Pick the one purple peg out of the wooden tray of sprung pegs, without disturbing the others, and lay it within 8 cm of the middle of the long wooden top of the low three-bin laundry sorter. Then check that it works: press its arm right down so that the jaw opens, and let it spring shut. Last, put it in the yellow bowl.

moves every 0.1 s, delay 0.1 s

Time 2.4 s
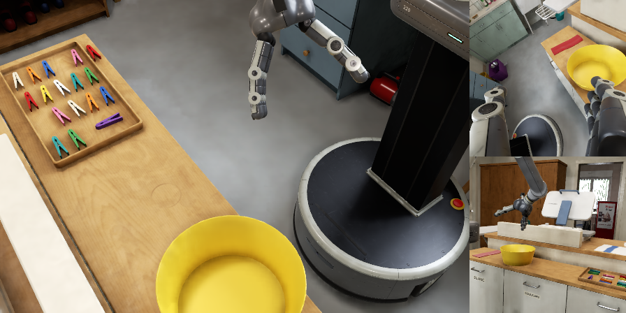C550 R529639404533564431407535488152t500408676i530590678m500590678r470590678e572523469

hold
Ri500503499r500503499
Ri500513494r500513494
Ri500520490r500520490
Ri500528482r500528482
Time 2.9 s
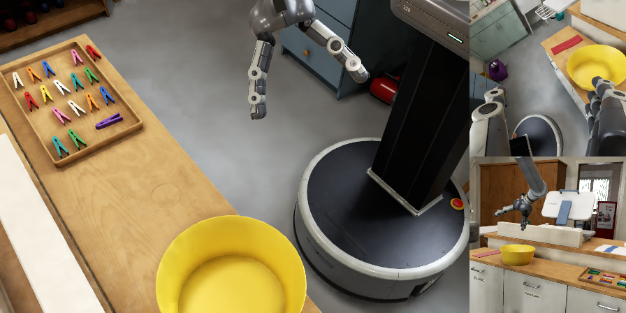C550 R529639404533564431407535488152t500408676i530597675m500590678r470597675e572523469

Ri500522485r500522485
Ri500515489r500515489
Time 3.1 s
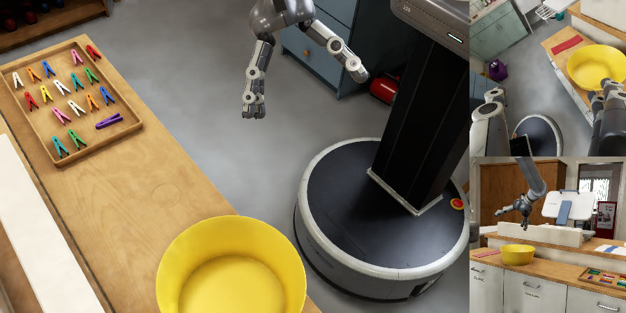C550 R529639404533564431407535488152t500407676i530613666m500590678r470613666e572523469

Ri500508494r500508494
hold
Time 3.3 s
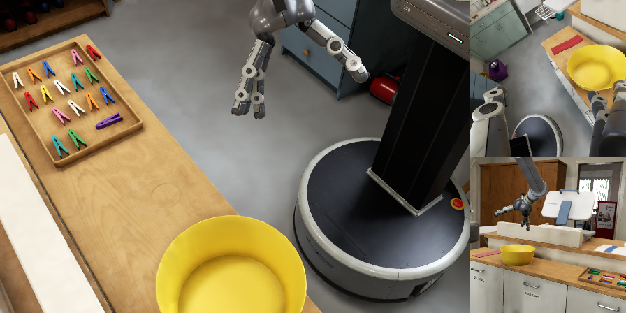C550 R529639404533564431407535488152t500407676i530624658m500590678r470624658e572523469

Rt500501500m500499500
R494503504502503501500t500509500m500491500
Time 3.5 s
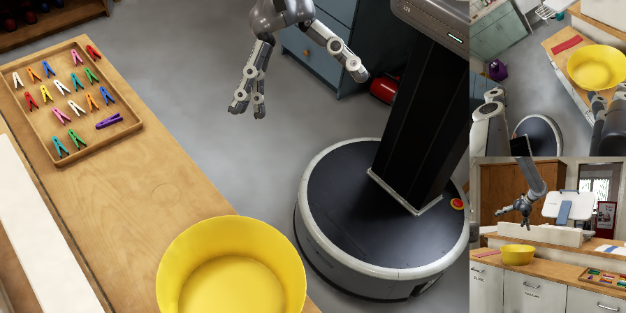C550 R529639404533564431407535488152t500407676i530624658m500590678r470624658e572523469

R485508511506508503500t500512500m500488500
R477512516509512504500t500511500m500489500
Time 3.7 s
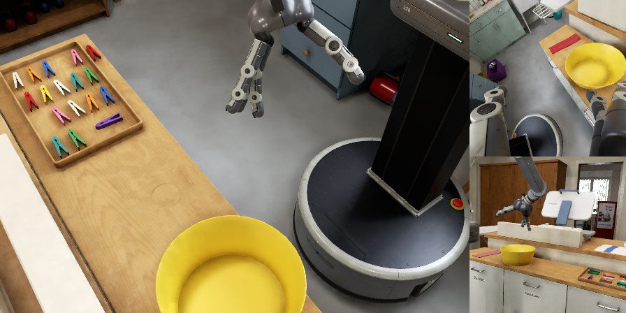C550 R527640406530566432406534492149t500412677i530624658m500585679r470624658e572523469

R473514518510515505500t500509499m500490499
R471516520511515505500t500508499m500489499
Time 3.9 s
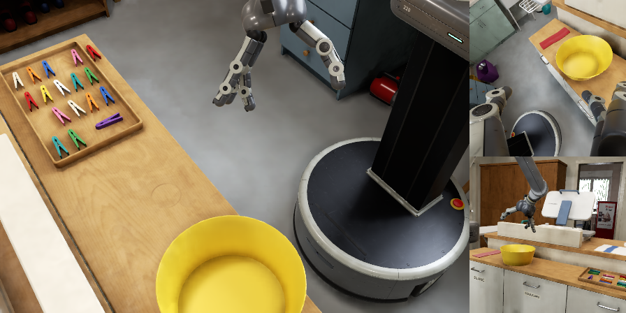C550 R519644411518573435405530507132t500420676i530623658m500576679r470624658e573522469

R471517521510516505500t500507500m500489500
R469518521510516506500t500507500m500488500
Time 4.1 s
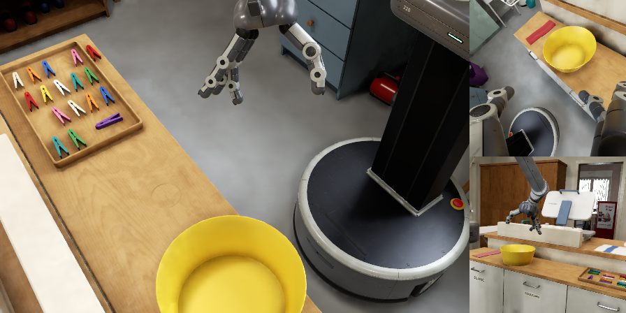C550 R514647414511578438405527517123t500424676i530623658m500570678r470624658e574522469

R467519522510516507500t500507500m500488500
R465520523509516507500t500508500m500488500
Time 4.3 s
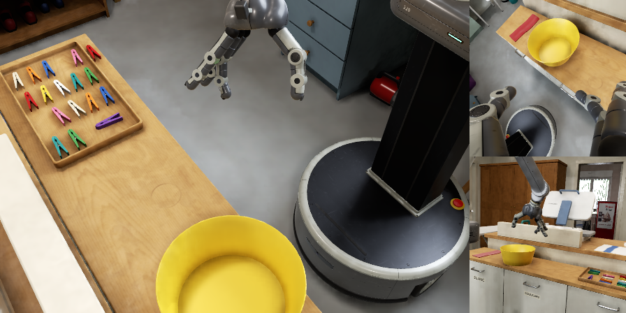C550 R505653420498583444408520534110t500428676i530623658m500562678r470623658e573523468

R464522525508517507500t500508500m500488500
R463523525507517507500t500508499m500488499
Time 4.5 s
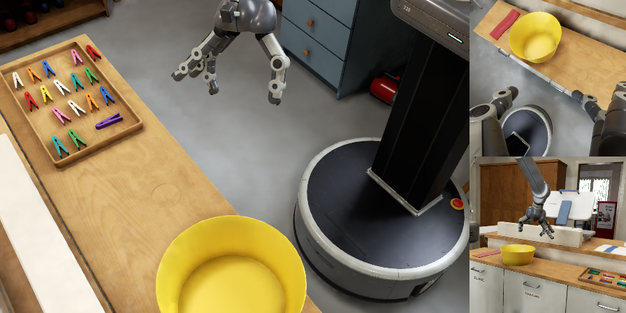C550 R499656424490585449411515543102t500431676i530623658m500557678r470623658e572523467

R462524526507516508500t500509500m500488495
R461525526506515508500t500509500m500488489
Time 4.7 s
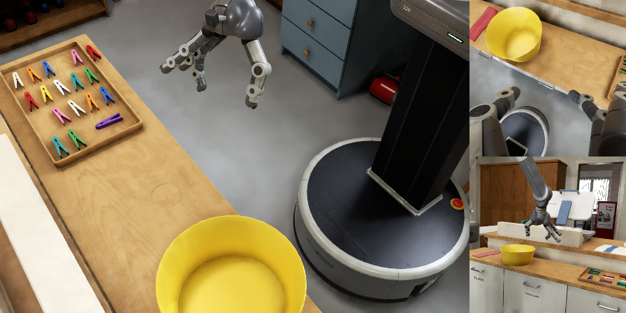C550 R490661430480587455416509554090t500436676i530623658m500549678r470623658e569525466

R461526526505514507500t500510500m500486483
R461526526505513507500t500510500m500489487
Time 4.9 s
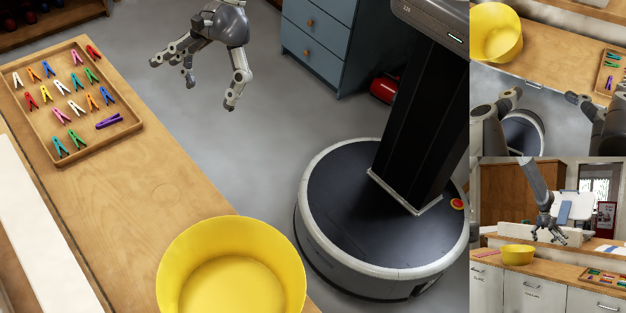C550 R479669437469587462424501565073t500442676i530623658m500538668r470623658e561530465

R461527526504511506500t500510499m500490492
R461527526503510506500t500511493m500491498
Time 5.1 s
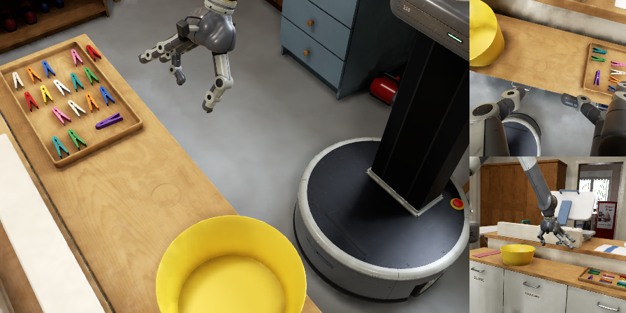C550 R472673442464587467428497570063t500446676i530623658m500533661r470623658e558532465

R461527526503510506500t500512488m500494499
R461527526502509505500t500512484m500495500
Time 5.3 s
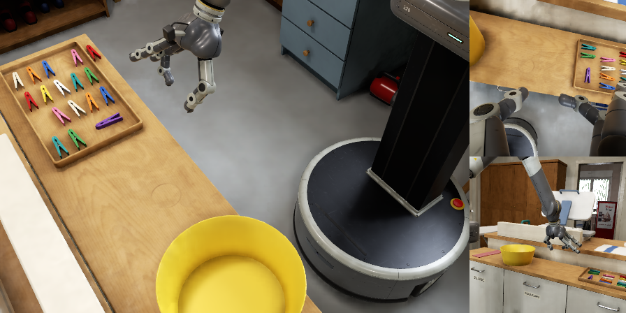C550 R461681449457586473435492576048t500455671i530623658m500527660r470623658e548541467

R461527526502507505500t500513487
R460527526502506505500t500510492
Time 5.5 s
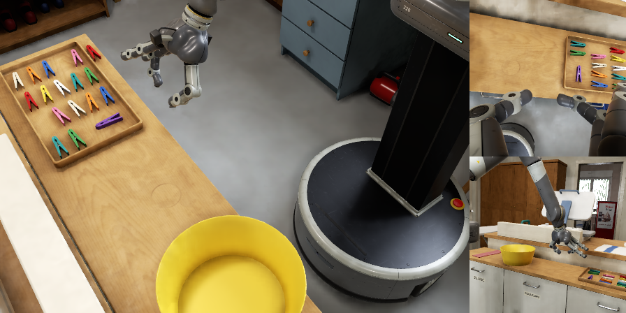C550 R455685453454585475439490579041t500461663i530623658m500525660r470623658e545544468

R460528526501505504500t500507497
R463526524501504503500t500505500
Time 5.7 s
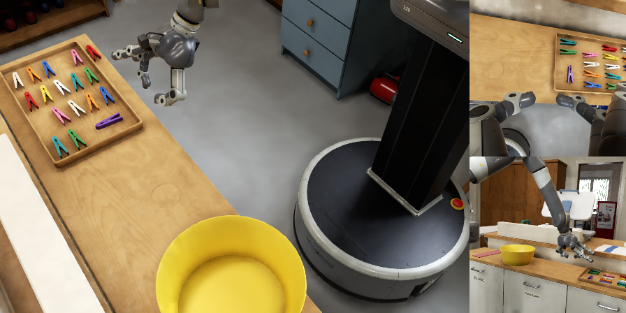C550 R444693460450584479443487581033t500469657i530623658m500524660r470623658e536555469

R467524522t500505501
R472519517500501502500
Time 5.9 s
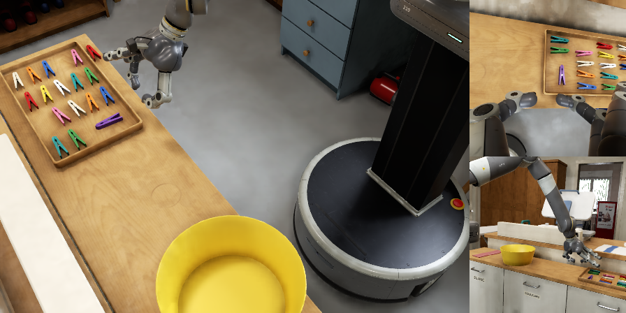C550 R438698464449584480445486582031t500470658i530623658m500524660r470623658e533559470

R479514513
R485510509
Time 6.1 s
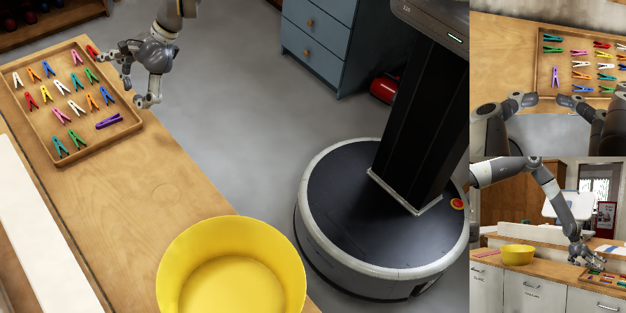C550 R433702468449584480445486582028t500473658i530623658m500524660r470623658e529565472

R489507507
R493504504
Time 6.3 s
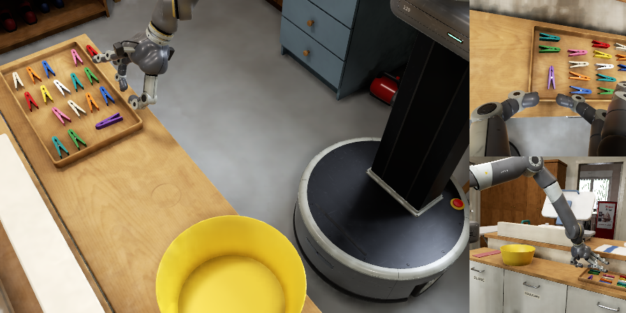C550 R429704470448583480445485582028t500473658i530623658m500524660r470623658e527570473

hold
hold
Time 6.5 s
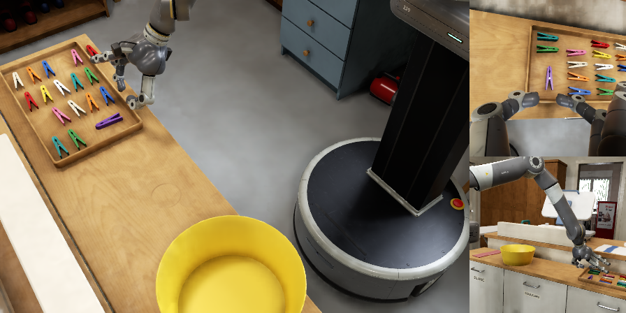C550 R429705470448583480445485582028t500473658i530623658m500524660r470623658e527571473

hold
hold
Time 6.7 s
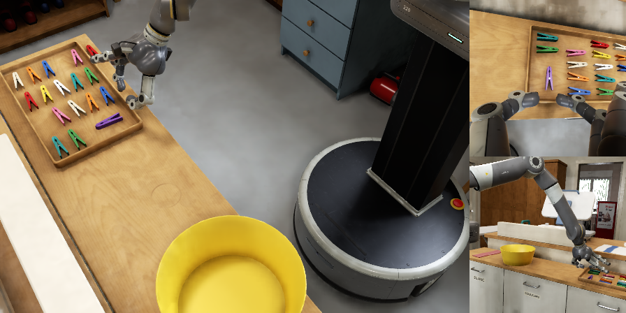C550 R429704470448583480445485582028t500473658i530623658m500524660r470623658e527571473

R493504498503500497500e498510481
R487507497506501494500e497522462
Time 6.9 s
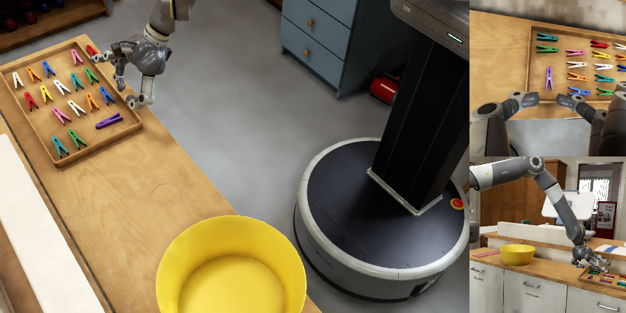C550 R428705471449584481445485582028t500473658i530623658m500524660r470623658e527571473

R483510493508501493500e498532453
R477512492510500492500e497546455
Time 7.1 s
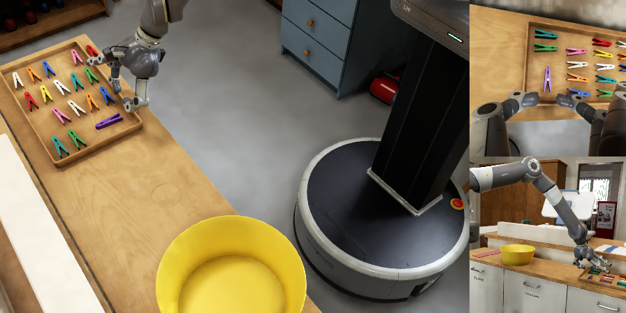C550 R424707469454588487445484582028t500473658i530623658m500524660r470623658e526579460

R474515492511500491500e496555467
R478522493508500494500
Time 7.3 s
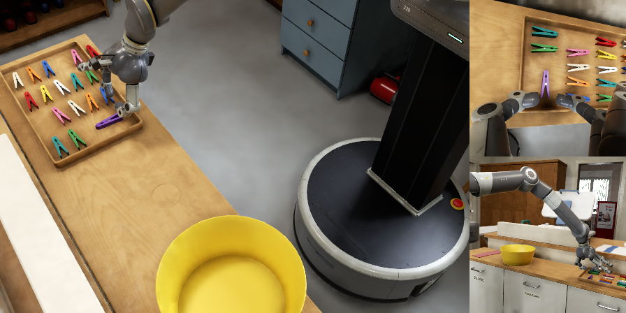C550 R418711468461592494443481580028t500473658i530623658m500524660r470623658e525592453

R485525495505500497500
R493522498
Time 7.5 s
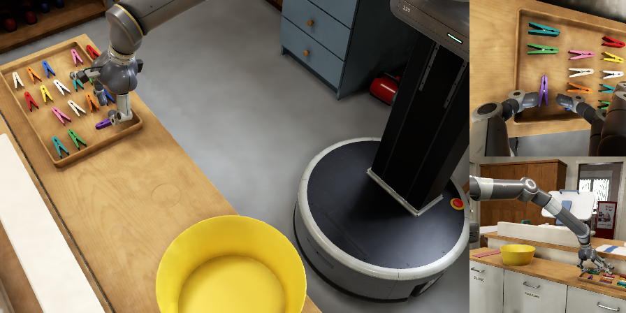C550 R415716467464593498442480579028t500473658i530623658m500524660r470623658e524602452

R498518499
R500513500
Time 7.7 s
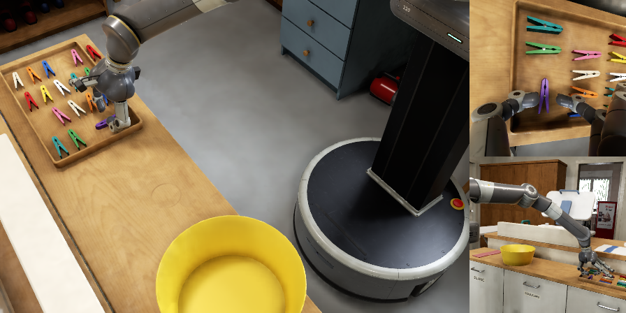C550 R414720467464593498443479579027t500474658i530623658m500524660r470623658e523606453

R501510499
R501508499t500498501
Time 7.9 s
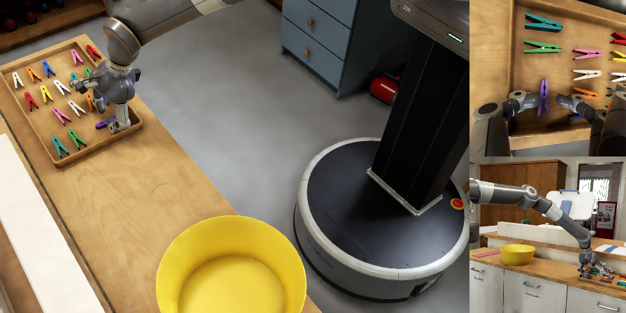C550 R414721467464593498443480579025t500476657i530623658m500524660r470623658e523606453

R501507498t500497501
Rt500496501
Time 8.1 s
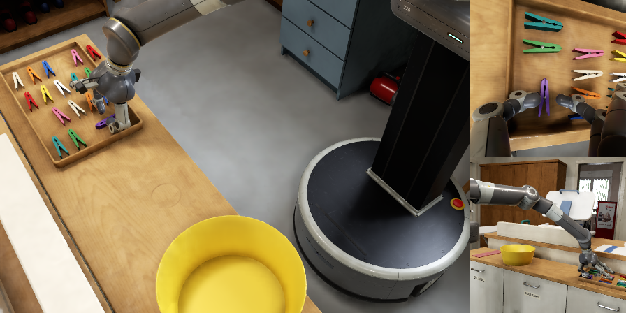C550 R414721467464593497442480579025t500476657i530623658m500524660r470623658e523607454

Rt500495501
Rt500502501m500495500
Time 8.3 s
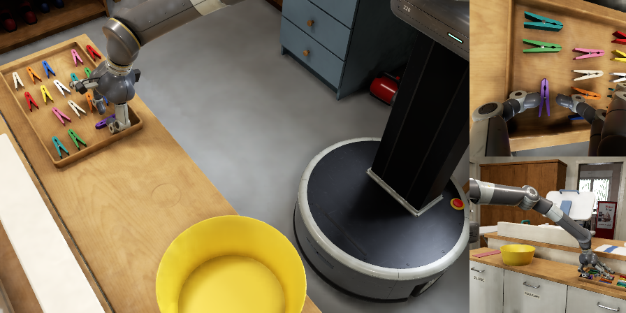C550 R414722467464593497442481579025t500475657i530623658m500524660r470623658e523607454

Rt500504501m500489500
hold
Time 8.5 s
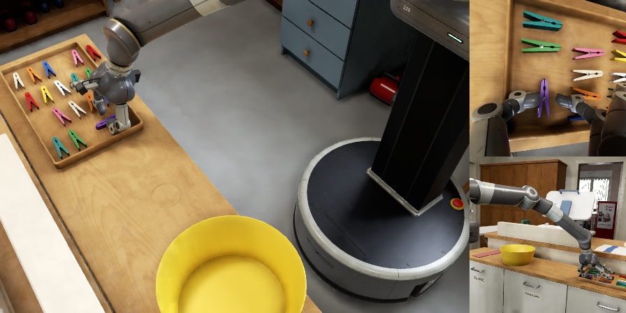C550 R414722467464593497442481579020t500477657i530623658m500520660r470623658e523607454

Rt500504501m500495500
Rm500497500
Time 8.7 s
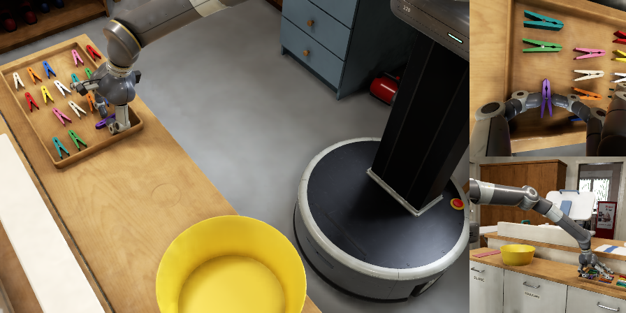C550 R414722466464593497442480579011t500480658i530623658m500515660r470623658e523608454

R501502499t500503500
Rt500499500m500499500
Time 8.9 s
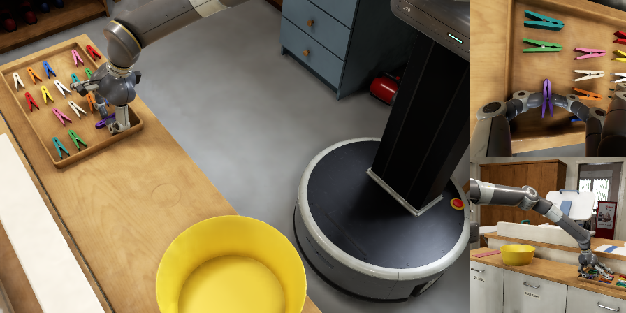C550 R414722466464593497442480579010t500481658i530623658m500515660r470623658e523608453

Rt500500499i500500499m500495498r500500499
Rt500502497i500496503m500492495r500496503
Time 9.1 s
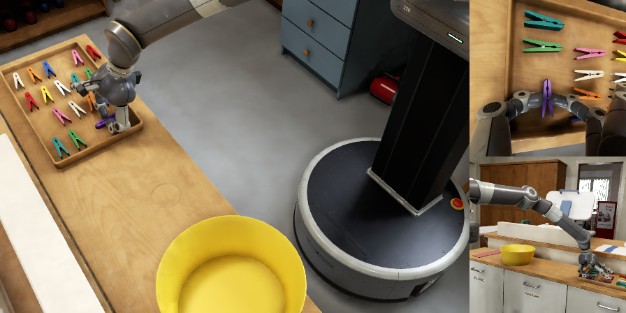C550 R414722466464593498443480579010t500481658i530623658m500515660r470623658e523607453

Rt500502498i500494505m500494497r500494505
R501499499t500504498i500495504m500492496r500495504
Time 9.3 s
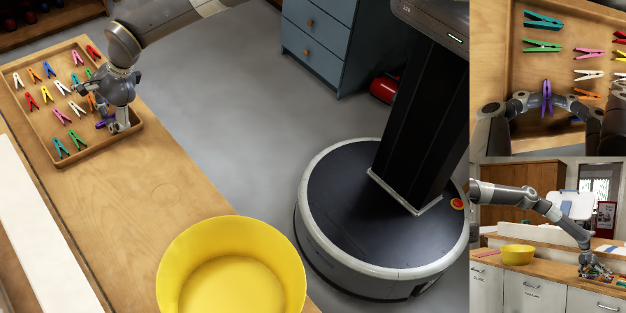C550 R414722467464593498443480579010t500481657i530617664m500514660r470617664e523607453

R501489499i500497502r500497502
R501477499t500505498i500498501m500491496r500498501
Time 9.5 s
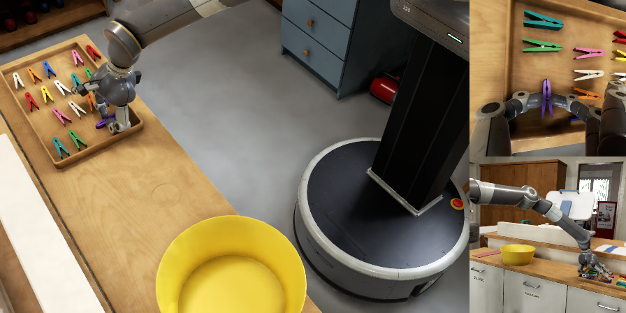C550 R414722466464593498443480579010t500480658i530614666m500514660r470614666e523607453

R502467497499500501500t500506497i500499501r500499501
R505465493496500502500i500500499m500490495r500499500
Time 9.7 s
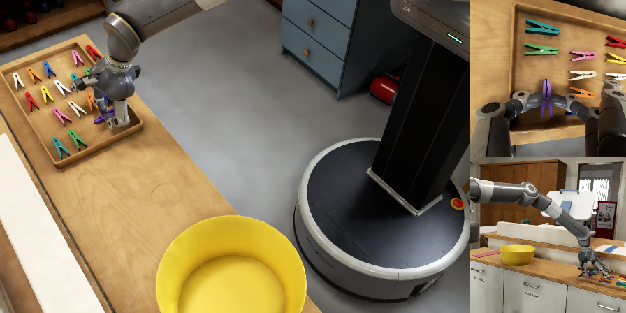C550 R415713466463593497443480579010t500480658i530608670m500514660r470608670e524599451

R511467481492500504500t500507497i500501499
R519473469490500506500
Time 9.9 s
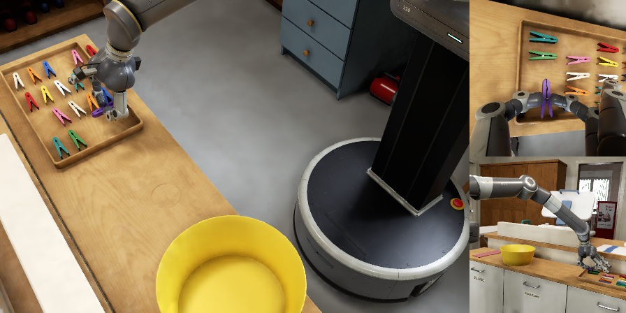C550 R416708464461592494443481580010t500480658i530608670m500514660r470607671e525595451

R525486460489499506500t500506497i500502499m500491495r500502498e511456505
R527498456489499506500i500503498e507467512
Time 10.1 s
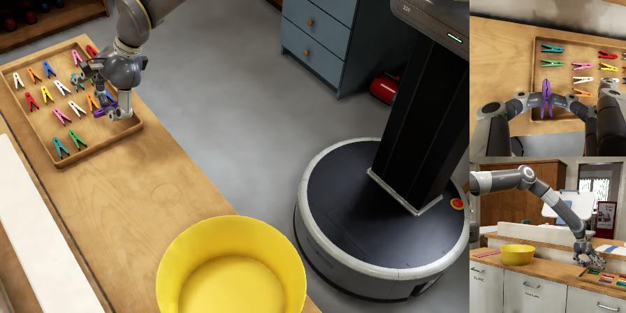C550 R421702455456589486444485581010t500481658i530605672m500514660r470604673e527583451

R527503455491500504500m500491496
R527502454495500502500t500505497m500492496
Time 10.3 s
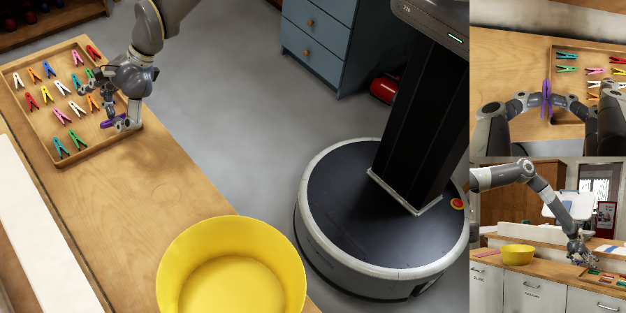C550 R427703445452585479444489582010t500481658i530606672m500514660r470602674e529575454

R527502453
R527503453
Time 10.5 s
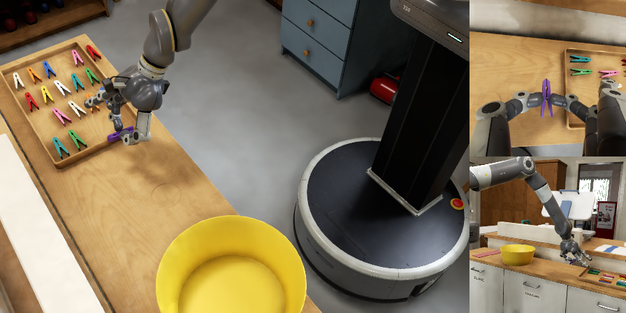C550 R434703432451584477444490582010t500481658i530605672m500514660r470602674e532570453

R527503454500500499500
R525503457501499498500m500493496r500506496
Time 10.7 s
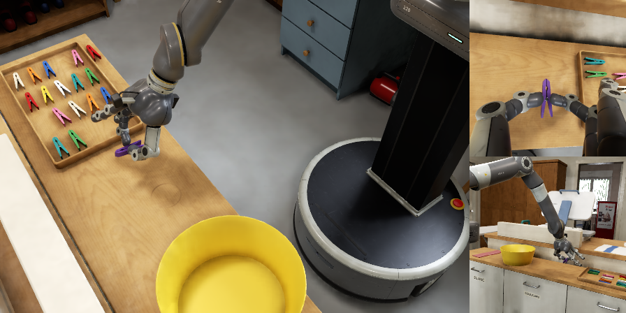C550 R440704422452584477444491583010t500481658i530605672m500514660r470602674e534568450

R519502467502500498500t500504498
R513502477503500498500
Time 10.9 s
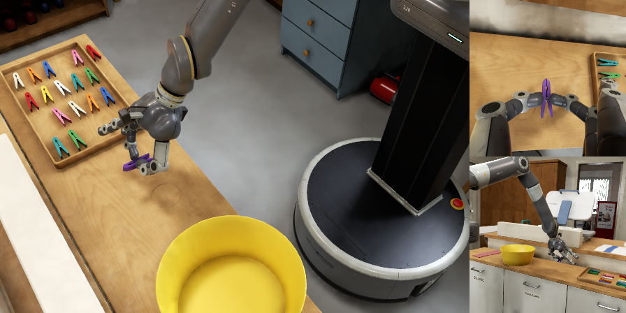C550 R445704414453585478444490582010t500481658i530605672m500514660r470602674e537567443

R510502482504500498500
R509501482504500498500e521508460
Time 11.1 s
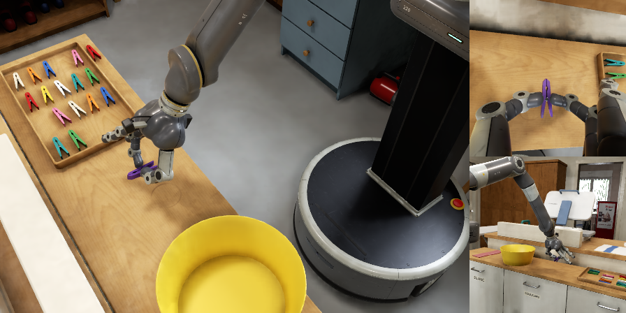C550 R446705411454586480444489582010t500481658i530605672m500514660r470603673e539568439

R510501481504500497500e521509464
R513504478506500496500e526517457
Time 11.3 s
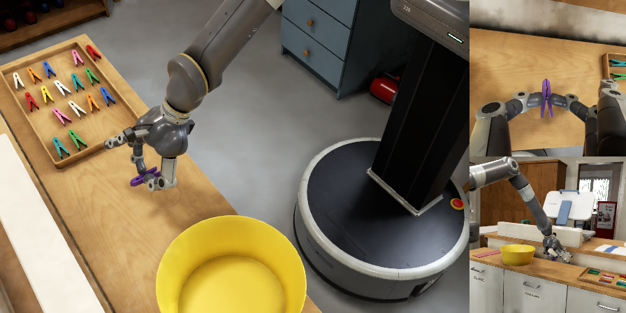C550 R449705406456588483443488581010t500480658i530605672m500514660r470603673e545571427

R515508472509501496500e533525451
R517512468510501496500e531531455
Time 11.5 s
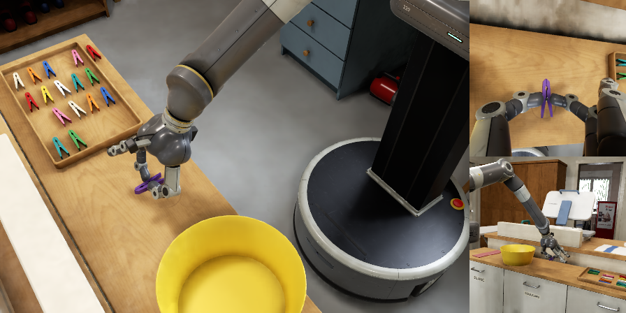C550 R453707400459591489443485581009t500481658i530605672m500513660r470603673e552576417

R514521474508500496500
R509530483506500497500
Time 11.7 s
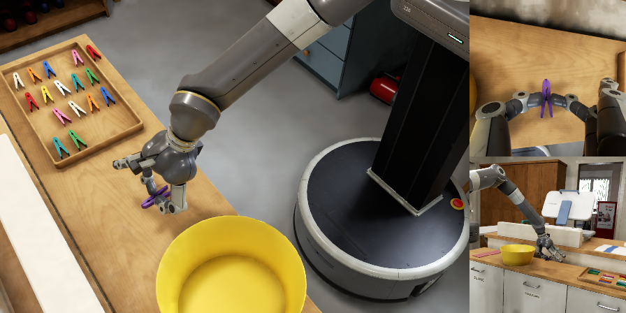C550 R455709395461592493443482580009t500481658i530605672m500513660r470603673e555579412

R504530491504501498500
R502523496
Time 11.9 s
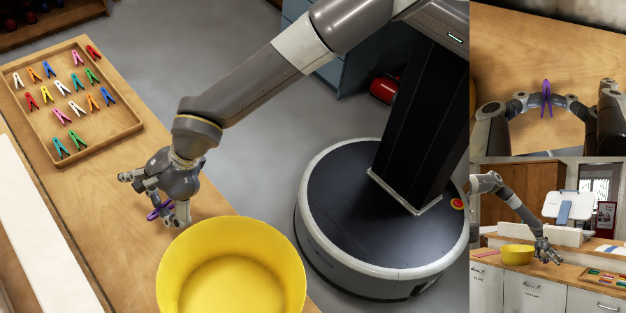C550 R457717392464593497443480579009t500481658i530605672m500513660r470603673e558588407

R501516500
R500510501
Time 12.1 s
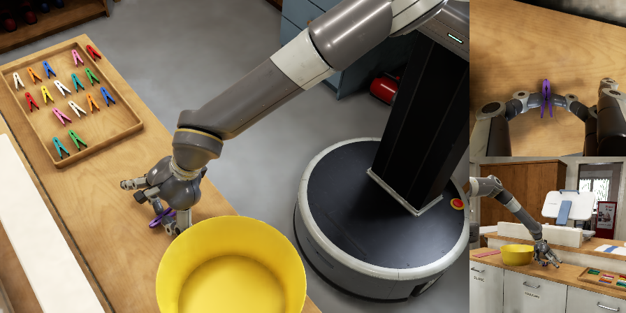C550 R457722392464593498443479580009t500481658i530605672m500513660r470603673e558595406

R500506500
hold
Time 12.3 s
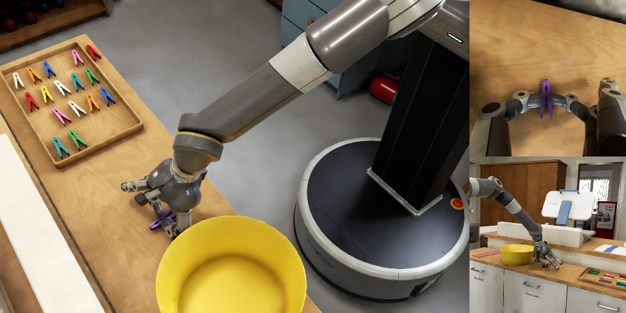C550 R457723392464593498443479580009t500481658i530605672m500513660r470603673e557595406

hold
hold
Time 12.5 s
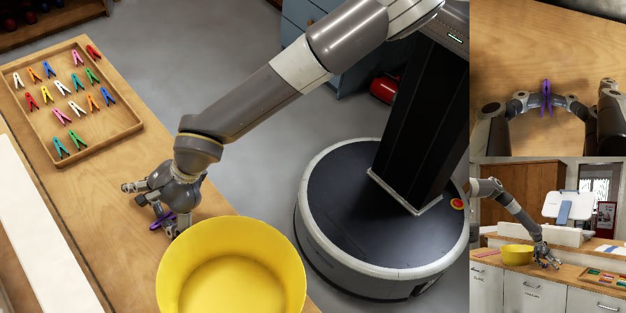C550 R457723392464593498443479580009t500481658i530605672m500513660r470603673e557596406

Rt500502499i500502499m500496499r500503498
Rt500501500i500501500m500499500r500501500
Rt500498500m500502500
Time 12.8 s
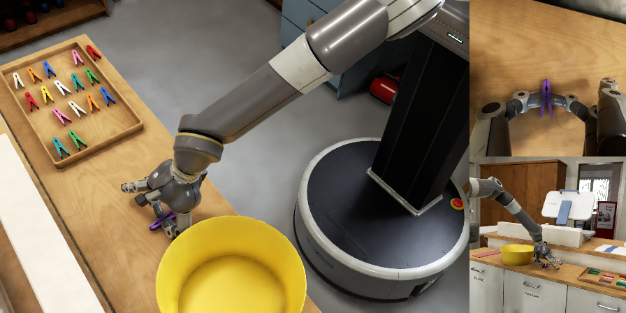C550 R457723392464593498443479580009t500481658i530605672m500513660r470603674e557595406

Rt500497500m500503500
Rt500495500m500505500
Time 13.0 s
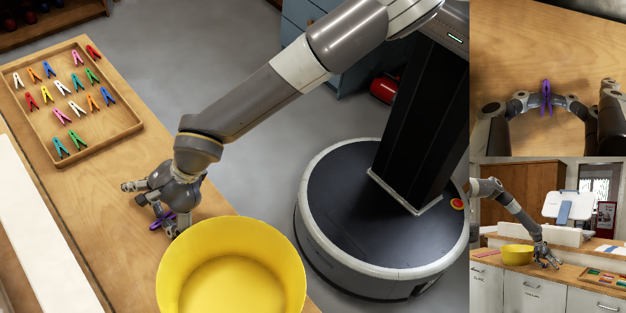C550 R457723392464593498443480580010t500480658i530605672m500514660r470603673e557595406

Rt500490501i500508494m500512500r500509494
Rt500491500i500507495m500512499r500513491
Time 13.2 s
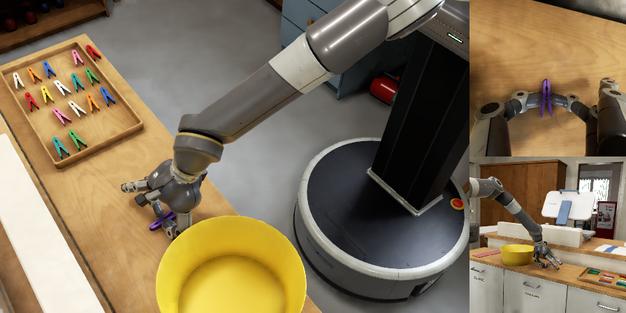C550 R457723392464593498443480580016t500477658i530605673m500517661r470604673e557595406

Ri500514490
Ri500512491m500505500r500511492
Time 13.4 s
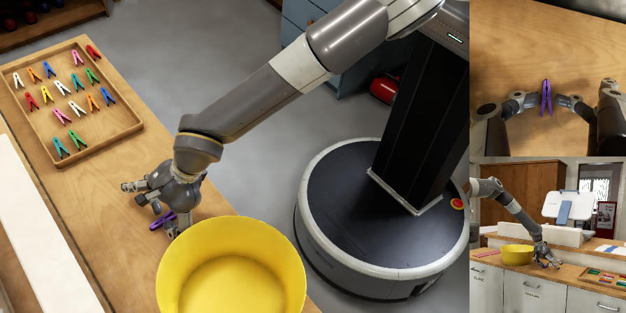C550 R457723392464593498443480580030t500472658i530607671m500525660r470612667e557595406

Ri500510493r500510492
Ri500510492r500508493
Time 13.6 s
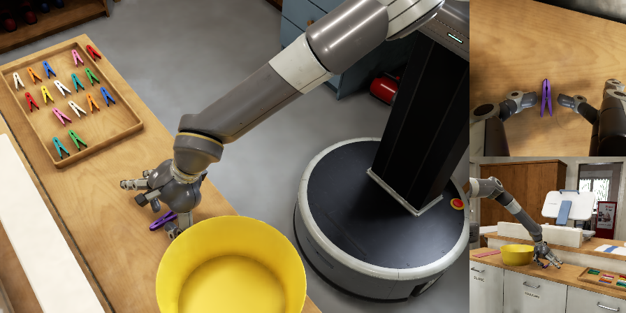C550 R457723392464593498443480580034t500470658i530614666m500527660r470616664e557595406

Ri500508493r500505495
R503496502498499501500
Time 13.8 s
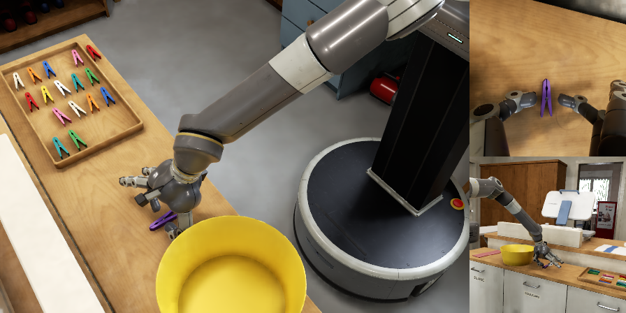C550 R457723392464593498443480580035t500469658i530620661m500528660r470622659e557595406

R507489506495497503500r500504496
R511489510494496503500r500503497
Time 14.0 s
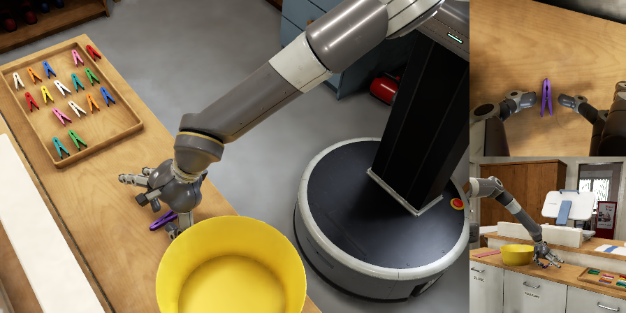C550 R458722392462593495442480579035t500469658i530624658m500528660r470620661e556589409

R513498511494496502500r500503497
R513506510494497502500r500503497
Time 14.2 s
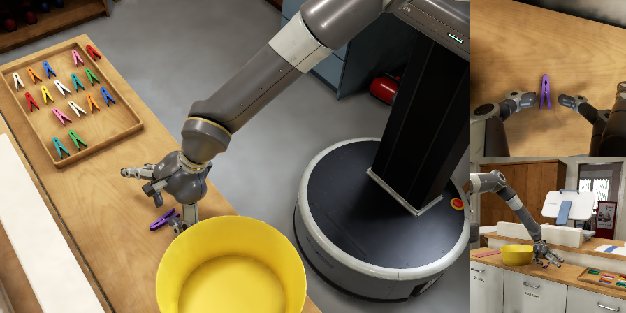C550 R461720395460591490440483578035t500469658i530624657m500528660r470620661e550581416

R509510507495497502500r500503497
R503508503496498502500r500506494
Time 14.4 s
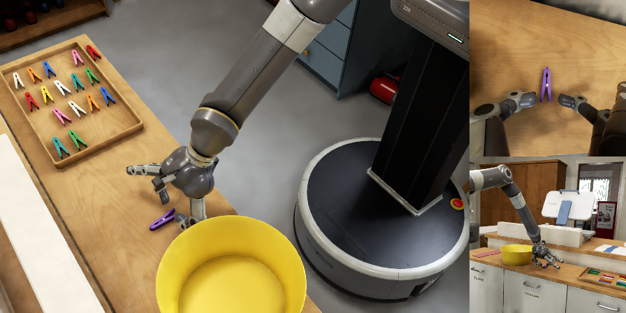C550 R463721396459590487439484578035t500469658i530624657m500528660r470618663e546578422

hold
R500501499
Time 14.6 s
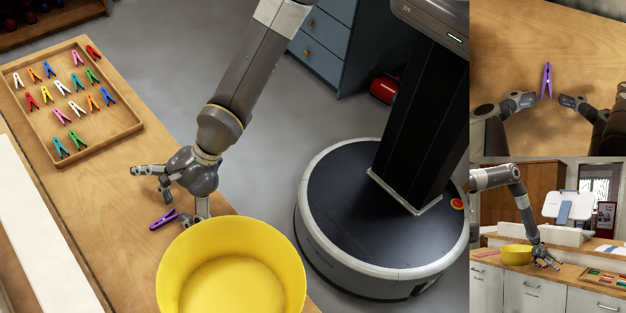C550 R464723397458589483438485577035t500469658i530624657m500528660r470618663e539577431

hold
hold
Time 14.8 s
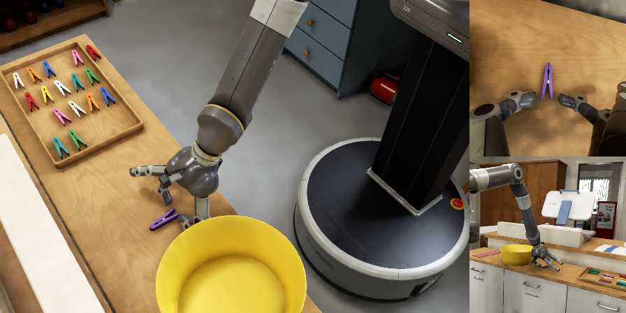C550 R464723397458589483438485577035t500469658i530624657m500528660r470619662e539577432

hold
hold
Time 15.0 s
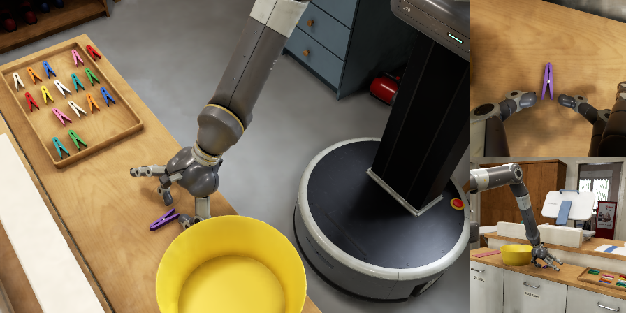C550 R464723397458589483438486577035t500469658i530624657m500528660r470619662e538577432

Rt500505500m500495500
R500500500
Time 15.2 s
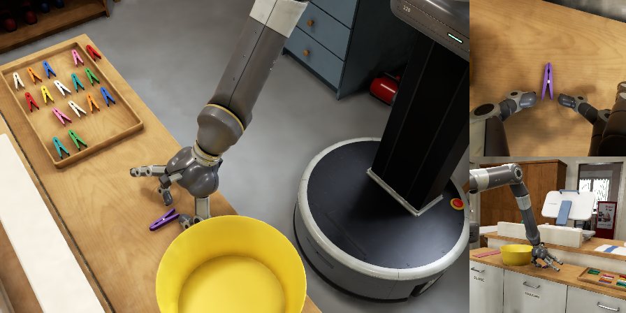C550 R464723397458589483438486577034t500470658i530624657m500527660r470619662e538577433

Rt500505500m500495500
Rt500504500m500495500
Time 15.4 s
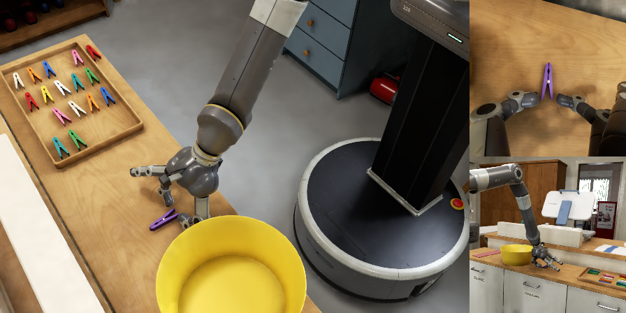C550 R464723397458589483438486577027t500473658i530624657m500524660r470619662e538577432

Rm500495500
Rt500503500m500495500
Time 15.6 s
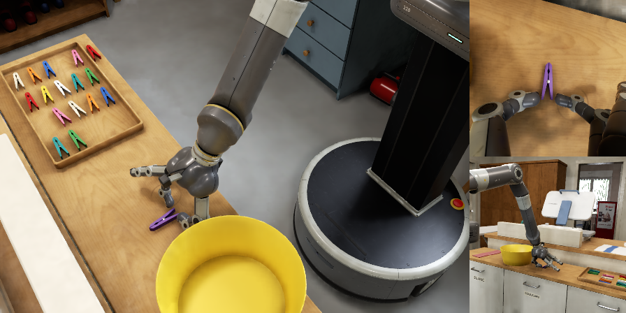C550 R464723397458589483438486577023t500475658i530624657m500521660r470619662e538577432

Rt500503500m500495500
Rt500504499m500495500
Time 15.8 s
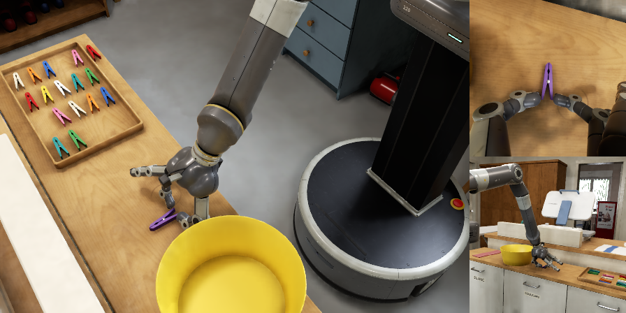C550 R464723397458589483438486577019t500476659i530624657m500518660r470619662e538577432

Rt500504499m500495500
Rt500504499m500495500
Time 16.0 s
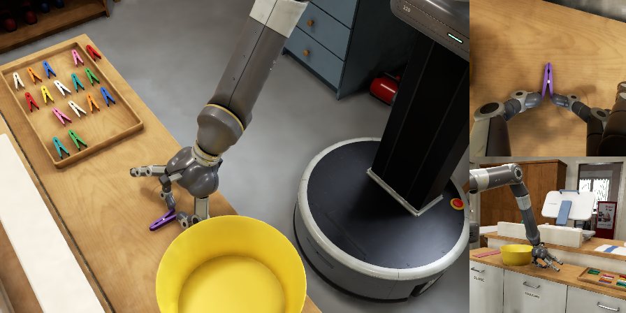C550 R464723397458589483438486577015t500478658i530624657m500516660r470619662e538577432

Rt500502499m500496498
Rt500508495i500494505m500486492r500503498
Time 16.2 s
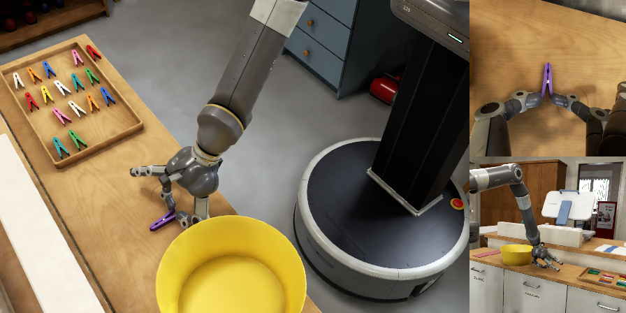C550 R464723397458589483438486577014t500478659i530624657m500516661r470619662e538577432

Rt500513491i500493506m500478485r500499501
Rt500515491i500493506m500476484r500495504
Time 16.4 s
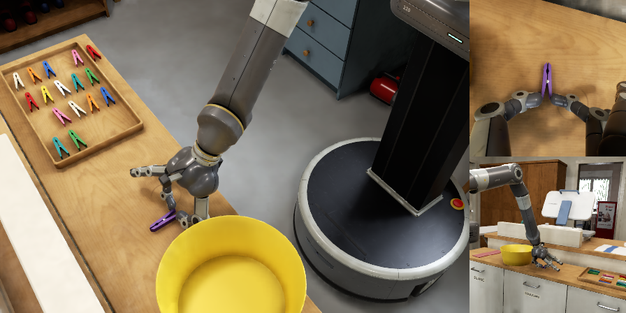C550 R464723397458589483438486577010t500479657i530622659m500513659r470620662e538577432

Rt500514493i500492506m500481489r500491507
Rt500511495i500492506m500488495r500491507
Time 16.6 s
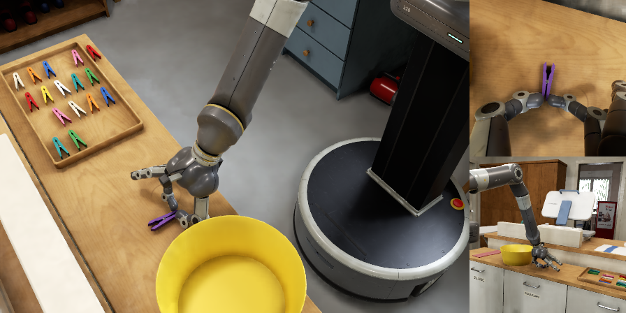C550 R464723397458589483438486577006t500480657i530618663m500509657r470617664e538577432

Rt500508496i500492506m500494498r500491506
Rt500509495i500492505m500491496r500495503
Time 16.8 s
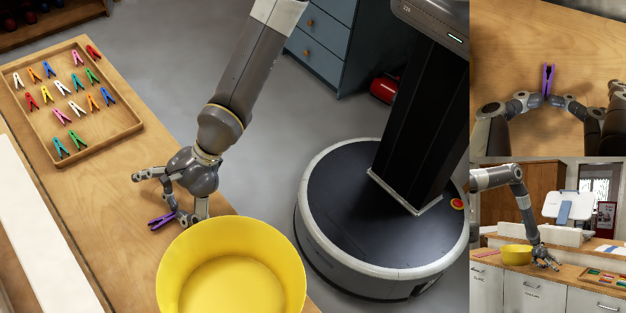C550 R464723397458589483438486577005t500481658i530612667m500510658r470610669e538577432

Rt500510494i500492505m500488493
Rt500506496i500492505m500492496r500502499
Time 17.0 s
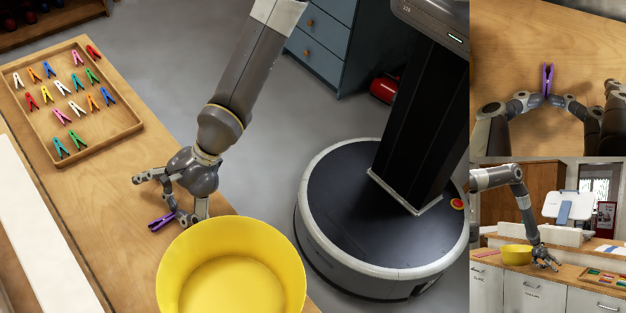C550 R464723397458589483438486577005t500482657i530607670m500510659r470604673e538577432

Rt500508495i500492504m500490494
Rt500509495m500487493r500504497
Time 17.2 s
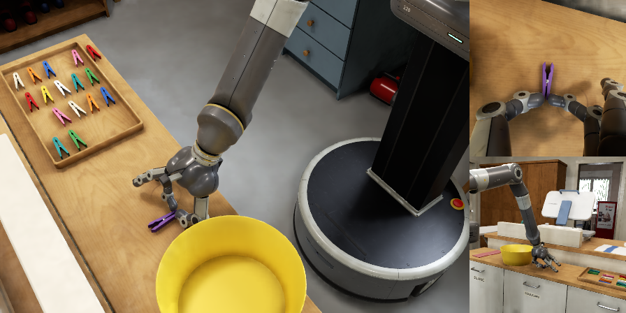C550 R464723397458589483438486577005t500482657i530603673m500510659r470605672e539577432

Ri500496502m500488493
Rt500504498i500501500m500494497r500501500
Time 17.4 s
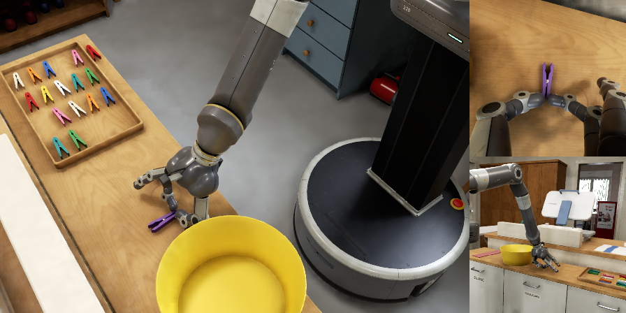C550 R464723397458589483438486577005t500482657i530599675m500510659r470604673e538577432

Rt500500499i500503499m500499500r500501499
Rt500498500m500502500r500501499
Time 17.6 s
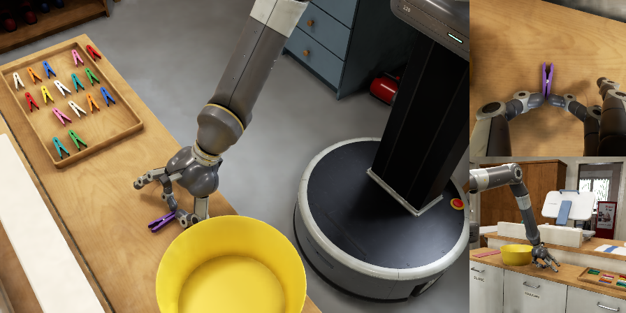C550 R464723397458589483438486577006t500481657i530601674m500511659r470605672e539577432

Rt500497500m500503500
Rt500496500m500502498
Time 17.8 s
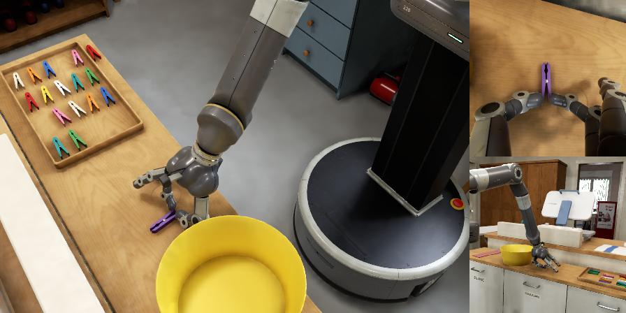C550 R464723397458589483438486577013t500479658i530601674m500515661r470605672e538577432

Rt500493501i500507496m500507498r500505497
Rt500486501i500514491m500514499r500513491
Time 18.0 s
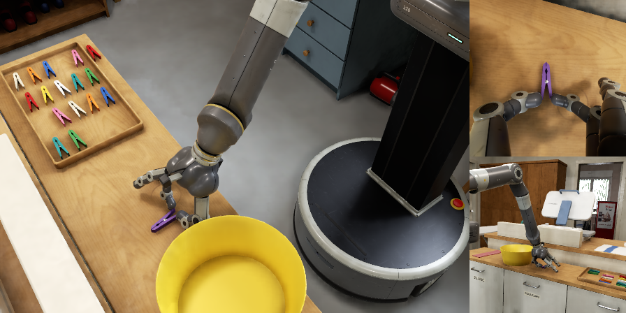C550 R464723397458589483438486577016t500477658i530603673m500516659r470605672e538577432

Rt500489501i500518488r500514490
Rt500495500i500515489m500508501r500511492
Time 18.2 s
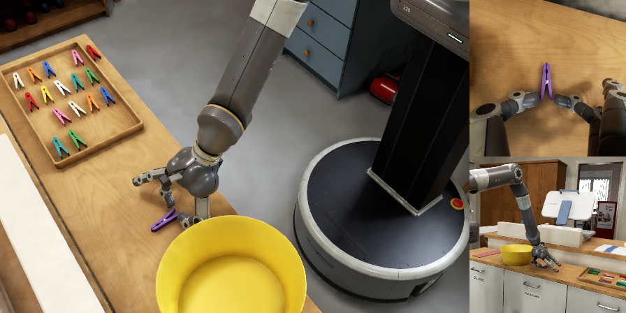C550 R464724397458589483438486577034t500469658i530613667m500526659r470615666e538577432

Rt500501500i500510492m500502501r500509492
Ri500506495
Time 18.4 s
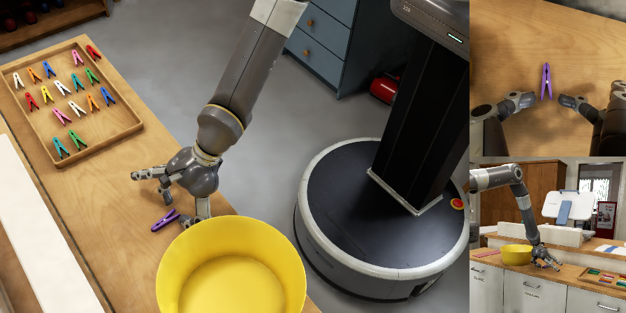C550 R464724397458589483438486577037t500468658i530620661m500529660r470619662e538577432

Rt500502500r500505496
R501501502501499498500i500502498
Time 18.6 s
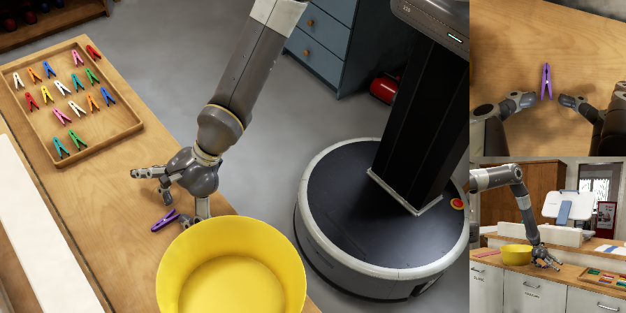C550 R464723397458589483438486577035t500469658i530623658m500528660r470619662e538577432

R500498502502499495500r500505496e518504472
R498491498502499494500r500505496e528505460
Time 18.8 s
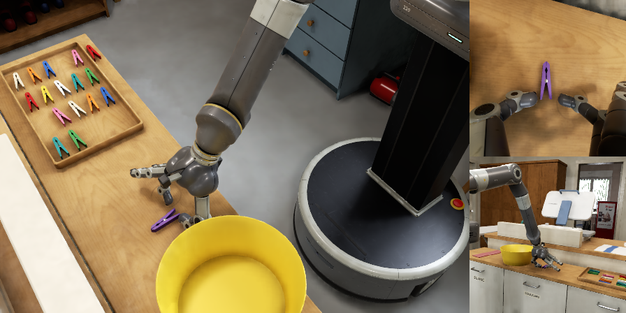C550 R464723398461591484437487577035t500470658i530623659m500528660r470622659e542578427

R498488496502499494500i500503497r500503497
R497488498503499493500r500501499
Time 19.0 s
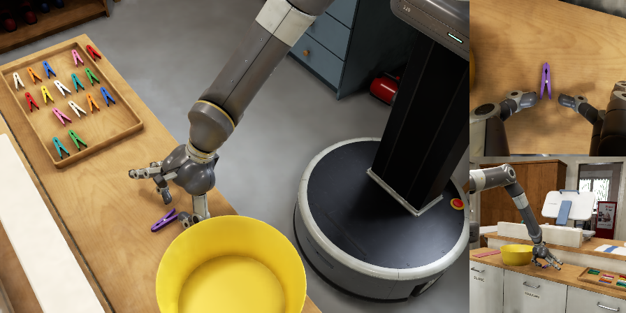C550 R464721396465592484436489576035t500470658i530622660m500528660r470624658e545579423

R493488499505499490500r500501499e513516480
R489486498507499486500r500503497e502523489
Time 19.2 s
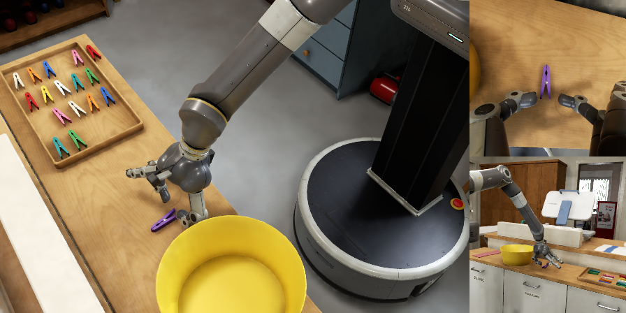C550 R462718396473595487434492575035t500470658i530622659m500528660r470623659e550582415

R485487498508498485500r500503497e491529499
R483490500508498485500
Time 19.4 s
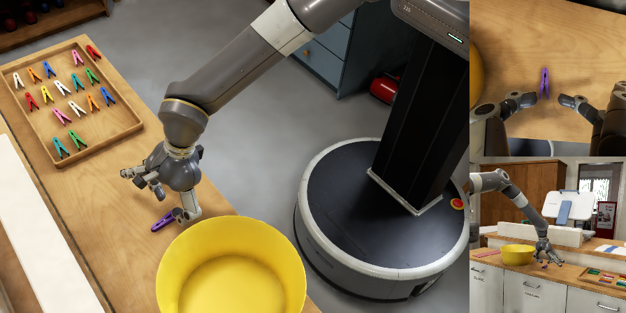C550 R460716396481598491433494574035t500470658i530622659m500528660r470623659e550585415

R484493500507499486500
R487495499505499489500
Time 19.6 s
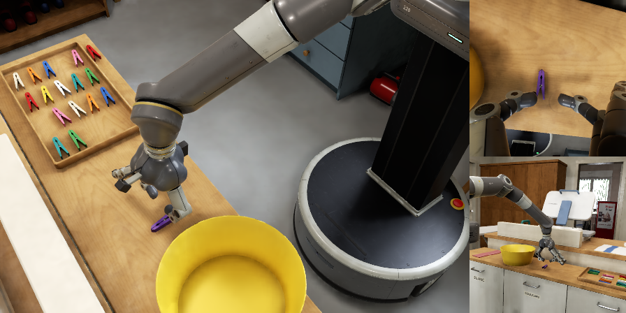C550 R456713396495600498432498573035t500470658i530622659m500528660r470623659e544597418

R493498500502499494500
hold
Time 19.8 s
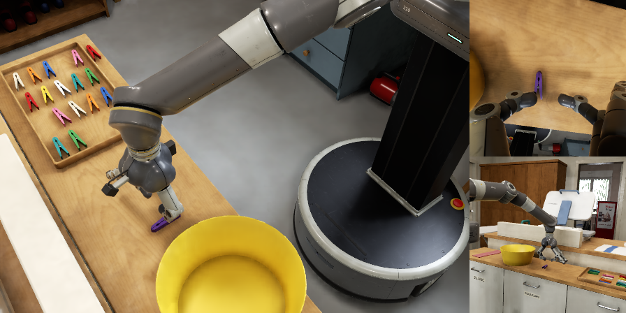C550 R455713395499600500431499572035t500470658i530622659m500528660r470623659e542600419

hold
R500500499500500500500
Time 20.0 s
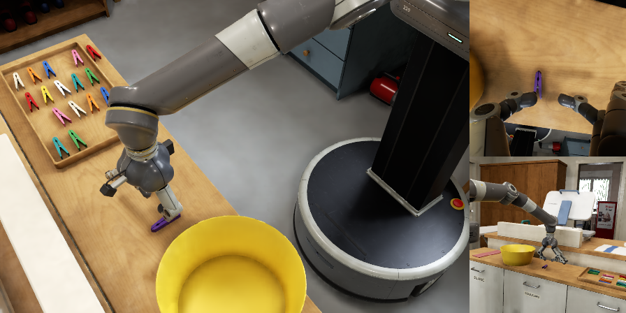C550 R455713396500600500431500572035t500470658i530622659m500528660r470623659e541602421

R500500500
hold
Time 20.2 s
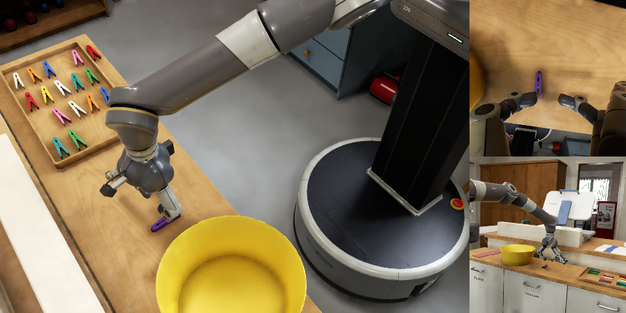C550 R455713396500600500431500572035t500470658i530622659m500528660r470623659e541602421

Rt500499500i500503497
Rt500492509i500498502m500509508r500498502
Rt500472519i500487510m500529518r500486510
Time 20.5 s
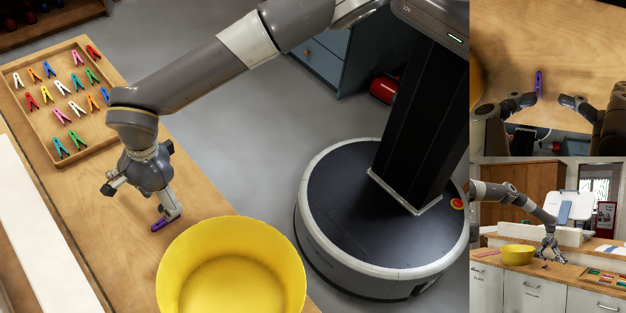C550 R455713396500600500431500572035t500470658i530622659m500528660r470623659e541602421

Rt500455520i500476516m500544519r500476516
Rt500447510i500478514m500548510r500477514
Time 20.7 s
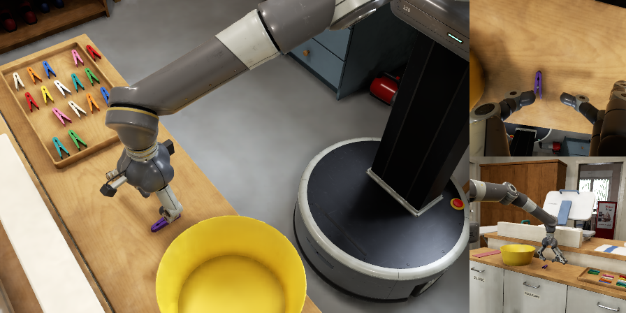C550 R455713396500600500431500572066t500456671i530615665m500545674r470615665e541602421

Ri500486507r500480510
Ri500497500
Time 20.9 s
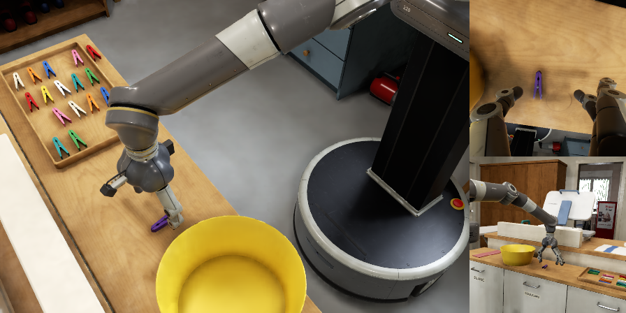C550 R455713396500600500431500572131t500422679i530595678m500577680r470600674e541602421

Rt500491497m500509498r500493503
Rm500506499
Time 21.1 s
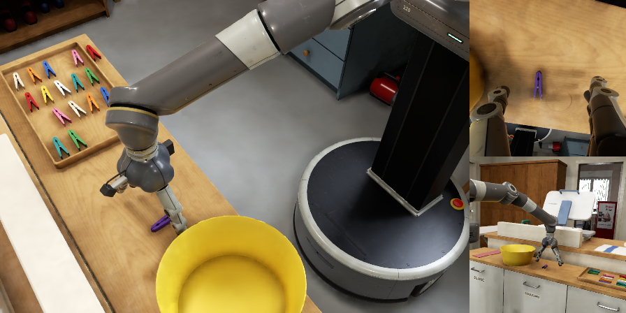C550 R455713396500600500431500572150t500411677i530591680m500584679r470593677e541602421

Rt500503499i500496498m500497499r500494501
Rt500511500i500489498m500489500r500487500
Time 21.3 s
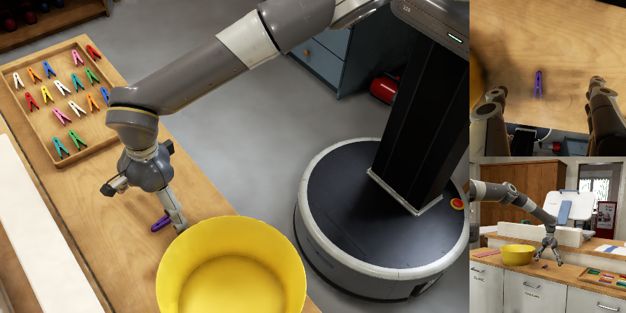C550 R455713396500600500431500572152t500409676i530590680m500589678r470591678e541602421

Rt500512500m500489500
Rt500510499m500489499r500490499
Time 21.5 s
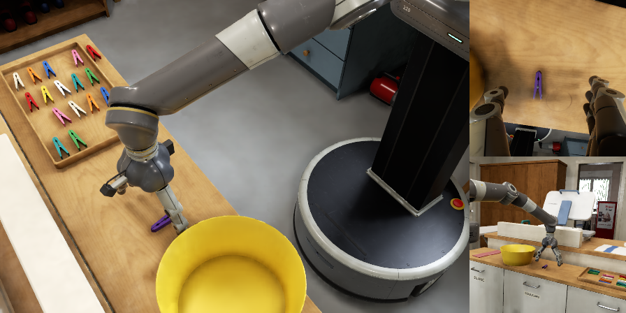C550 R455713396500600500431500572147t500413676i530584681m500583679r470585679e541602421

Rt500507499i500492498m500489499r500489499
Rt500506500i500490500m500489500r500488500
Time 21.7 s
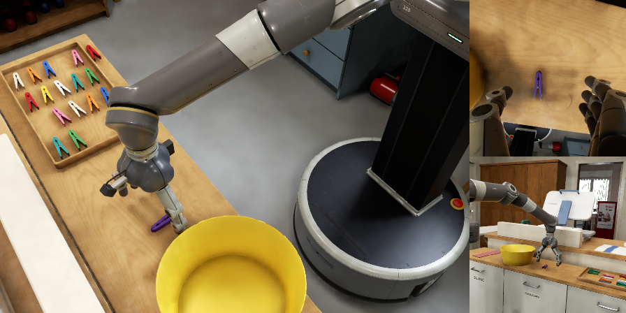C550 R455713396500600500431500572133t500421676i530578679m500577678r470577678e541602421

Rt500506500i500489500m500488500r500488500
Rt500507500i500488500m500487500r500487500
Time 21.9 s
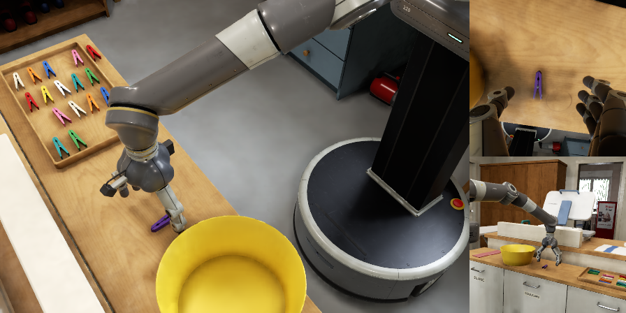C550 R455713396500600500431500572120t500425676i530571678m500568678r470568678e541602421

Rt500508500i500489500m500488500r500488500
Rt500508500i500489500m500488500r500488500
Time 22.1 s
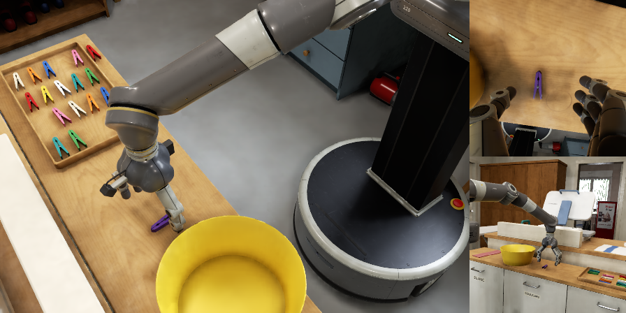C550 R455713396500600500431500572111t500428676i530566678m500562678r470563678e541602421

Rt500509500i500489500m500488500r500487500
Rt500509500i500489500m500488500r500488500
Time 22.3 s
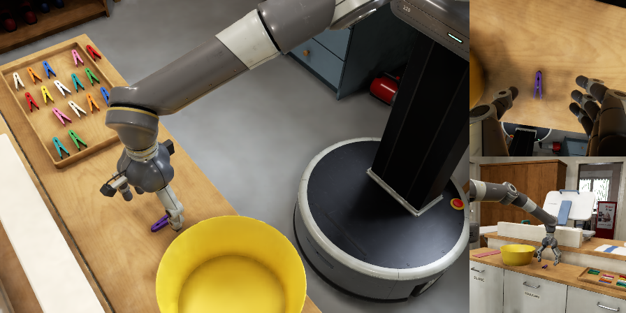C550 R455713396500600500431500572097t500433676i530558678m500553678r470554678e541602421

Rt500510500i500489500m500488500r500488500
Rt500511500i500488500m500488500r500488500
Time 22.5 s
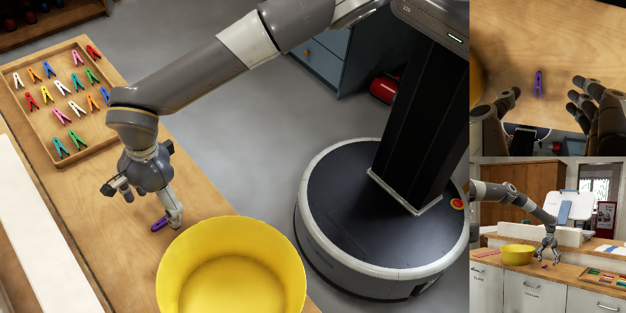C550 R455713396500600500431500572088t500436676i530553678m500548678r470548678e541602421

Rt500511500i500488500m500488500r500488500
Rt500510500i500488500m500488500r500488500
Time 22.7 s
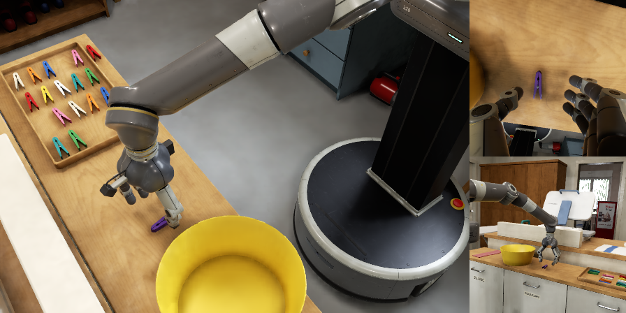C550 R455713396500600500431500572073t500443676i530545678m500539678r470540678e541602421

Rt500511500i500488500m500490500r500489500
Rt500511500i500488500m500495500r500495500
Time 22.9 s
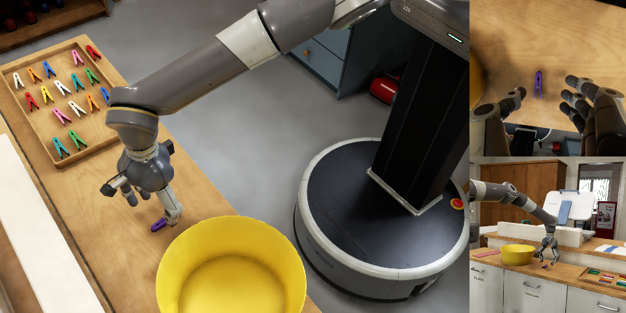C550 R455713396500600500431500572060t500449676i530538678m500532678r470533678e541602421

Rt500512500i500494500m500497500r500496500
Rt500512500i500495500
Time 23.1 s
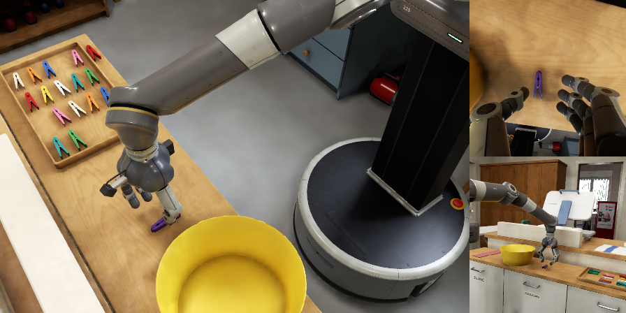C550 R455713396500600500431500572050t500455676i530531678m500529678r470529678e541602421

Rt500513499
Rt500502499i500497499m500498500r500498500
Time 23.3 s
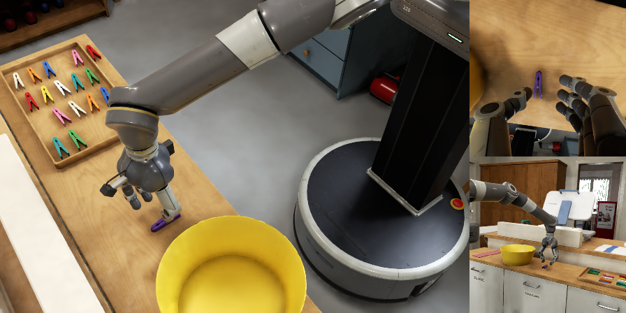C550 R455713396500600500431500572043t500462676i530529678m500528678r470528678e541602421

Rt500505498i500496499m500496499r500497499
Rt500501500i500499500m500499500r500500501
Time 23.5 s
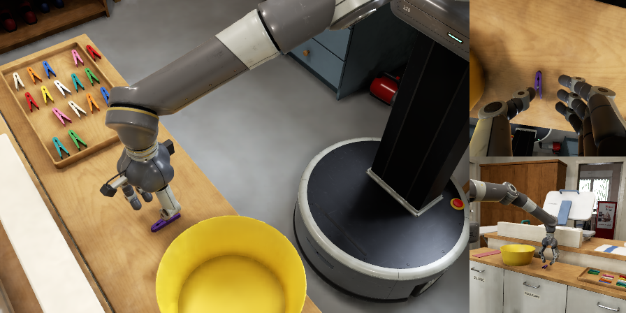C550 R455713396500600500431500572039t500466676i530528678m500528678r470527678e541602421

Rt500506499i500498500m500499500r500499500
Rt500509498i500497499m500497499r500497499
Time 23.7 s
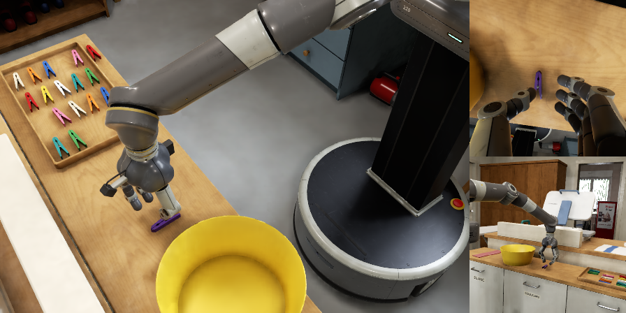C550 R455713396500600500431500572036t500467675i530526678m500526678r470526678e541602421

Rt500499500i500501500m500501500r500501500
Rt500502500i500499500m500499500r500499500
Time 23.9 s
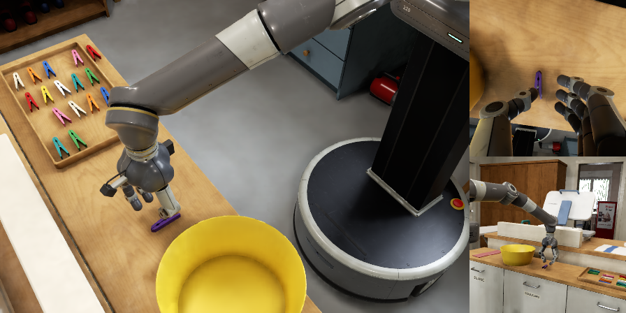C550 R455713396500600500431500572031t500471674i530525677m500525677r470525678e541602421

Rt500499502i500503501m500503501r500503501
R501501498
R503502496t500500501
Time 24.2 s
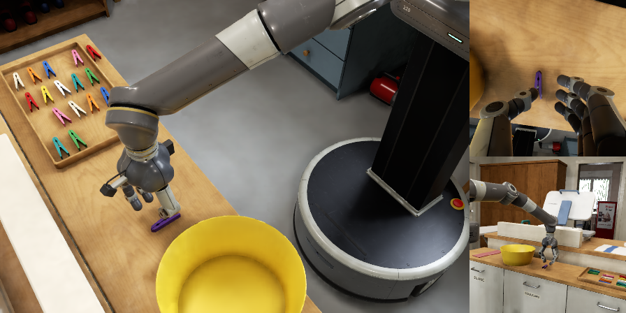C550 R455713396500600500431500572032t500470675i530526678m500526678r470526678e541602421

R504503495500499500500
R504504494
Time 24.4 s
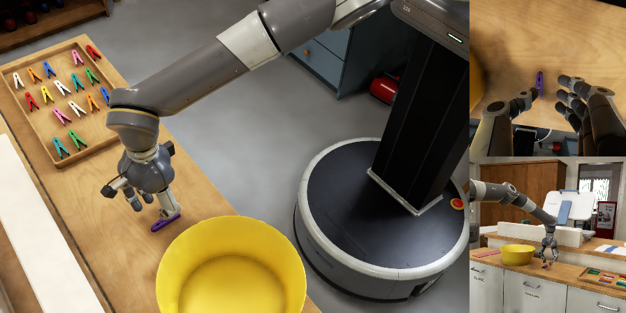C550 R455713394500600500431500572034t500470676i530527678m500527678r470527678e541603420

R505505494500499500500
R505506494500499500500
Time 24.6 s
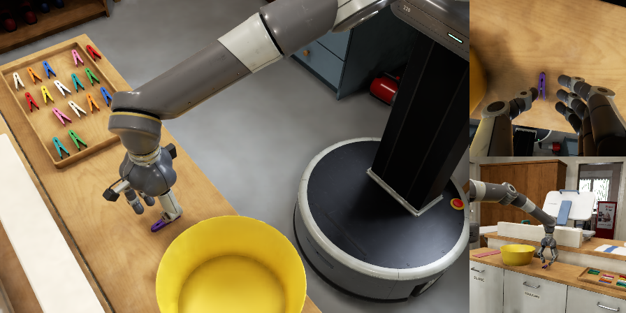C550 R456714393500600500430500572034t500470676i530527678m500527678r470527678e542603419

R504507494500498500500
R503508495
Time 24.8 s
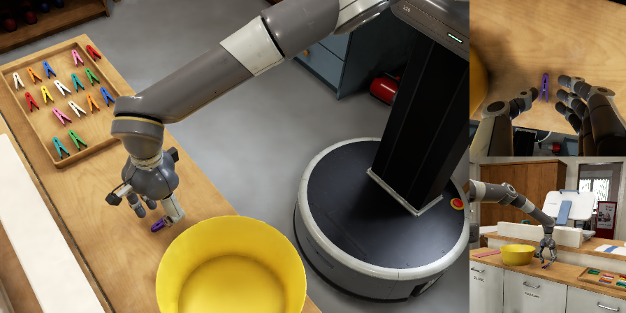C550 R457716392500600500430500571034t500470676i530527678m500527678r470527678e542604419

R502508497
R502508499500499500500
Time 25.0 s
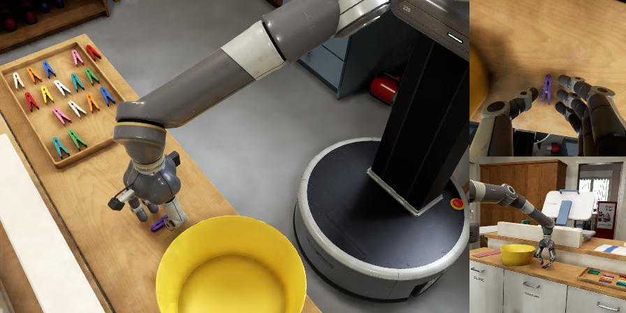C550 R458717391500600500429500570034t500470676i530527678m500527678r470527678e542605419

R501508500
R500507500500499500500
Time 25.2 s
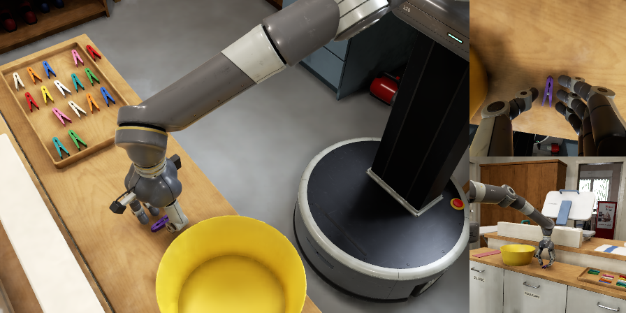C550 R458720391500600500428500570034t500470676i530527678m500527678r470527678e542607419

R500504500
hold
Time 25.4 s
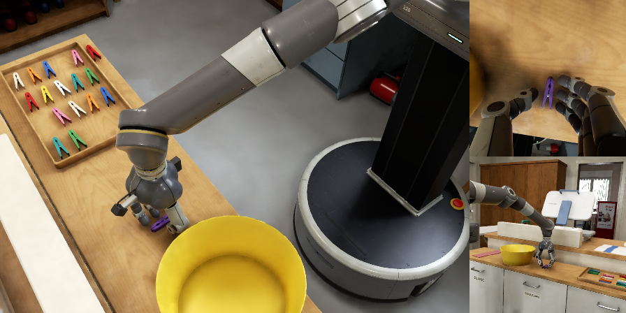C550 R458721391500600500428500569034t500470676i530527678m500527678r470527678e542607419

hold
R500503500
R500505500
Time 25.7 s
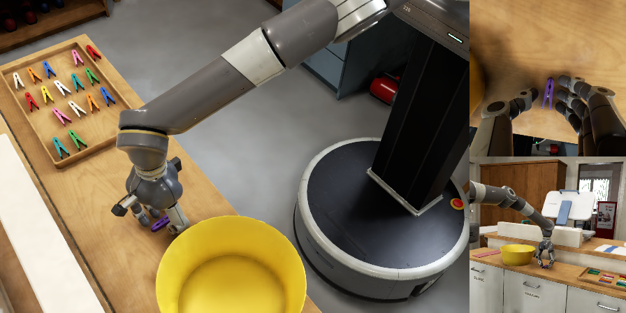C550 R458721391500600500428500569034t500470676i530527678m500527678r470527678e542608419

hold
Ri500501500
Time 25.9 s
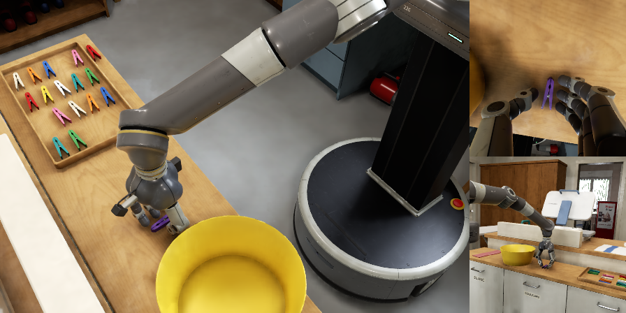C550 R458721391500600500428500569034t500470676i530527678m500527678r470527678e542608419

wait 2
Rt500508500i500492500m500492500r500491500
Rt500512500i500488500m500488500r500488500
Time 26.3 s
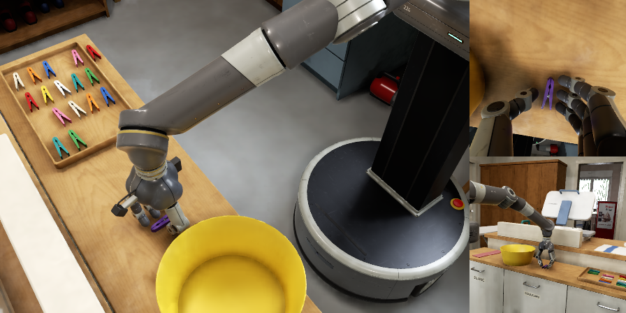C550 R458721391500600500428500569033t500471676i530527678m500527678r470527678e542608419

Ri500488500m500488500r500488500
Rt500502500i500499500m500499500r500499500
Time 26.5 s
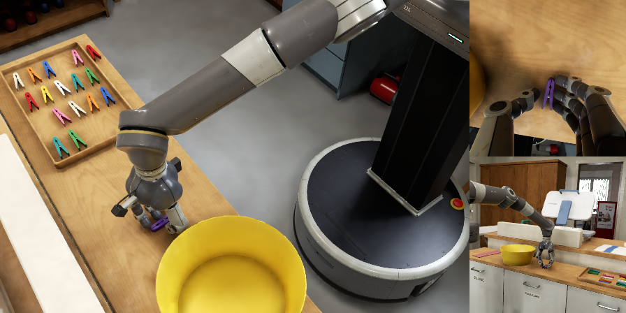C550 R459721390500600500428500569017t500477676i530518678m500518678r470518678e542608419

Rt500507498i500497499m500497499r500497499
Rt500511496i500495498m500495498r500495498
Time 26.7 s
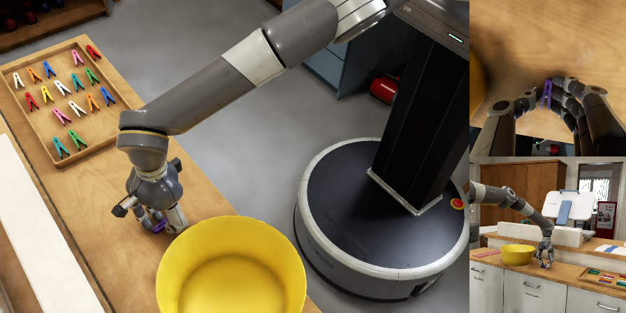C550 R459721390501600500428501569017t500478676i530518678m500518678r470518678e542608419

R500504502t500513496i500493498m500493498r500493498
R500501501
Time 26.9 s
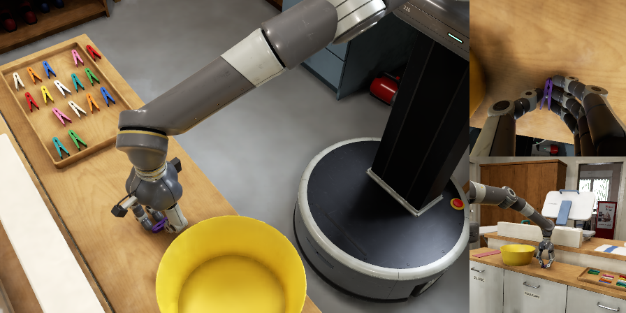C550 R458721390500600500428500569012t500481675i530516677m500516677r470516677e542608419

R500496501
R500489501
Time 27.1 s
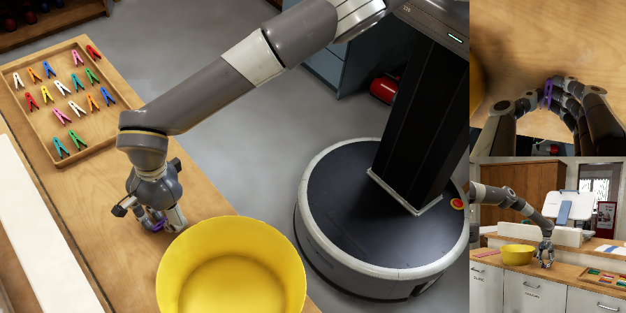C550 R458721390500600500428500569011t500482675i530515677m500516678r470516677e542607419

R500480500499500502500t500506498i500498500m500496499r500497499
R502472500496500504500
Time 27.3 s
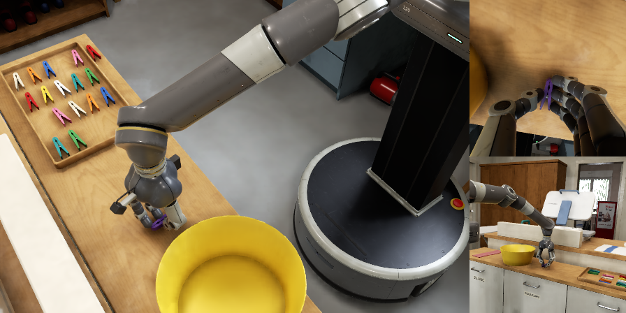C550 R458718391500600500428500569011t500482675i530515677m500517678r470516678e542606419

R502467499493500508500i500498499
R503465499491500511500i500497499
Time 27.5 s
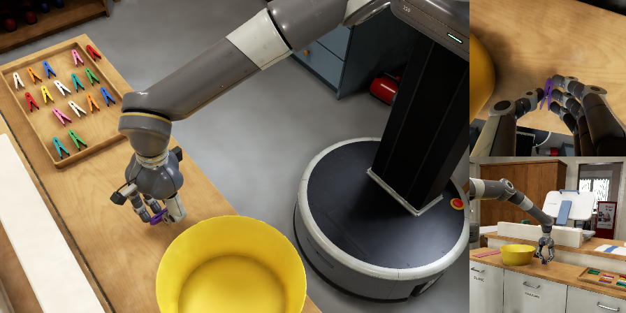C550 R458709390493600494428499569012t500481675i530516678m500517678r470516678e546591417

R505466498490500513500
R506469497489500513500
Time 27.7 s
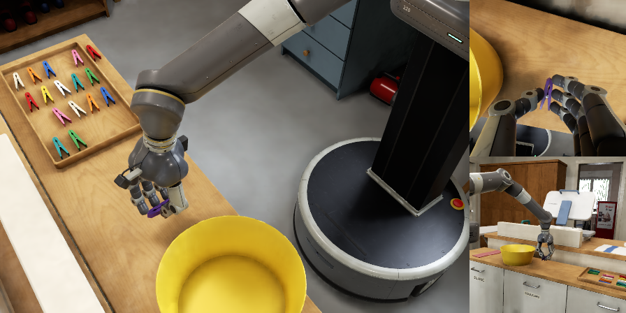C550 R459703390486598488428498569012t500481675i530516678m500517678r470516678e548585417

R508471495488500513500
R509470493488500514500m500495498e508452526
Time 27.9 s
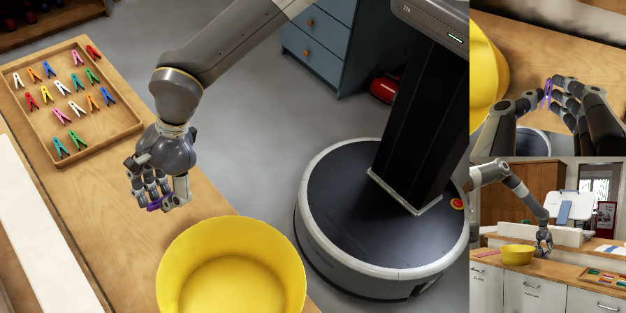C550 R461695388474594477428497570012t500481675i530516678m500517678r470516678e553567422

R514470487490500512500t500508497i500496498m500494498r500496499e506457529
R521473478492500509500t500509497r500495499e506465526
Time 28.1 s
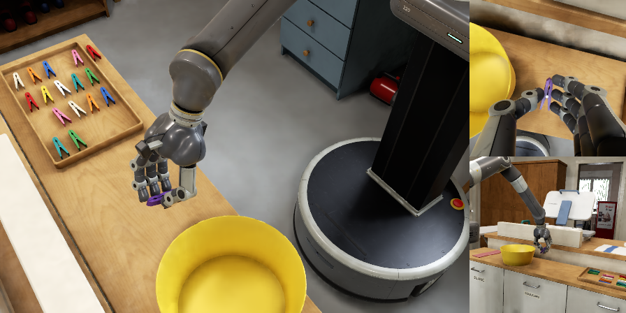C550 R464688385465588469429496570012t500481675i530516678m500517678r470516678e554557428

R526479469494500505500t500506498i500497499m500495499r500497499e509476514
R531489462497500501500e516488495
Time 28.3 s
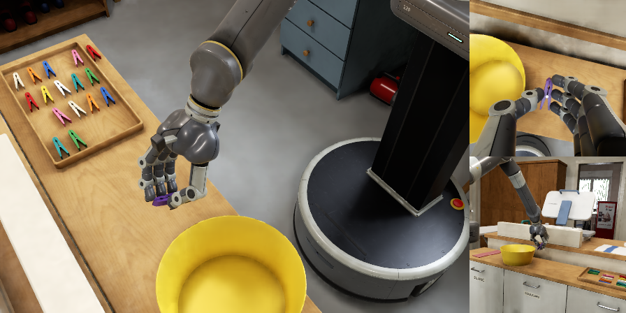C550 R469683379461585465429496570011t500481675i530515677m500516678r470516678e556551432

R533496459e522496481
R534500458499499499500e526501474
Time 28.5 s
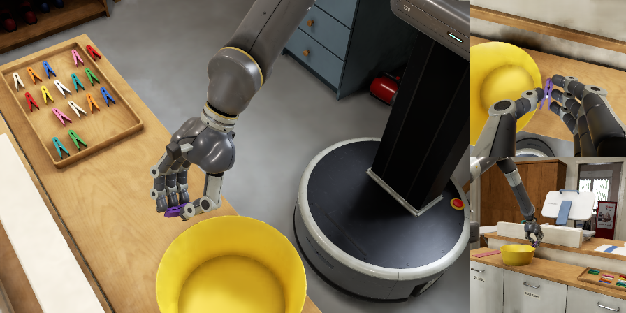C550 R477682370461585465429496570012t500481675i530516678m500516678r470516678e561550428

R533500459e529504471
R533502459501500498500e534508466
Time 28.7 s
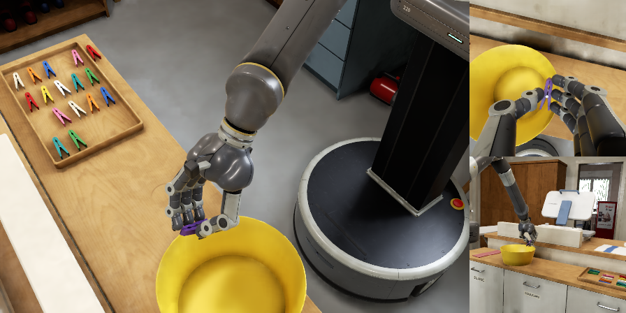C550 R484682360462585463428498570012t500481675i530516678m500516678r470516678e567551422

R530509462504500496500
R524520468508500492500e535533454
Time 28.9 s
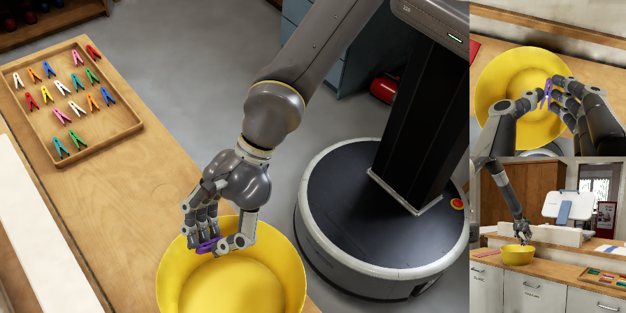C550 R491684352465587466428498570012t500481675i530515678m500516678r470516678e576554413

R516527476511500488500e522544460
R507531487512500487500m500495498e506549470
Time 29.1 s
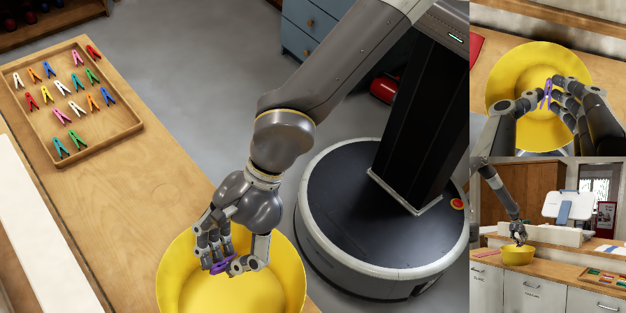C550 R495690346473592473428499569012t500481675i530515678m500516678r470516678e581564403

R502533494513500487500t500508497r500496499
R499534497513500487500t500509496i500496498m500494497r500495498
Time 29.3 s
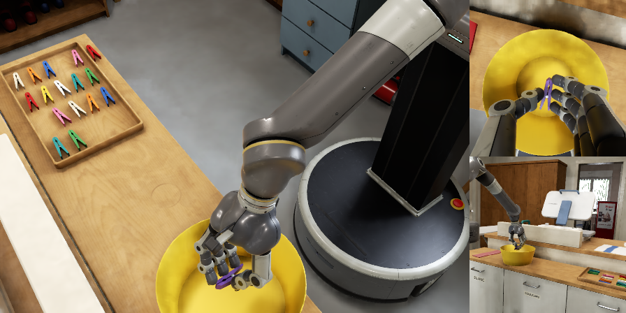C550 R496695345480596480428499569012t500481675i530515678m500516678r470516678e581570400

R498535499512500488500
R498537500510500489500t500510496m500493497r500495498
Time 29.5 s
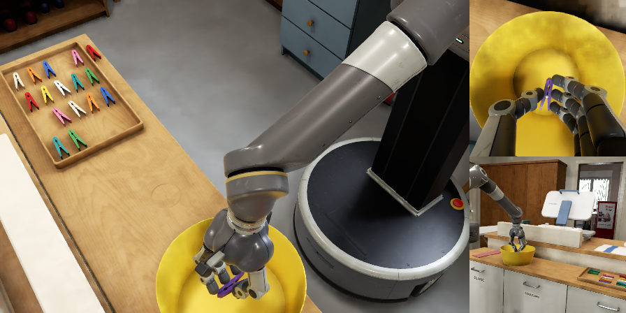C550 R496703345489599490428499569011t500481675i530515677m500516678r470515678e577582397

R499534500507500491500t500506498i500498500m500495499r500497499
R500528499503500495500t500507498i500497500
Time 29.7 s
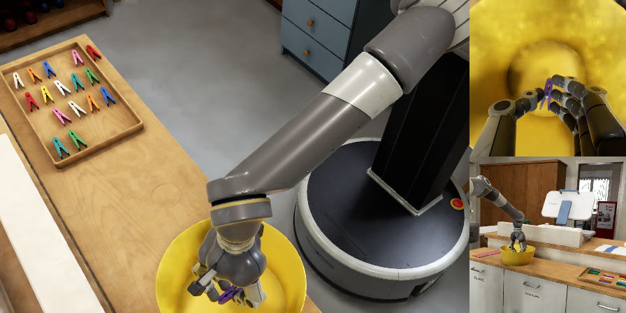C550 R496711345497600498428499569011t500481675i530515677m500516677r470515677e572594397

R500520499501500498500
R501513500t500507498m500495498
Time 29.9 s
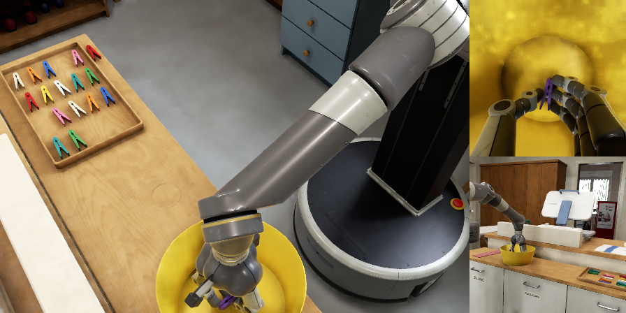C550 R496717345500600500428500569012t500481675i530515678m500516678r470515678e568603398

R500508500i500497499
hold
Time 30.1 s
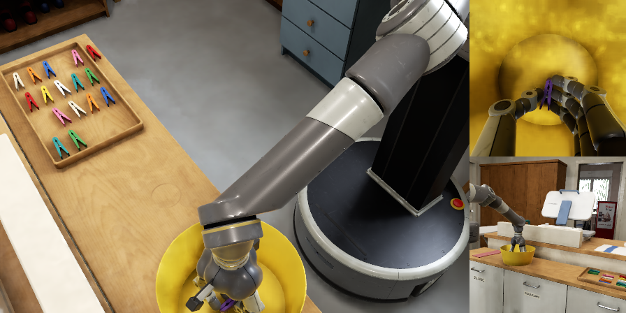C550 R496720345500600501428500569011t500481676i530515678m500516678r470515678e566607398

Rm500495498
hold
Rt500508497r500496499
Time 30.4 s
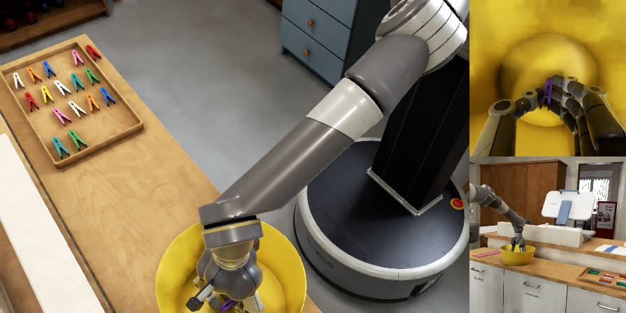C550 R496720345500600500428500569011t500481676i530515678m500516678r470515678e566607399

Rt500505498i500498499m500497499r500498499
Rt500501500i500499500m500499500r500499500
Rt500498500i500501500m500501500r500501500
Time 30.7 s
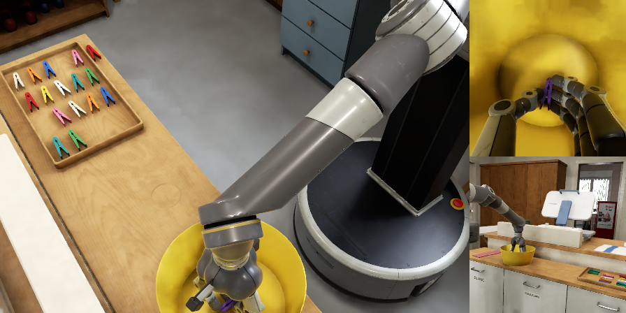C550 R496720345500600500428500569012t500481675i530515678m500516678r470515678e566607398

Rt500497500i500503500m500503500r500503500
R500501500t500496500i500504500m500504500r500504500
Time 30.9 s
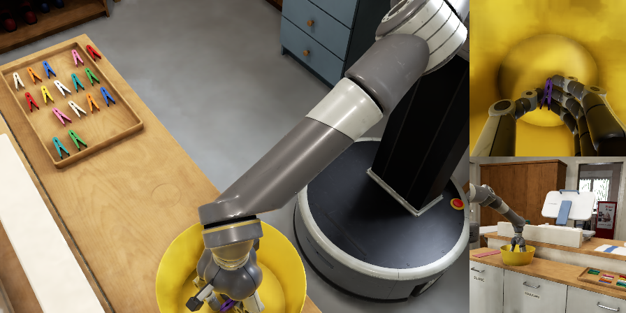C550 R496720345500600500428500569014t500480676i530516678m500517678r470516678e566607398

Rt500492500i500509500m500508500r500508500
Rt500488500i500510500m500509500r500509500
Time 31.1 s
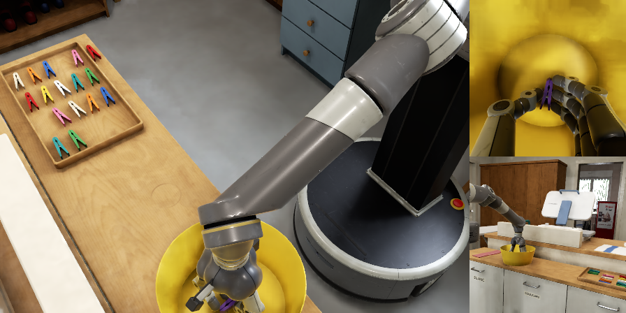C550 R496720345500600500428500569017t500479675i530518678m500519678r470519678e566607399

Rt500488500m500509500
Rt500489500m500507500
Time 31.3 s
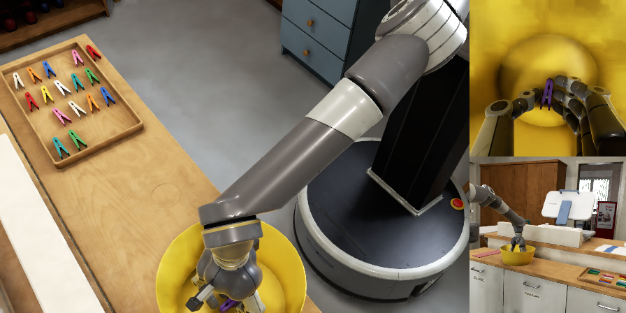C550 R496720345500600500428500569025t500475675i530523678m500523678r470523678e566607398

Ri500503500m500505500r500502500
R500496500t500498500
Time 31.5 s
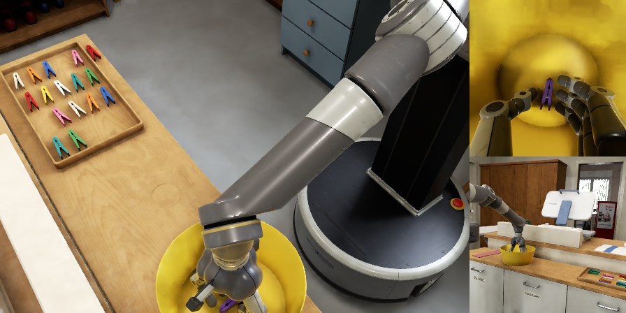C550 R496720345500600500428500569038t500467675i530526678m500528678r470526678e566607398

R499487500t500502500i500499500m500499500r500499500
R500475500t500508499i500496500m500495500r500497500
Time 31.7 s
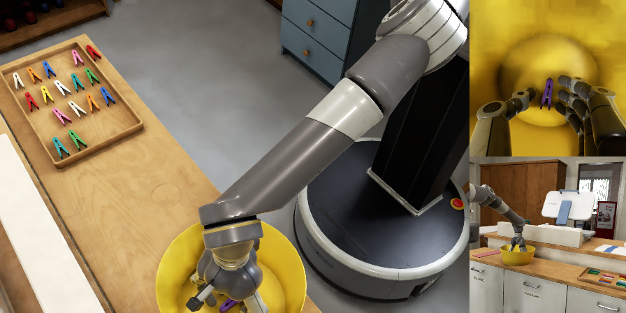C550 R496719345500600500428500569042t500465675i530528678m500530678r470527678e567606398

R500466501499500501500t500501500i500500501m500498500r500501500
R501460501497500503500t500501500i500501500r500501500
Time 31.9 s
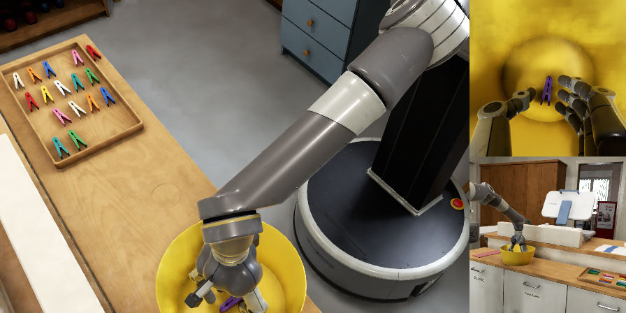C550 R496714345500600500428500569038t500467675i530526678m500529678r470526678e567602398

R504455503495500504500t500501501i500502500m500501500r500502500
R506454507493500506500
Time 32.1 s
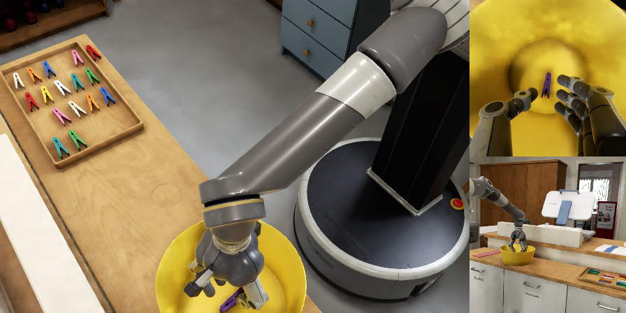C550 R496703345497600496428500569036t500468675i530527678m500528678r470527678e573587398

R508457509491500509500e530442506
R510461511490500510500e531444511
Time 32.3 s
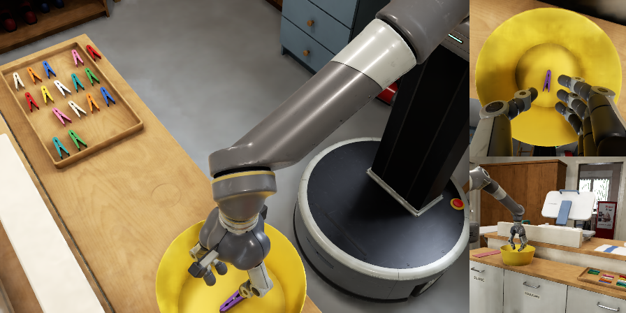C550 R498693347491599490428501569035t500469676i530527678m500528678r470527678e579573400

R511464512489500510500
R511469513489500511500
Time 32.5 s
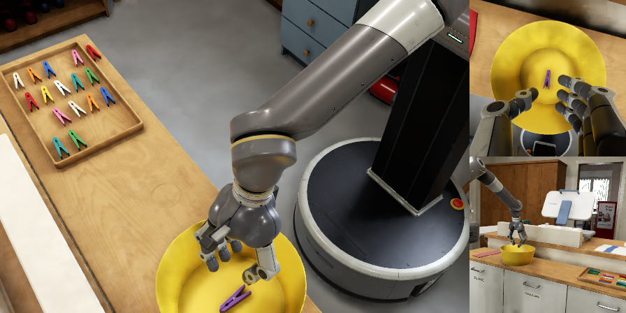C550 R500684349484597481428501569034t500470676i530527678m500528678r470527678e585561404

R510474512490500510500
R509478510491500509500
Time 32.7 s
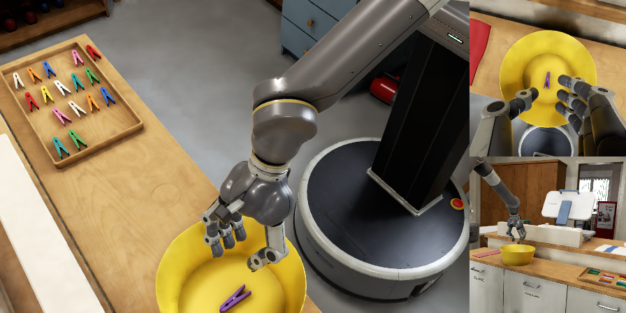C550 R501679351477594475428501569034t500470676i530527678m500528678r470527678e587555407

R507482508491500508500
R505486507493500507500
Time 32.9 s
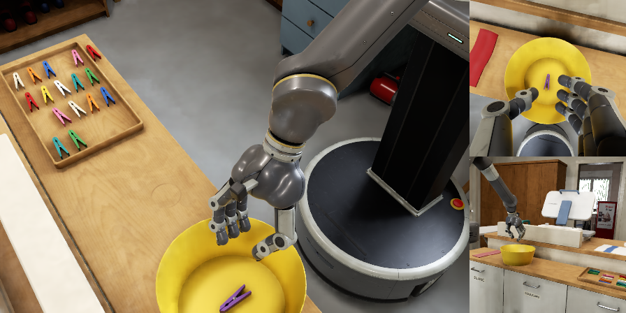C550 R503674353471590468427501569034t500470676i530527678m500528678r470527678e588547413

R502492505
R501499501499500501500
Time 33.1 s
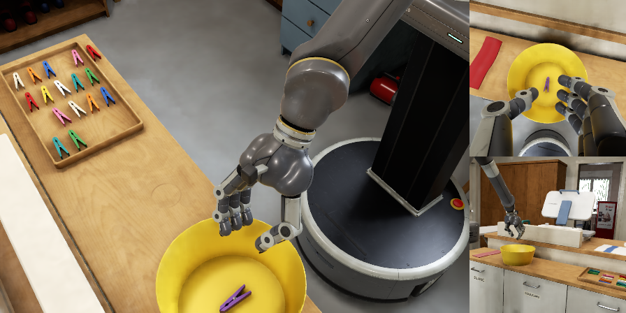C550 R505670355465586462427501569034t500470676i530527678m500528678r470527678e585540421

hold
R500500500
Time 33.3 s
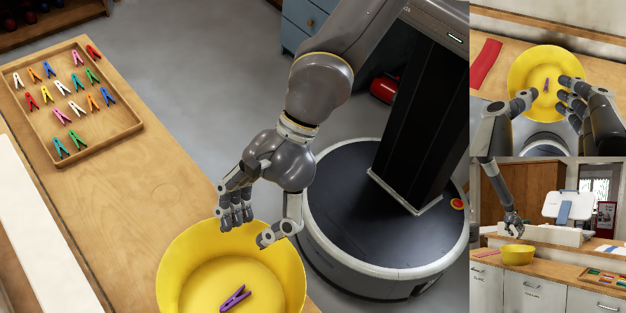C550 R505670355465585462427501569034t500470676i530527678m500528678r470527678e584540422

hold
hold
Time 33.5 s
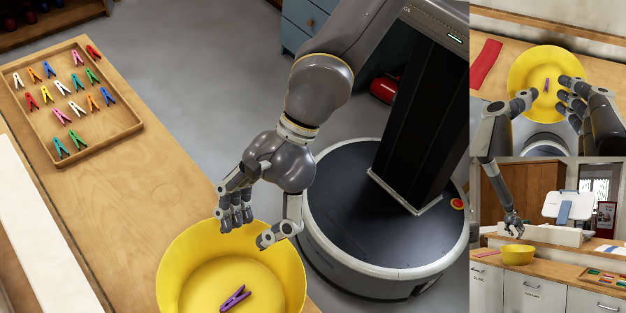C550 R505670355465585462427501569034t500470676i530527678m500528678r470527678e584540422

hold
hold
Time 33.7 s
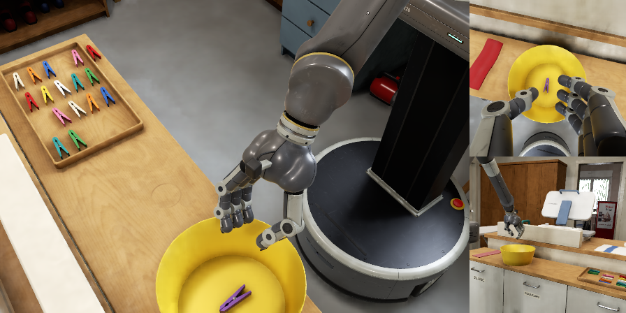C550 R505670355465585462427501569034t500470676i530527678m500528678r470527678e584540422

hold
hold
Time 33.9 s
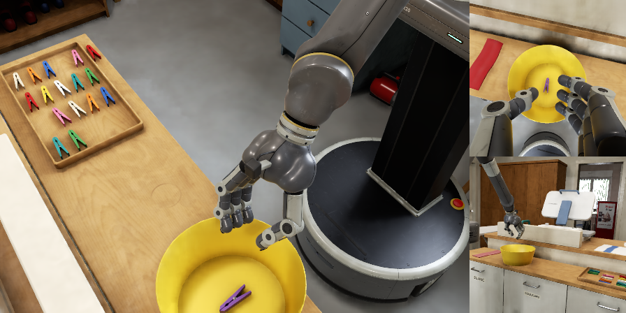C550 R505670355465585462427501569034t500470676i530527678m500528678r470527678e584540422

hold
hold
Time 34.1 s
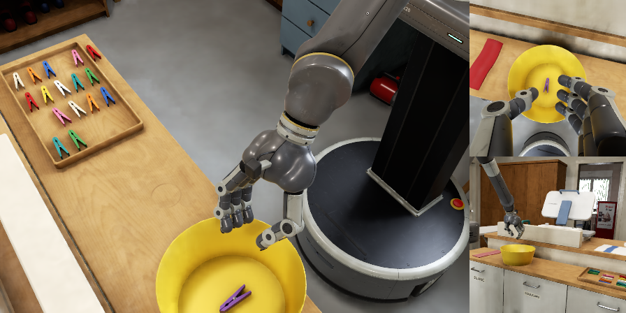C550 R505670355465586462427501569034t500470676i530527678m500528678r470527678e584540422

hold
hold
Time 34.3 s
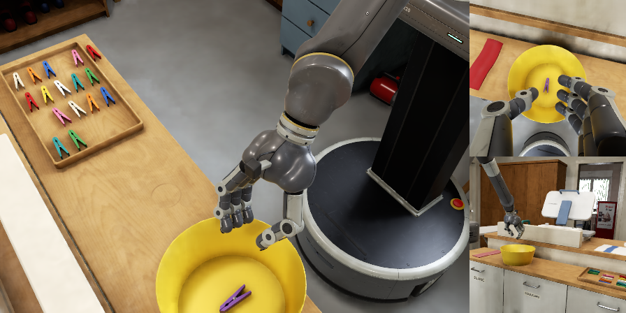C550 R505670355465586462427501569034t500470676i530527678m500528678r470527678e584540422

done
